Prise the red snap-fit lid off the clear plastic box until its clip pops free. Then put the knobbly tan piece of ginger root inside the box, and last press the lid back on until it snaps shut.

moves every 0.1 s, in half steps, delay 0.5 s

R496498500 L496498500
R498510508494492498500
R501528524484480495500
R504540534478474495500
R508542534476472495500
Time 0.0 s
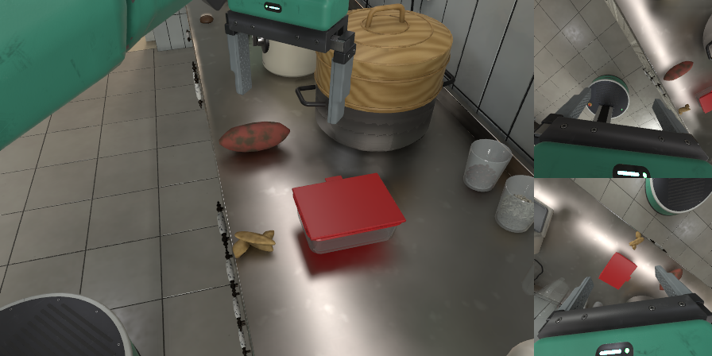C542 R503565354500600500416500554110e459515271 L428554457500600500584500446110e343528481

R508540534476472493500e537486564
R506538532476472493500e529470569
R506538532476472493500
R508538534478472493500
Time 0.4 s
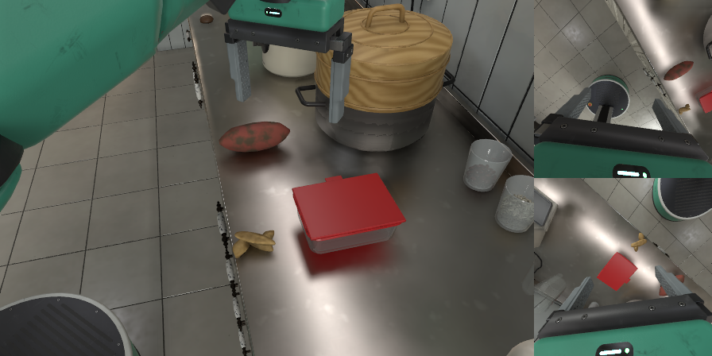C542 R504571358503599490410507543110e465516278 L428554457500600500584500446110e343528481

R510540535478470493500
R510538535478470493500
R508538534478472493500 L498498498
R508536536476472493500
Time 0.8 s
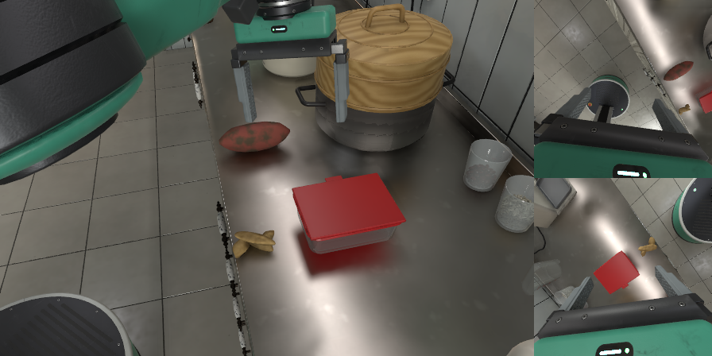C542 R506580366511596473404517521110e472511293 L428554457500600500584500446110e343528481

R508536536476472493500
R508536536478472495500
R510536535478470495500
R512536533478470493500
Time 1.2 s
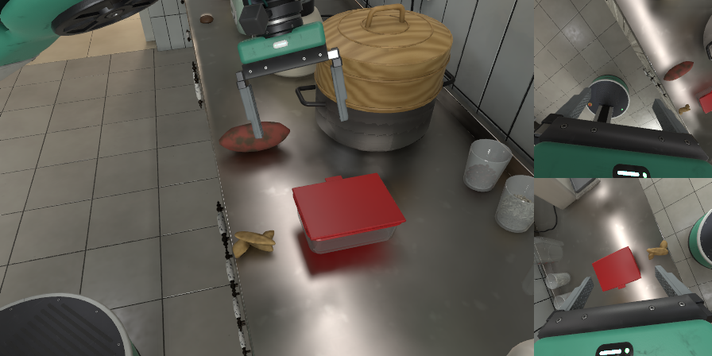C542 R509589373523589460403524496110e476505311 L428554457500600500584500446110e343528481

R509540528478474493500e517530569
R507546524480476493500e521544561
R505560514488482495500e515538557
R504574506e514540551
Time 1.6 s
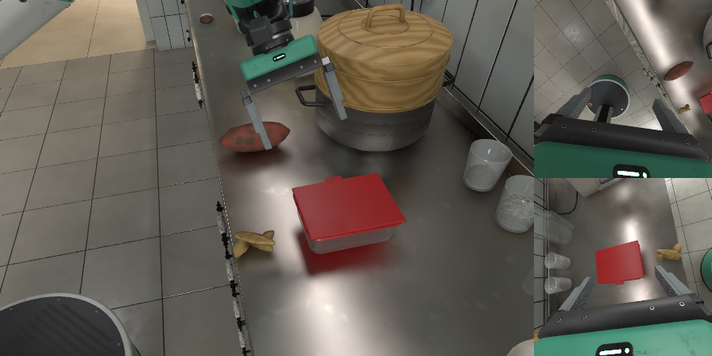C542 R511598382537579451408525470110e477502331 L428554457500600500584500446110e343528481

R500560500500498500500
R498526498500500500500
hold
hold
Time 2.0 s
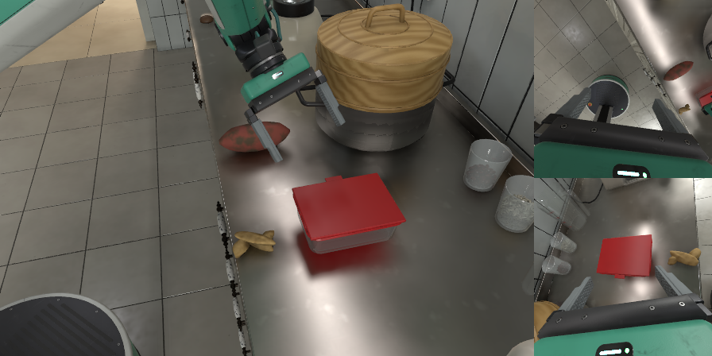C542 R514609387549570448416523452110e480509345 L428554457500600500584500446110e343528481

hold
hold
R498496500
R496494498
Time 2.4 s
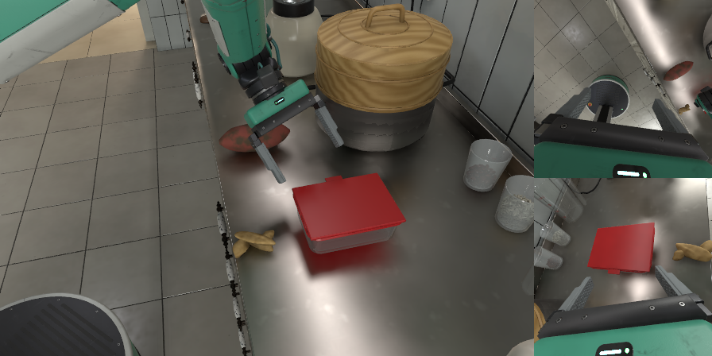C542 R514617387549570448416523451110e482513349 L428554457500600500584500446110e343528481

hold
hold
hold
R502522494
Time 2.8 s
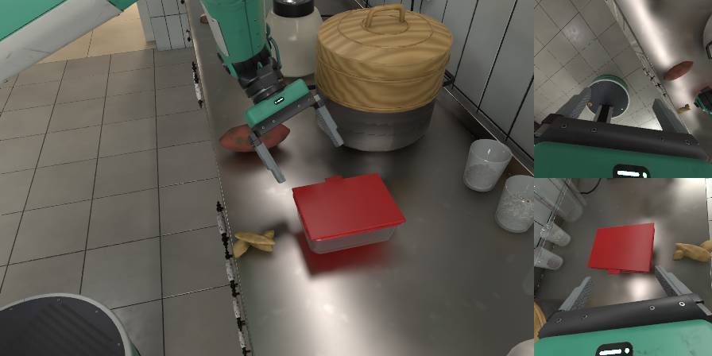C542 R514617387549570448416523451110e482513349 L428554457500600500584500446110e343528481

R509544488
R509548484
R507540484
R505532484
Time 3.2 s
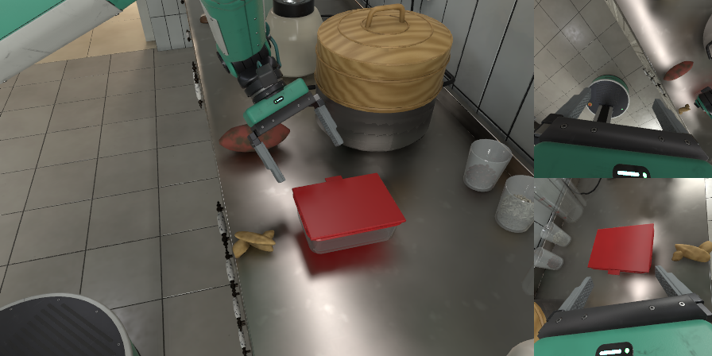C542 R514617387549570448416523451110e482513349 L428554457500600500584500446110e343528481

R505526486
R502516492
hold
hold
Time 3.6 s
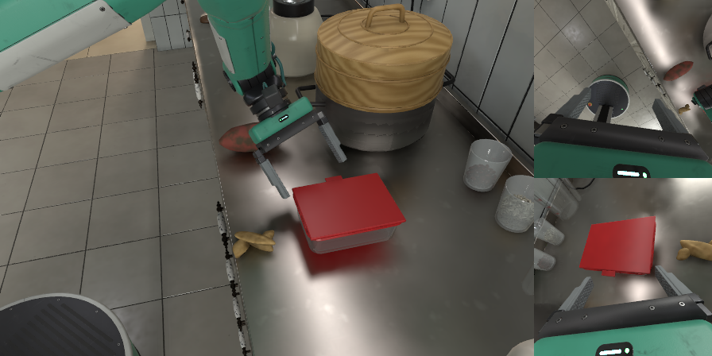C542 R516627384549570448416523451110e484518350 L428554457500600500584500446110e343528481

hold
hold
R498496500500500500497
hold
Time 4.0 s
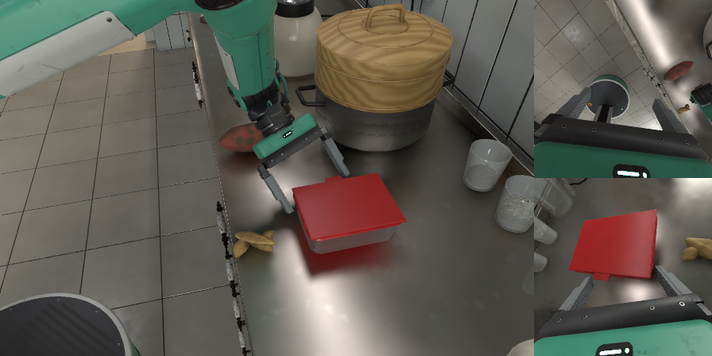C542 R517631382549570448416523451110e485521351 L428554457500600500584500446110e343528481

R498498500500500500497
hold
R496498498500500500497
hold
R498496498500500500497
R498496500
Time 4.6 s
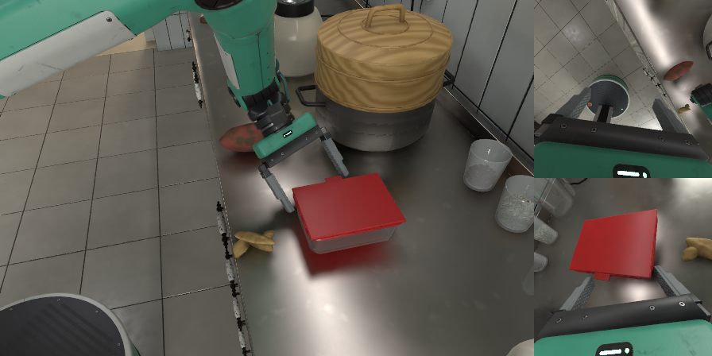C542 R517631382549570448416523451105e485521351 L428554457500600500584500446110e343528481

R498496500500500498497
hold
R498498500500500500497
hold
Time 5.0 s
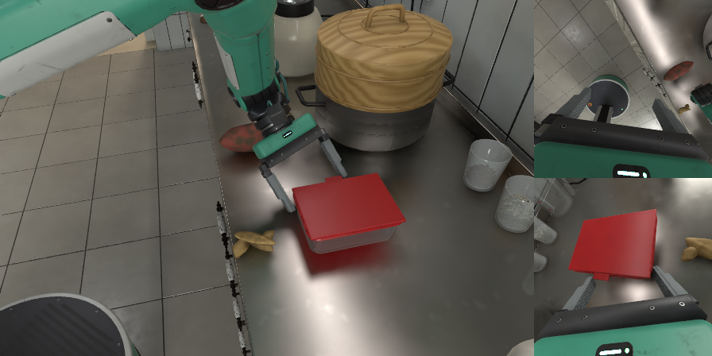C542 R517631382549570448416523451099e485521351 L428554457500600500584500446110e343528481

R498498500500500500497
hold
R498498498500500500497
R498498498500500500497
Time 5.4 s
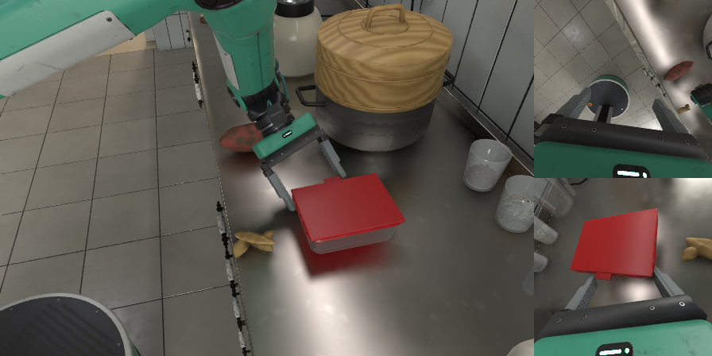C542 R517631382549570448416523451095e485521351 L428554457500600500584500446110e343528481

hold
R498498500500500500497
hold
R496496500500500500497
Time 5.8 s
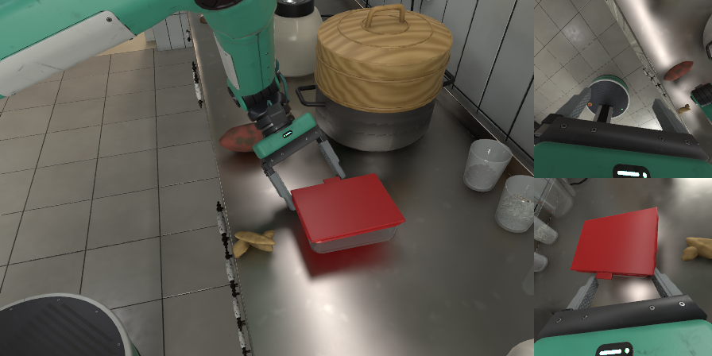C542 R517631382549570448416523451091e485521351 L428554457500600500584500446110e343528481

hold
R498498500500500500497
hold
R498498498500500500497
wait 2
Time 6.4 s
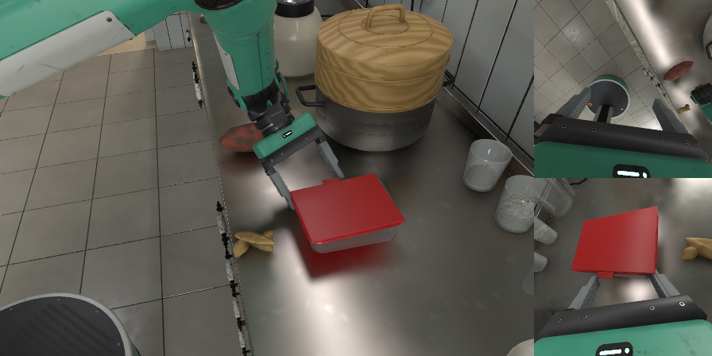C542 R517631382549570448416523451088e485521351 L428554457500600500584500446110e343528481

R498496500
hold
hold
R498498500500500500503
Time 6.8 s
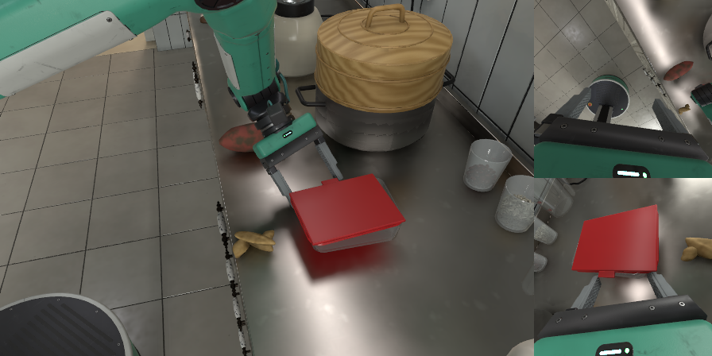C542 R517631382549570448416522451082e485521351 L428554457500600500584500446110e343528481

hold
R498496500500500500497
hold
hold
R496498498
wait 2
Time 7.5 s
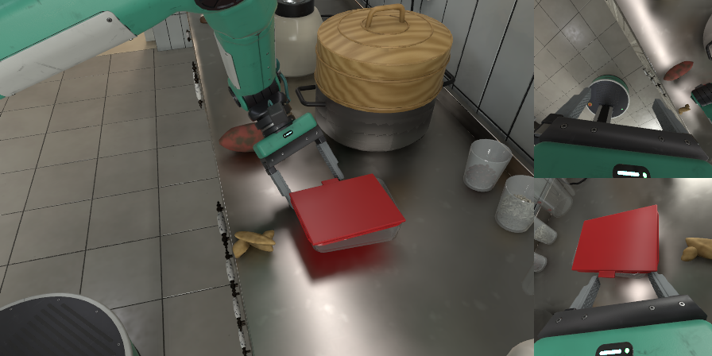C542 R517631382549570448416522451085e485521351 L428554457500600500584500446110e343528481

R498498500500500498503
R496494502500500498507
R487480511502500500500
R481466521506500504500
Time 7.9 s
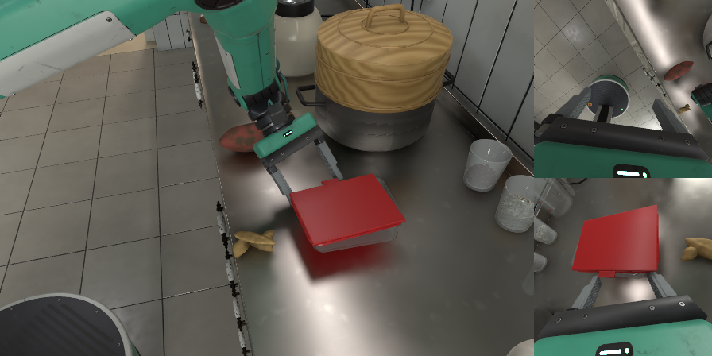C542 R517631382549570448416522451081e485521351 L428554457500600500584500446110e343528481

R487470517514502511500
R498482506521506517500
R506490498525506521500
R510490498527506521500
R510488498527506521500
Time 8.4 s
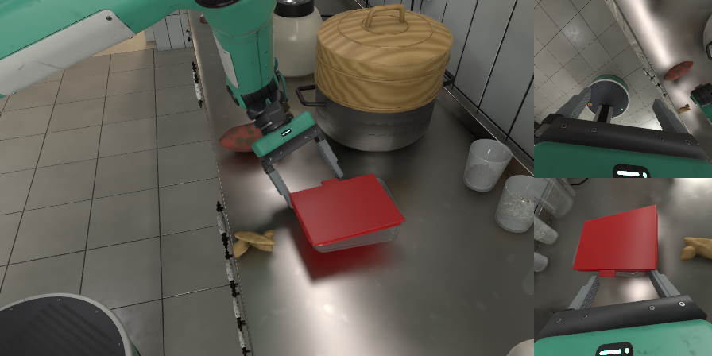C542 R516628384549571449416523451088e484518350 L428554457500600500584500446110e343528481

R508488500527506521500
R508488500527506521500
R510486500527506521500
R510486500527506521500
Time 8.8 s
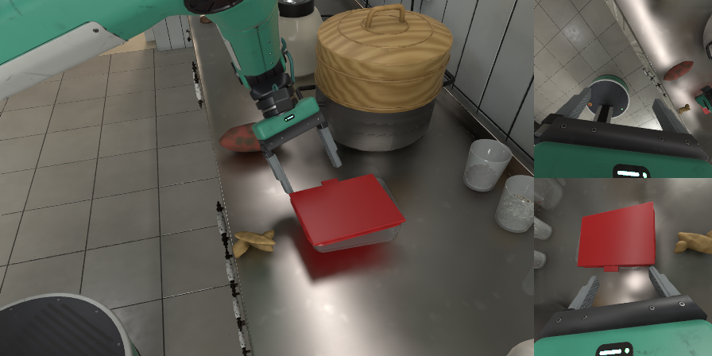C542 R516625386537584460411518458088e485519335 L428554457500600500584500446110e343528481

R508486500527506521500
R508484500525506519500
R506484498523506519500
R502490498515504513500
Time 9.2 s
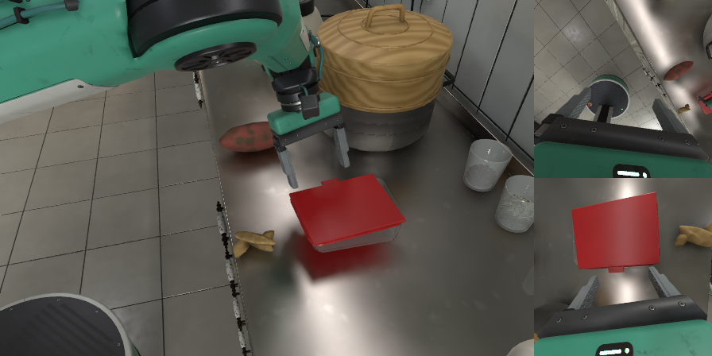C542 R518623386520595477407511465088e486524319 L428554457500600500584500446110e343528481

R500494500
hold
hold
hold
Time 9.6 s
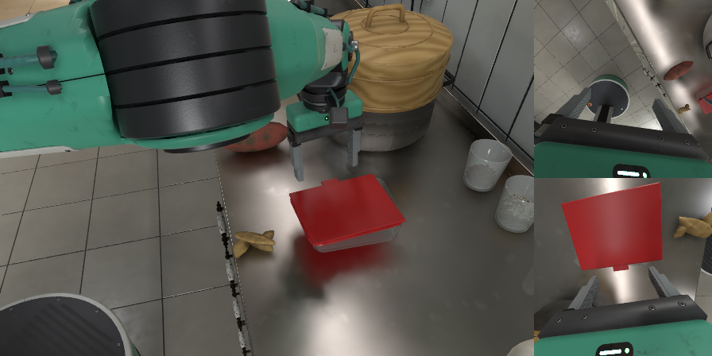C542 R521620386504600496404502471088e485531307 L428554457500600500584500446110e343528481

hold
R496498498
hold
R496498498
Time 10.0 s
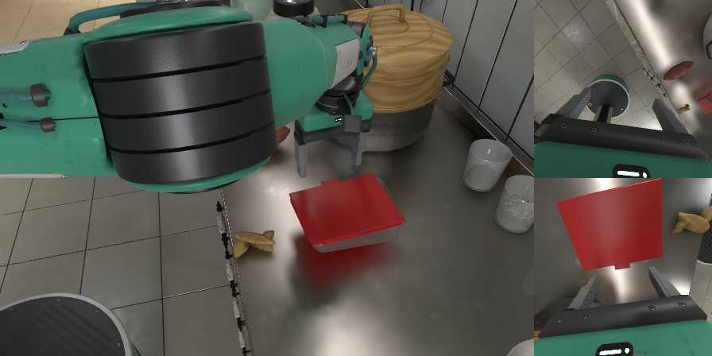C542 R521619386500600500404500472088e485532306 L428554457500600500584500446110e343528481

hold
hold
hold
R498508498500500500460
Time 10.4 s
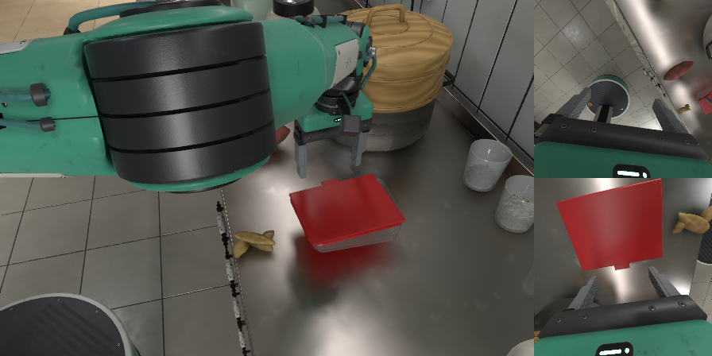C542 R521620386500600500404500472088e485532306 L428554457500600500584500446110e343528481

R498520498500500500460
R498528498500500500466
R498528498
R498516498
R498504498
hold
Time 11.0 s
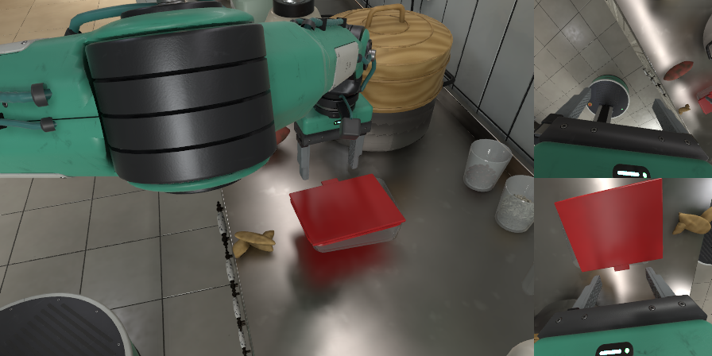C542 R521622386500600500404500472057e485533306 L428554457500600500584500446110e343528481

hold
hold
hold
R498500500500500498460
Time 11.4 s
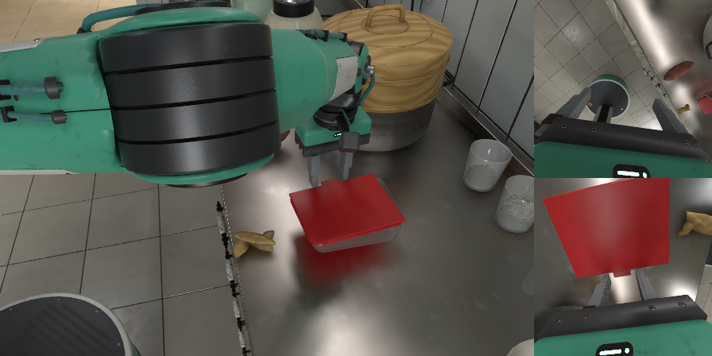C542 R521626386500600500404500472044e486533308 L428554457500600500584500446110e343528481

R498500500500500498460
R498500500500500500460
R498500498500500500471
hold
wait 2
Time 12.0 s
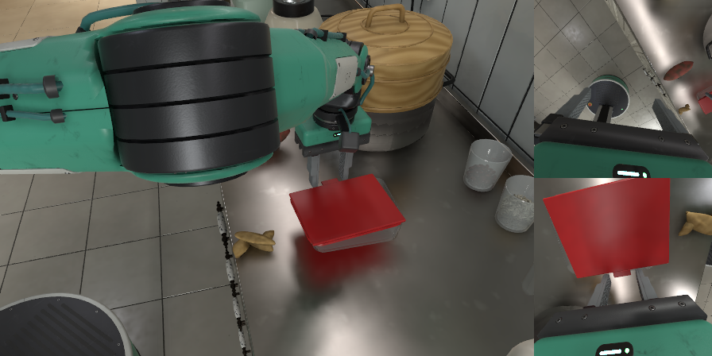C542 R521626386500600500404500472029e486533308 L428554457500600500584500446110e343528481

hold
R498468494
R501442482
R504450448
R506478416
R511496402500500500500
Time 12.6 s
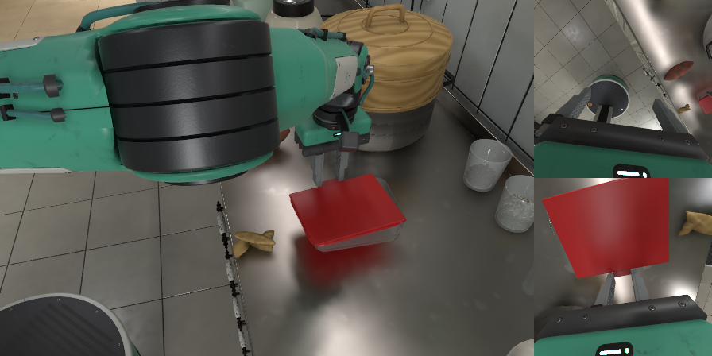C542 R521626386500600500404500472029e486533308 L428554457500600500584500446110e343528481

R515502401
R515504403e457642430
R511508404e454624450
R506528420
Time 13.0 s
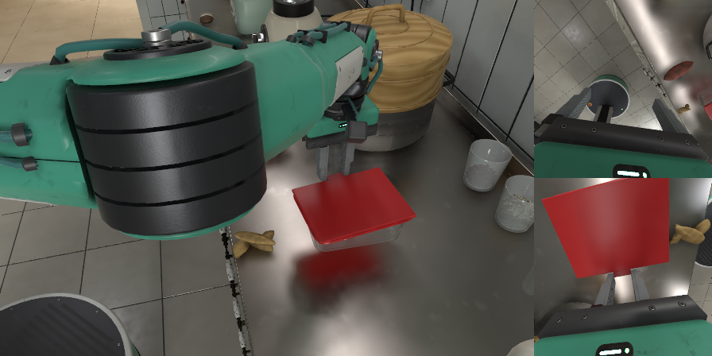C542 R523618376500600500404500472029e482540294 L428554457500600500584500446110e343528481

R503552444
R499570472
R496574492
R496558500 L496498500
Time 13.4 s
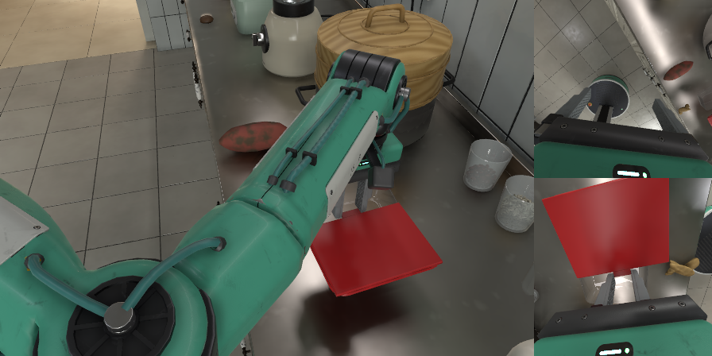C542 R527619355500600501404500472029e473570278 L428554457500600500584500446110e343528481

R496538500
R496516500
hold
hold
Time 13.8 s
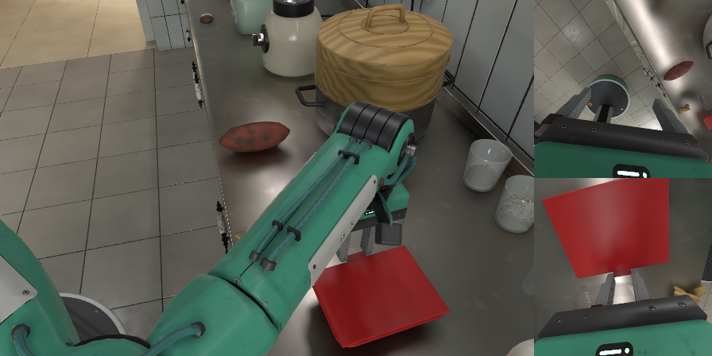C542 R527633348500600500404500472029e469578275 L428554457500600500584500446110e343528481

hold
hold
hold
hold
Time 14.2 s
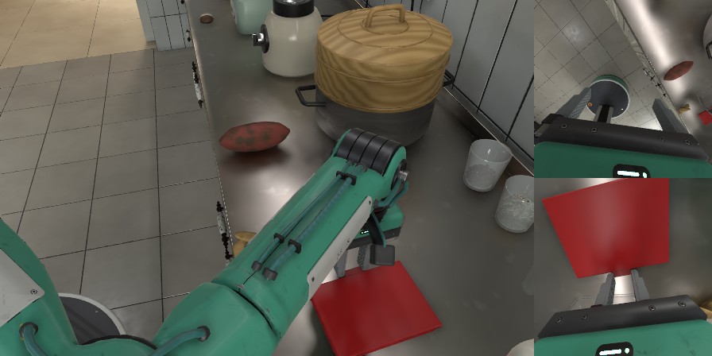C542 R527639348500600500404500472029e468578275 L428554457500600500584500446110e343528481

hold
R498498502500500500540
R498498502500500500540
R496496500500500500540
R496496498500500500536
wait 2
R498474500
R498434500
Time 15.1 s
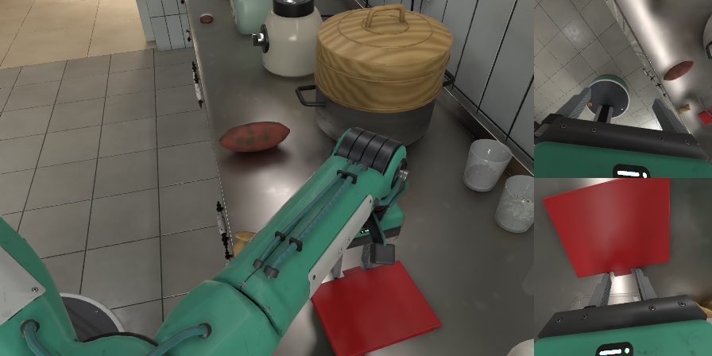C542 R527639348500600500404500472065e469578275 L428554457500600500584500446110e343528481

R494410502500498498500
R486414505500494500500
R480436507500486500500
R476464507500474500500e502490498
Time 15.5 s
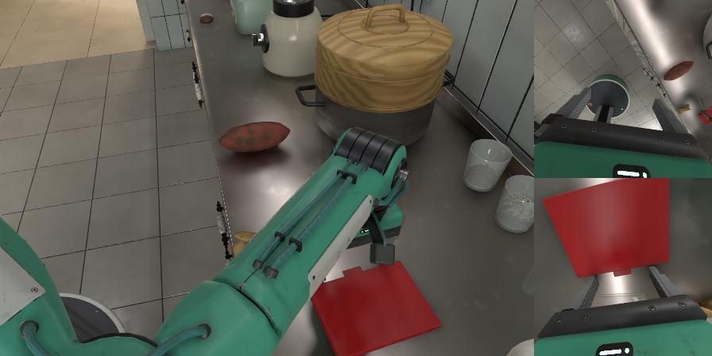C542 R527638348500600500404500472090e469578275 L428554457500600500584500446110e343528481

R472486507500466500500e500490496
R468494508500464500500e498500498 L498498498
R465496510500464500500e498504500
R465498512500464500500e498502498
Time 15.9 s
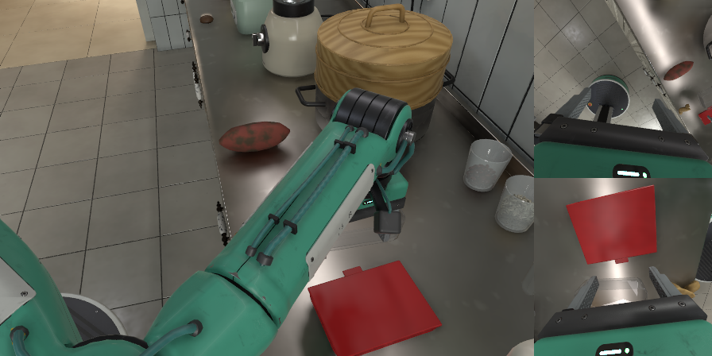C542 R525621349500600500405500469090e469577275 L428554457500600500584500446110e343528481

R463500510500464500500e498500498
R463498510500466500500
R465498510500466500500
R463498510500464500500
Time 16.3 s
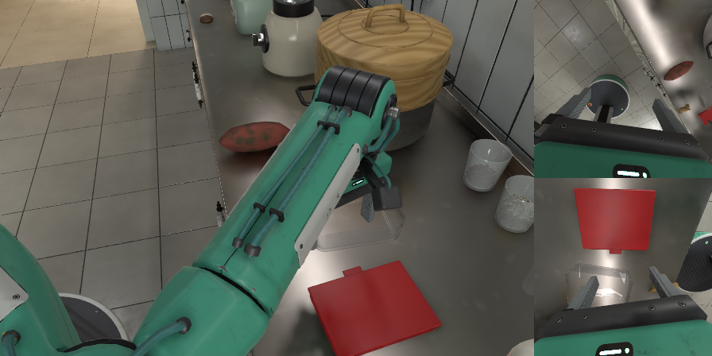C542 R519618351500600500416500446090e468578274 L428554457500600500584500446110e343528481

R463498510500464500500
R465498510500464500500
R466500508500464502500
R464500508500466502500
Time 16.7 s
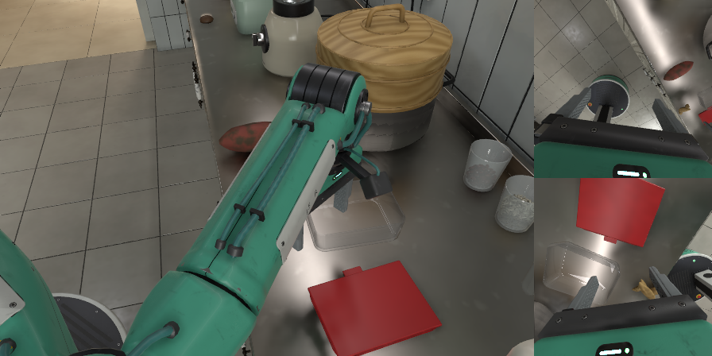C542 R512618354500600500433500425090e467579273 L428554457500600500584500446110e343528481

R464500508500466500500
R464500508500464500500
R463498510500464500500
R465498512502466500500
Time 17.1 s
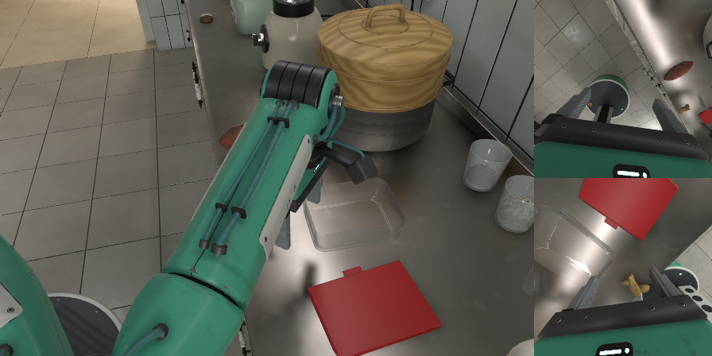C542 R505619356500600500456500410090e466579272 L428554457500600500584500446110e343528481

R465498512502466500500
R463498512500464500500
R470498509500472500500
R484498503500488500500
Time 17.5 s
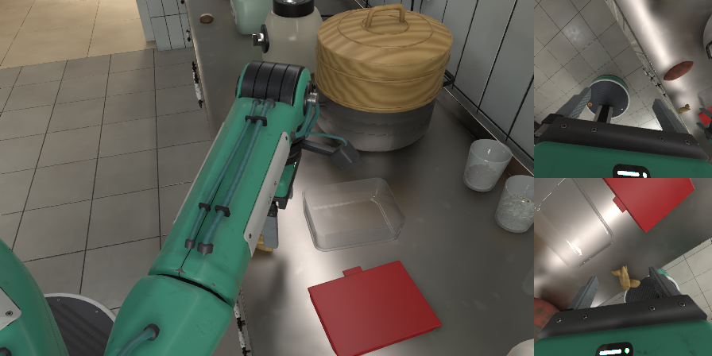C542 R498619358500600500482500402090e466580272 L428554457500600500584500446110e343528481

hold
hold
R500528500500510500500e502492500
R500556502500520500500e500494498
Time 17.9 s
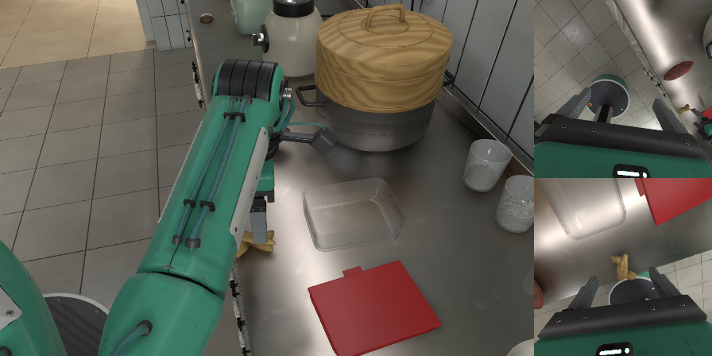C542 R490619361500600500508500400090e466579272 L428554457500600500584500446110e343528481

R500558500500518500500e498502498
R498550498500510500500e498502498
R496546498
R496540500
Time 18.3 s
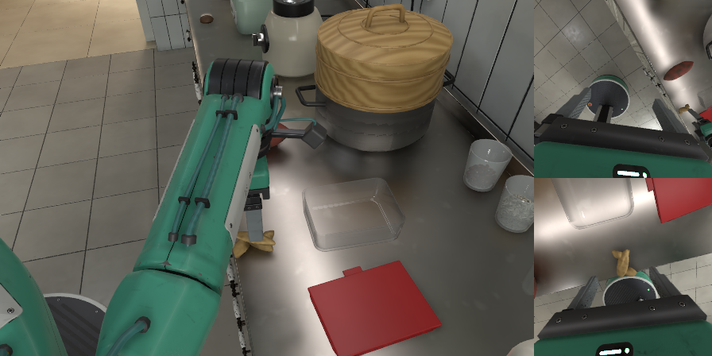C542 R490620361500600500510500401090e466579272 L428554457500600500584500446110e343528481

R498524500
hold
hold
hold
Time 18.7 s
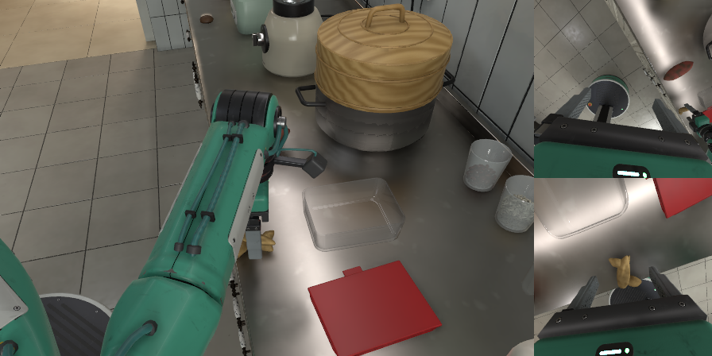C542 R490633361499600500499500400090e465579271 L428554457500600500584500446110e343528481

R496498498500500500460
R498498500500500500460
R498498500500500498460
R498496500500500498460
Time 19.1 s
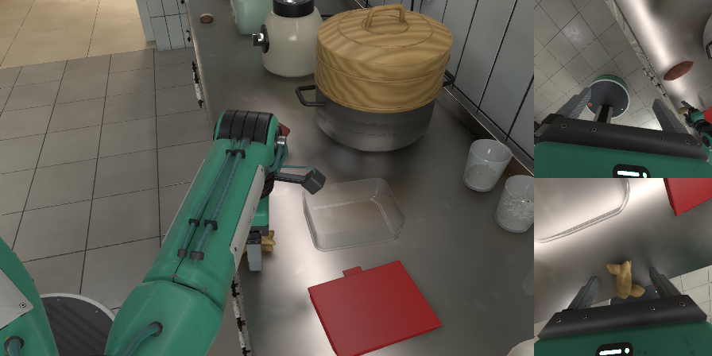C542 R490638361499600500499500400090e465579271 L428554457500600500584500446110e343528481

R496496498500500500460
R498498498500500500490
R498498500500502500490
R498498500500500500490
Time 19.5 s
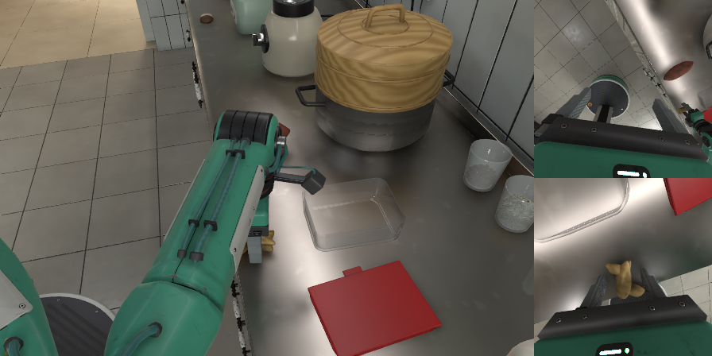C542 R490638361500600500499500400045e465579271 L428554457500600500584500446110e343528481

hold
hold
hold
hold
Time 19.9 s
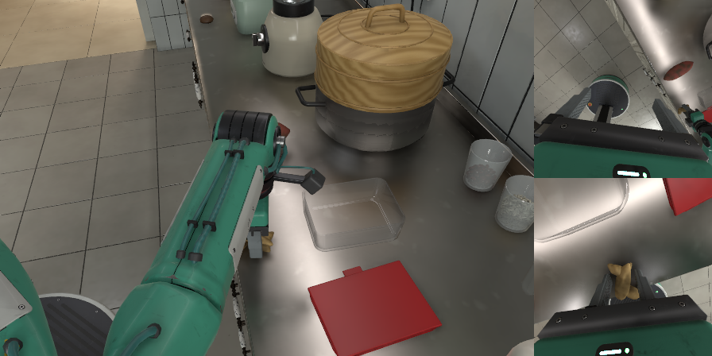C542 R490638361500600500499500400041e465579271 L428554457500600500584500446110e343528481

R496456500
R500416500500502500500
R512408503500506500500
R530428507500512500500
R559458513500522500500
R585482518500530500500
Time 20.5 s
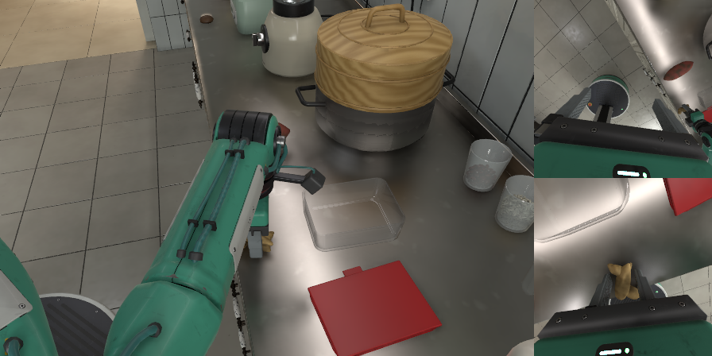C542 R490637361500600500499500400041e465579271 L428554457500600500584500446110e343528481

R593494521500534500500
R593496521500534498500
R591494520500534498500
R587496520502534498500e535390560
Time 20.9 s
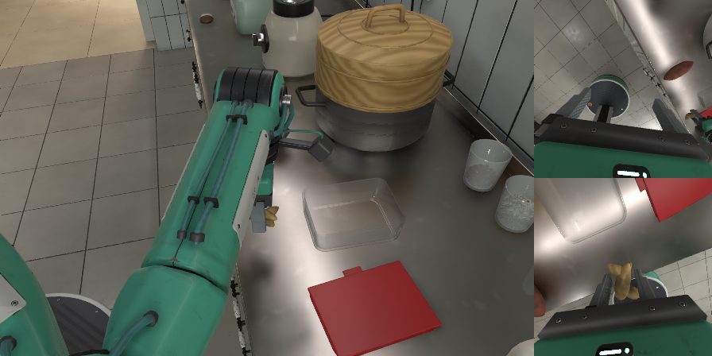C542 R495620362500600500492500400041e469575275 L428554457500600500584500446110e343528481

R573514516502530498500e529416563
R554538511500522498500e523444559
R530562503500512498500
R508574498
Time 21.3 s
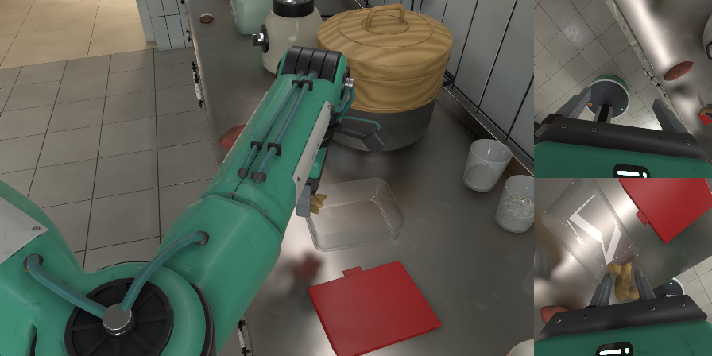C542 R516619367499600500468499405041e478554284 L428554457500600500584500446110e343528481

R498562498
R496538500
R494516500
R494504500
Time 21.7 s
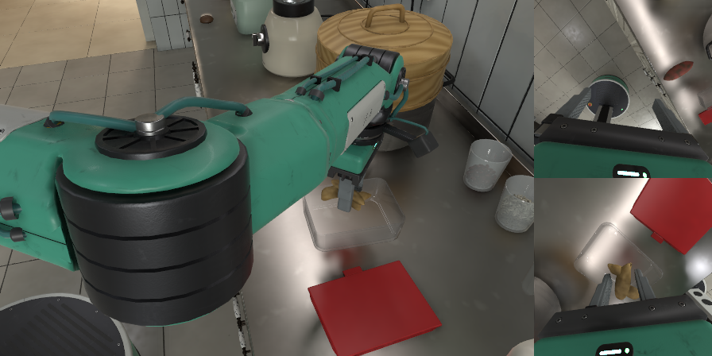C542 R530625370499600500449499414041e483541296 L428554457500600500584500446110e343528481

hold
hold
R496500498500500500515
R496500498500500500514
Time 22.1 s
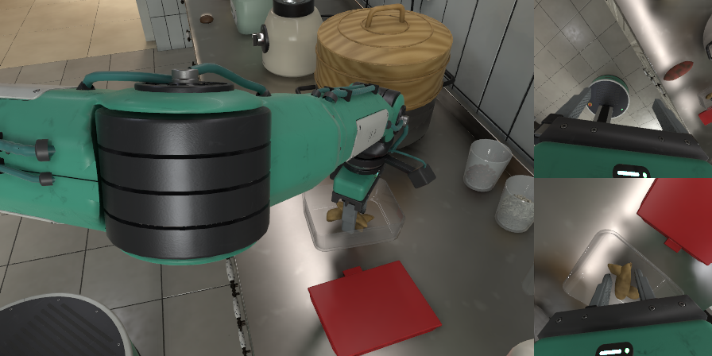C542 R531637370500600500449500414041e485541300 L428554457500600500584500446110e343528481

hold
R498496500
R498488500
R496452500
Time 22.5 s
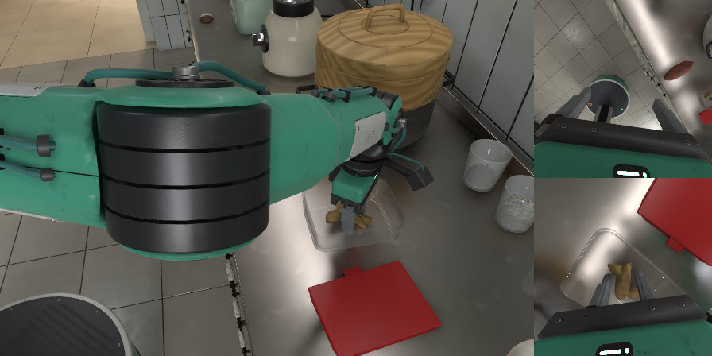C542 R531637371500600500449500414041e485541300 L428554457500600500584500446110e343528481

R494416498
R492414490500506500500
R493432480500514500500
R493460472500524500500
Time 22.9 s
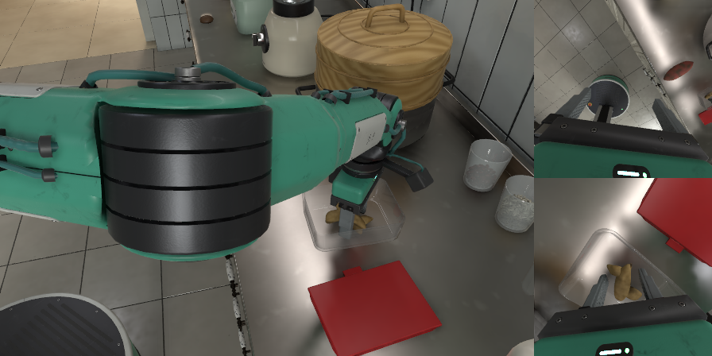C542 R531637370500600500449500414055e485541300 L428554457500600500584500446110e343528481

R492484466500532500500
R490494461498536500500
R488496459498536500500
R490498459500536500500
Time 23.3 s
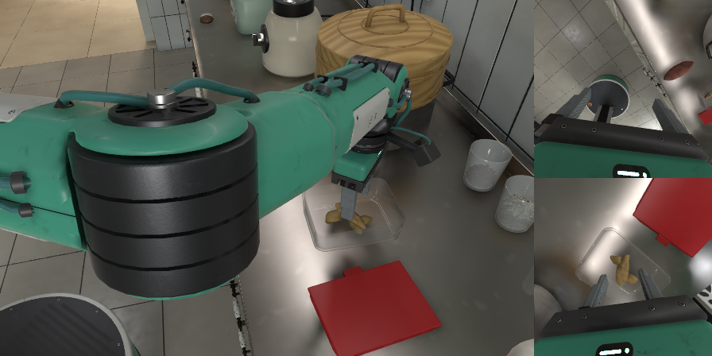C542 R530622369500600500446500416055e481544291 L428554457500600500584500446110e343528481

R490502457500536500500
R492502458498536500500
R492500462498536500500
R492506466500534500500
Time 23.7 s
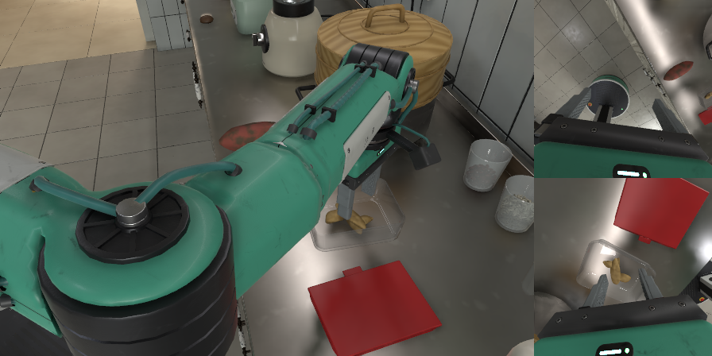C542 R529618362500600500428500431055e477557283 L428554457500600500584500446110e343528481

R491518470500530500500e485526487
R493544480500518500500
R495564488
R498544494
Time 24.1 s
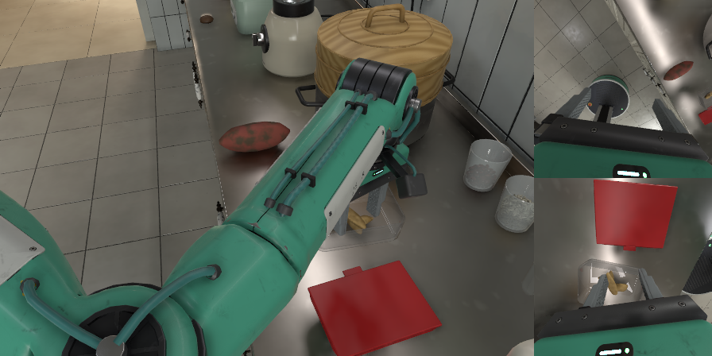C542 R528619353500600500411500454055e472572277 L428554457500600500584500446110e343528481

R498514498
R496498500
hold
R496500500500500500491
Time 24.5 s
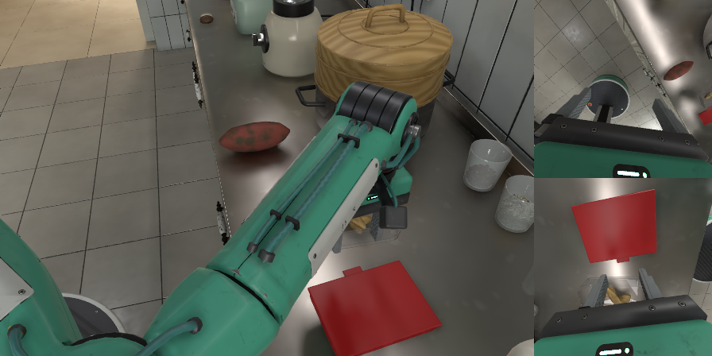C542 R527626348500600501405500470055e468578275 L428554457500600500584500446110e343528481

R500518500
R502534498
R500536498
R496528500
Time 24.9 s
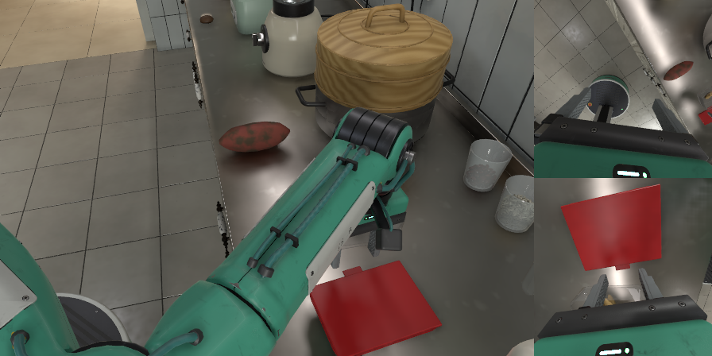C542 R527630347500600500405500470055e468579274 L428554457500600500584500446110e343528481

R496516500
hold
hold
hold
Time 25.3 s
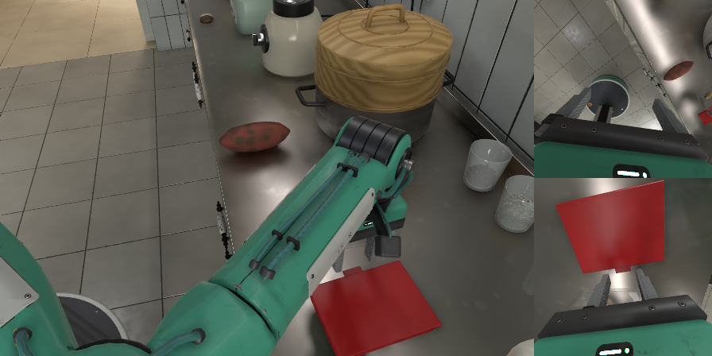C542 R527636347500600500405500470046e468579275 L428554457500600500584500446110e343528481

R496500500
R496494502
R496500502
R494506502
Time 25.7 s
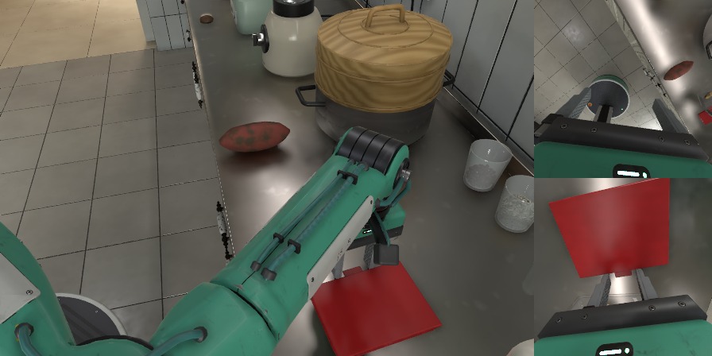C542 R527637347500600500405500470045e469578275 L428554457500600500584500446110e343528481

R494508500
hold
hold
hold
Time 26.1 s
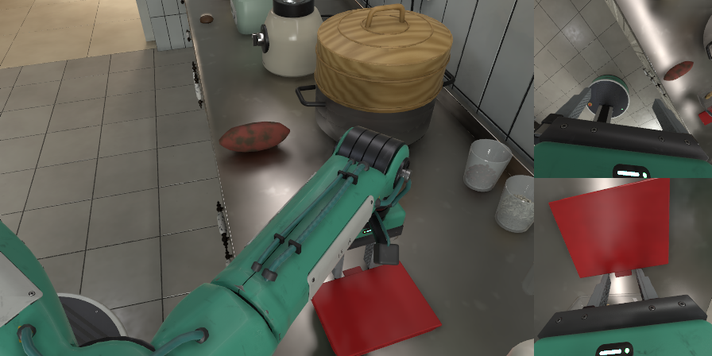C542 R527637348500600500405500470046e468579275 L429554457500600500584500446110e343528481

hold
hold
R498498500500500500460
R498498500500500500460
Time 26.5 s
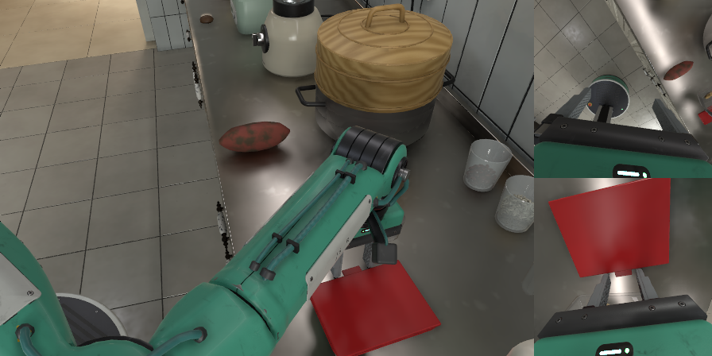C542 R527638348500600500405500470046e468579275 L428554457500600500584500446110e343528481

R498498498500500500460
R496498498500500500490
R496498498500500500490
R496498500500500500490
hold
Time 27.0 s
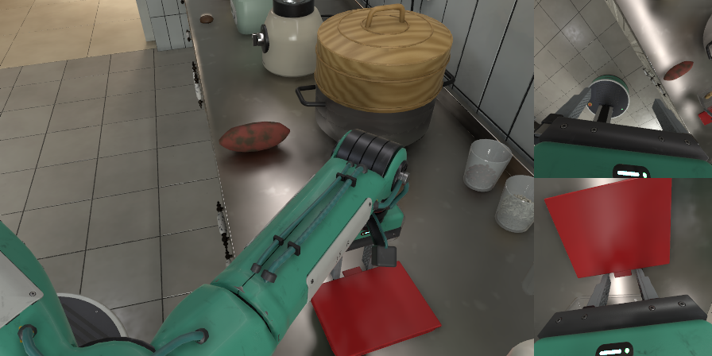C542 R527639348500600500405500470032e469579275 L428554457500600500584500446110e343528481

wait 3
R498458498
R498420498
R496406508e514470507
R495416526500502500500
R497448558500504500500
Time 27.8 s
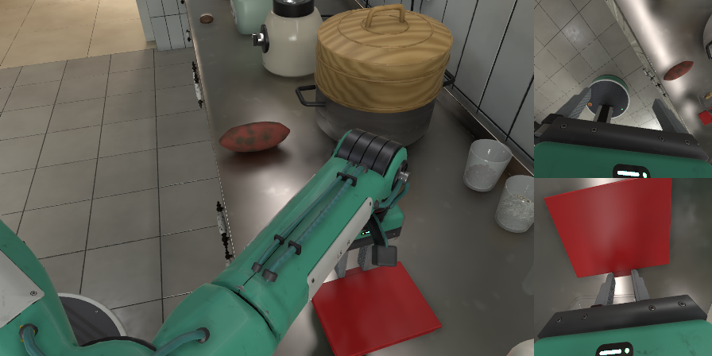C542 R527639348500600500405500470029e468579275 L428554457500600500584500446110e343528481

R500478584500508500500
R500492590500510500500e555330571
R498494590500510498500e546332592
R496496590502508498500
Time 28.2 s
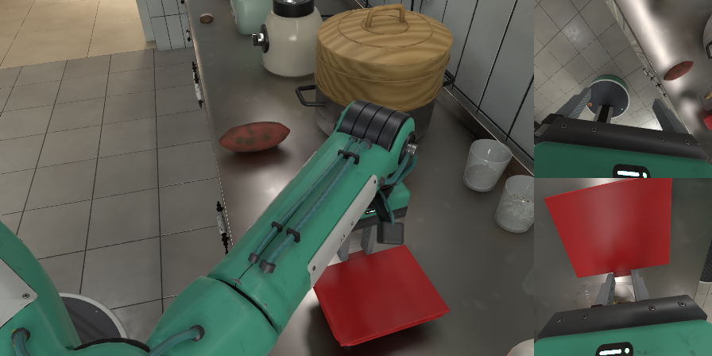C542 R527623349500600500404500470029e470574276 L428554457500600500584500446110e343528481

R496500592502508500500
R498510580502508500500
R499520562
R498528534502502500500
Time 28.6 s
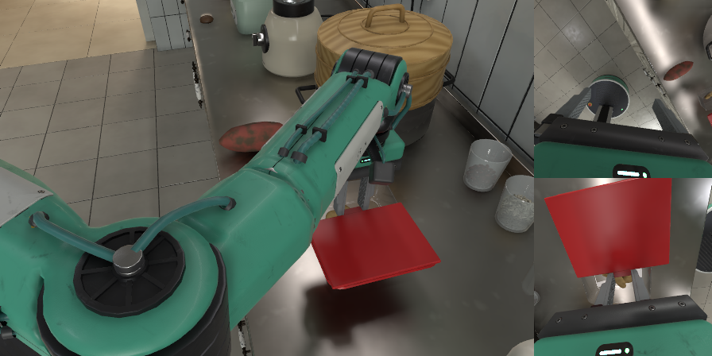C542 R527619367500600499403500476029e481543291 L428554457500600500584500446110e343528481

R498528510
R496516500
hold
R496496500500500498500
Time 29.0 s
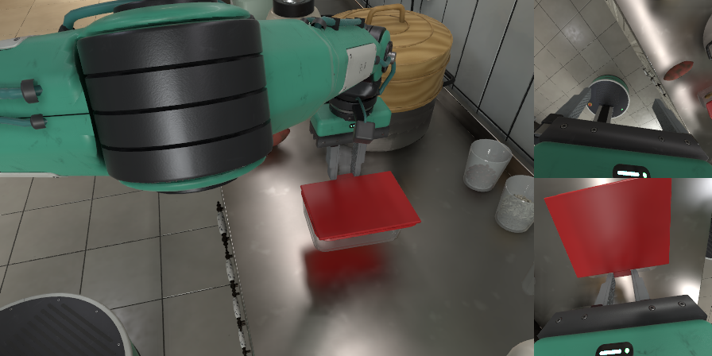C542 R527621385500600499402500482029e486530311 L428554457500600500584500446110e343528481

hold
hold
R498498498500500500517
hold
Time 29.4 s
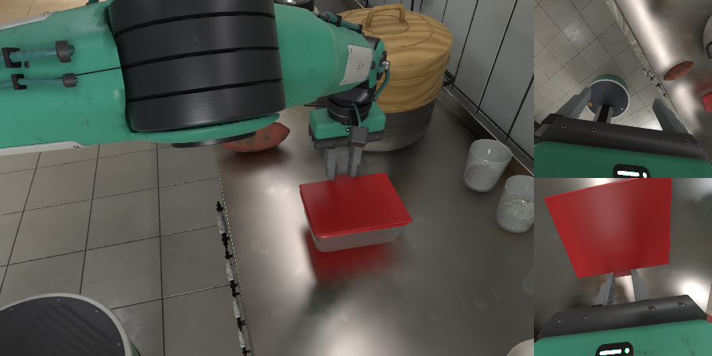C542 R527626388500600500402500482029e487530313 L428554457500600500584500446110e343528481

hold
hold
R498494496
R499480482
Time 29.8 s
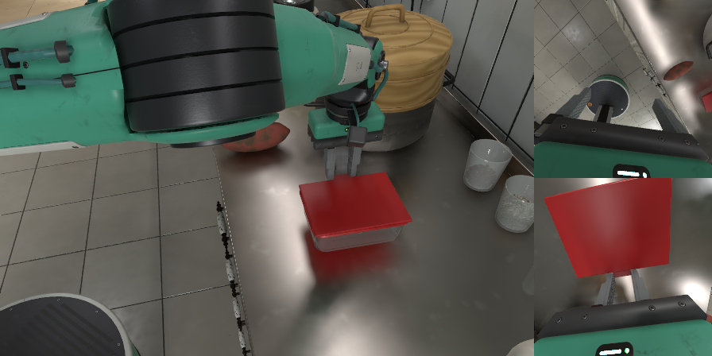C542 R527625388500600500402500482029e487530313 L428554457500600500584500446110e343528481

R502466462
R507476432500502500500
R510496416
R507514432
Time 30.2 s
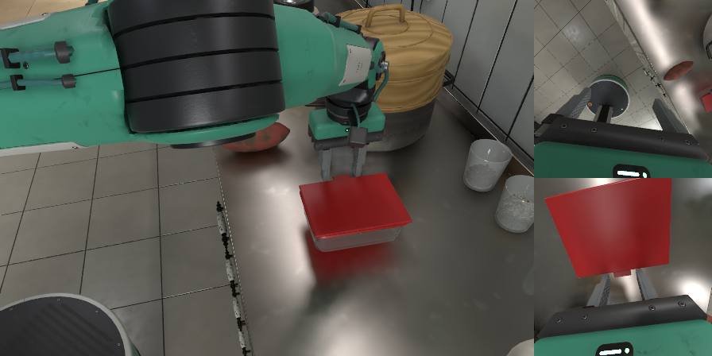C542 R527626388500600500402500482046e487530313 L428554457500600500584500446110e343528481

R502520464
R499520488
R498520498
R498516498
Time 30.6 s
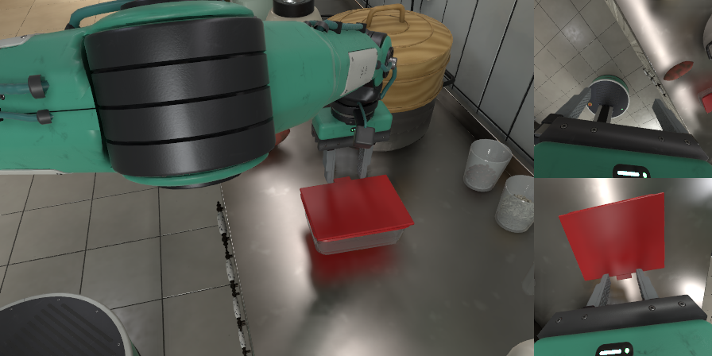C542 R529621377500600500401500483046e483536298 L428554457500600500584500446110e343528481

R498516498
hold
hold
hold
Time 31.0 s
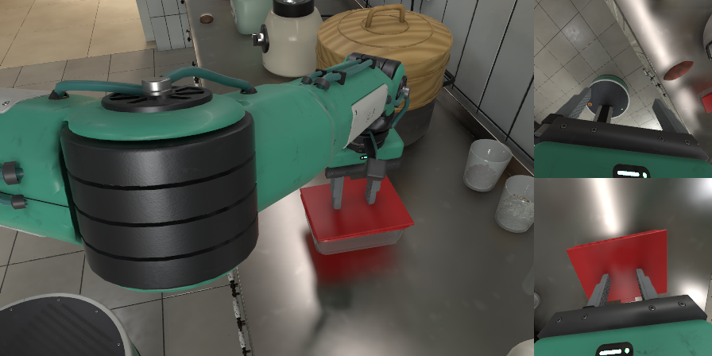C542 R530625371500600500401500483046e483539296 L428554457500600500584500446110e343528481

R496494504
R495476516
R490472548
R482482573500498498500
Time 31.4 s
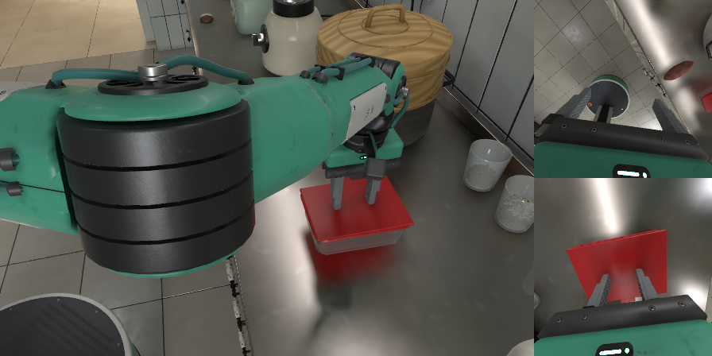C542 R530625371500600500401500483046e483538296 L428554457500600500584500446110e343528481

R482498573
R487512553
R495520526
R498522506
R498512498
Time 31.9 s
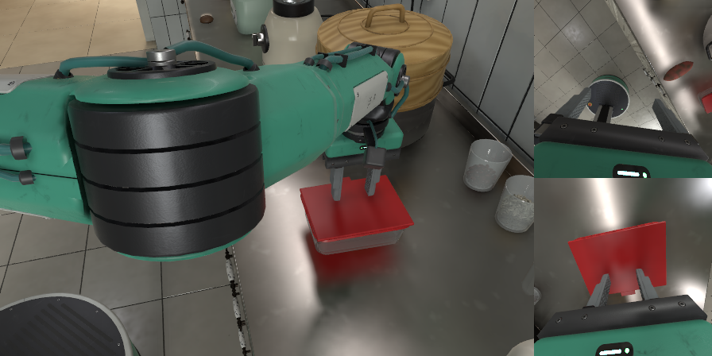C542 R529622378500600500401500483046e485532304 L429554457500600500584500446110e343528481

R498502498
hold
hold
R496498498500500500460
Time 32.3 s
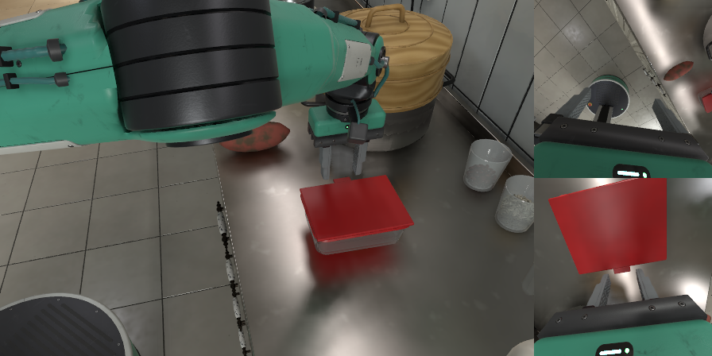C542 R527625387500600499402500482046e487530313 L428554457500600500584500446110e343528481

R496498498500500500460
R498496500500500500468
R498496500
hold
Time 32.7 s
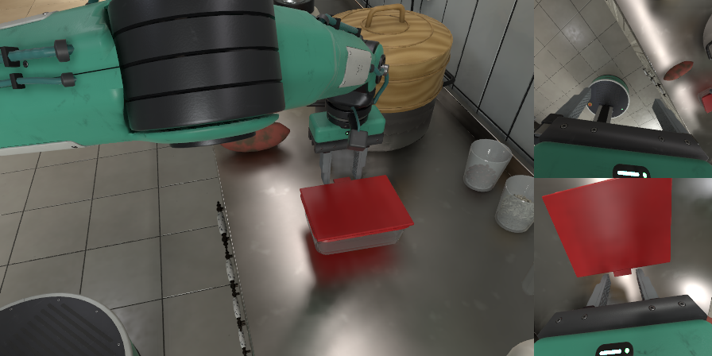C542 R527627387500600500402500482046e487530313 L428554457500600500584500446110e343528481

hold
R496488498
R496480498
hold
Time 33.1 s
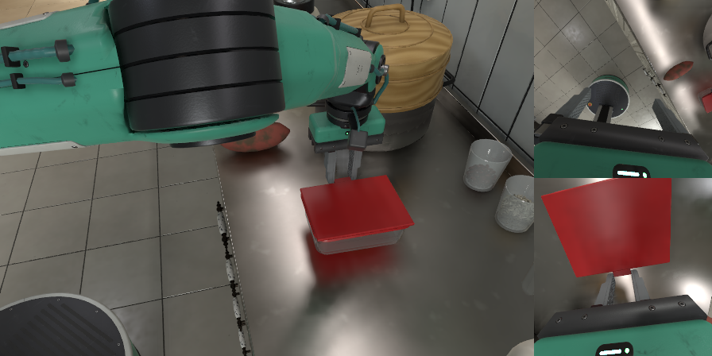C542 R527627387500600500402500482029e487530313 L428554457500600500584500446110e343528481

R498490500
hold
hold
R496496498
hold
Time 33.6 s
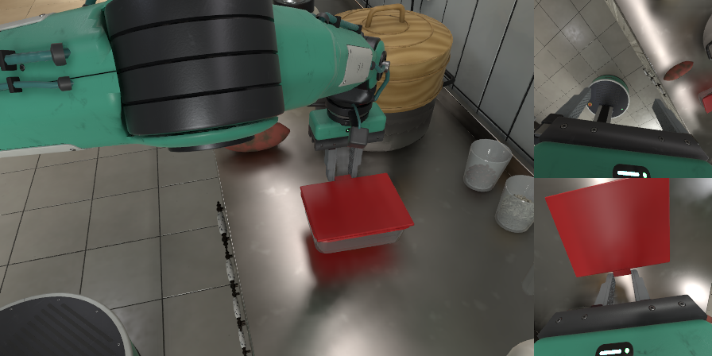C542 R527625387500600500402500482029e486530312 L428554457500600500584500446110e343528481

R496504498
R496512498
hold
R498502500
hold
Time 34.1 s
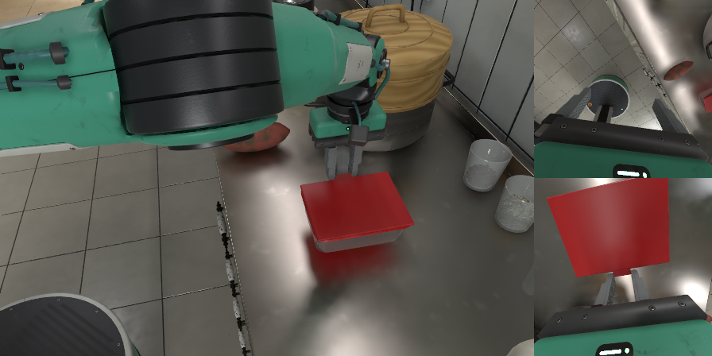C542 R527624387500600500402500482029e486530312 L428554457500600500584500446110e343528481

hold
R498498498502498500540
R498498498502498500540
R498498500500500500538
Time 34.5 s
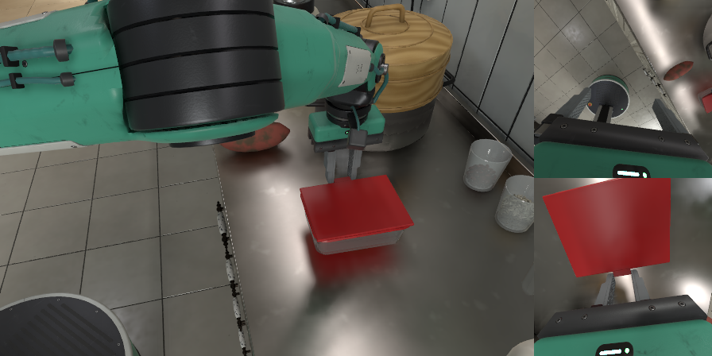C542 R527626387500600500402500482029e487530313 L428554457500600500584500446110e343528481

R496496500
R496492500
R496470498
R496446498
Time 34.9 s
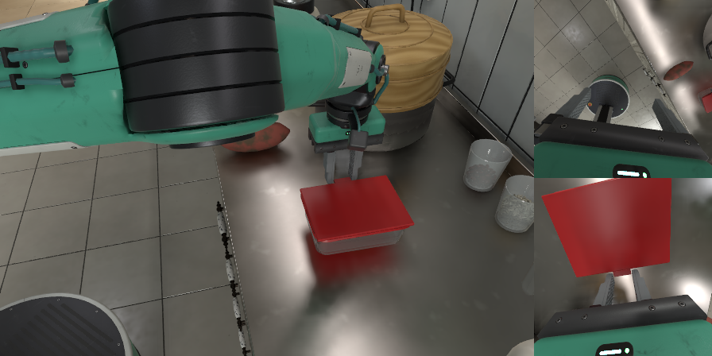C542 R527627387500600500402500482054e487530313 L428554457500600500584500446110e343528481

R490430498
R486424497
R478420497
R472420495
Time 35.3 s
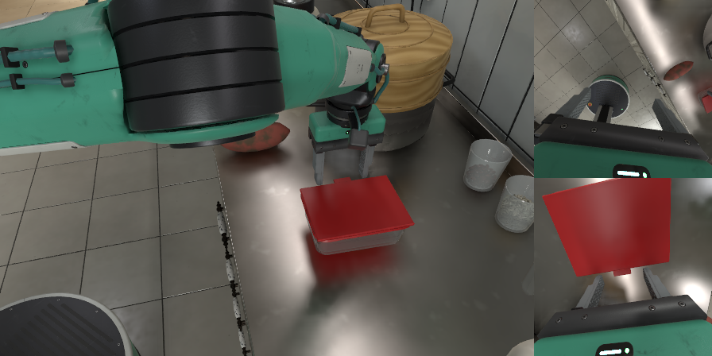C542 R527624387500600500402500482070e486530312 L428554457500600500584500446110e343528481

R470420493
R472424493
R482452493
R492484496
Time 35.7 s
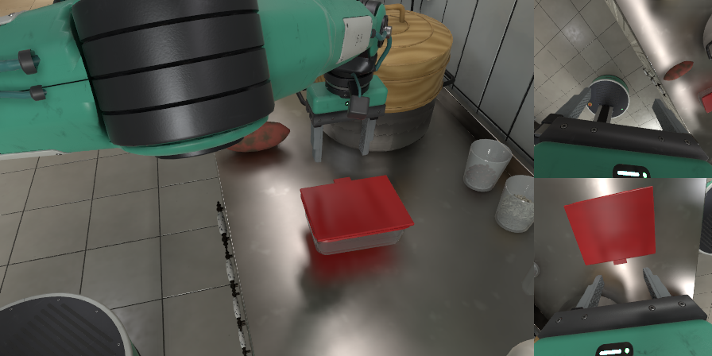C542 R524609387500600500402500482070e484526306 L428554457500600500584500446110e343528481

hold
R498498500
hold
hold
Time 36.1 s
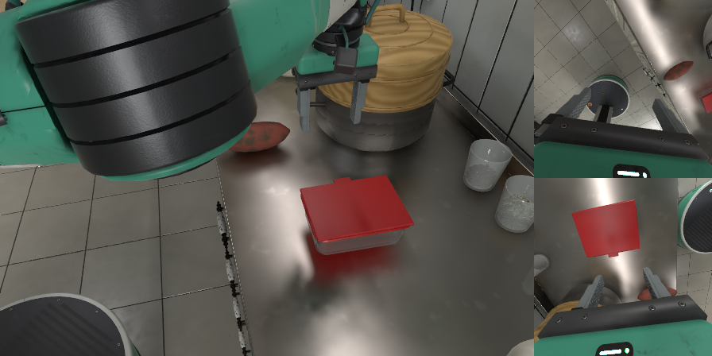C542 R520594385500600500402501482070e481525301 L428554457500600500584500446110e343528481

hold
hold
hold
hold
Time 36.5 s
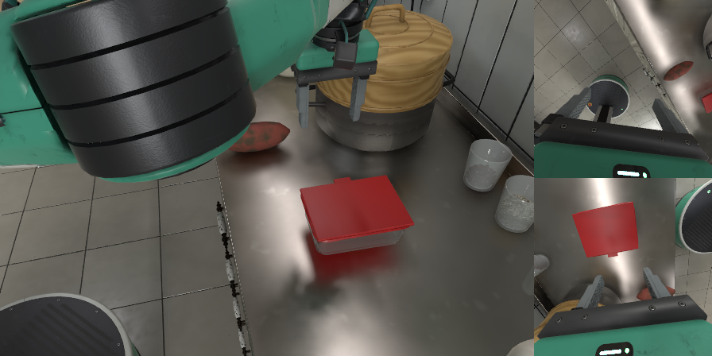C542 R520594385500600500402500482070e481524301 L428554457500600500584500446110e343528481

hold
hold
hold
hold
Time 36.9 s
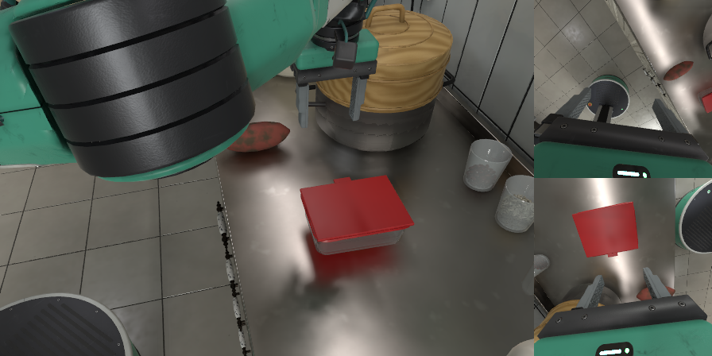C542 R520594385500600500402500482070e481524301 L428554457500600500584500446110e343528481

hold
hold
hold
hold
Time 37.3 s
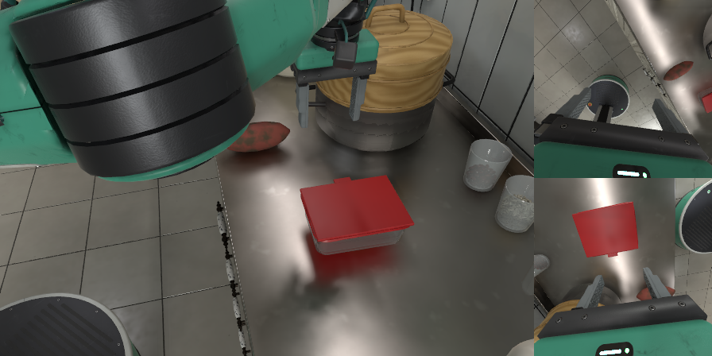C542 R520594385500600500402500482070e481524301 L428554457500600500584500446110e343528481

done
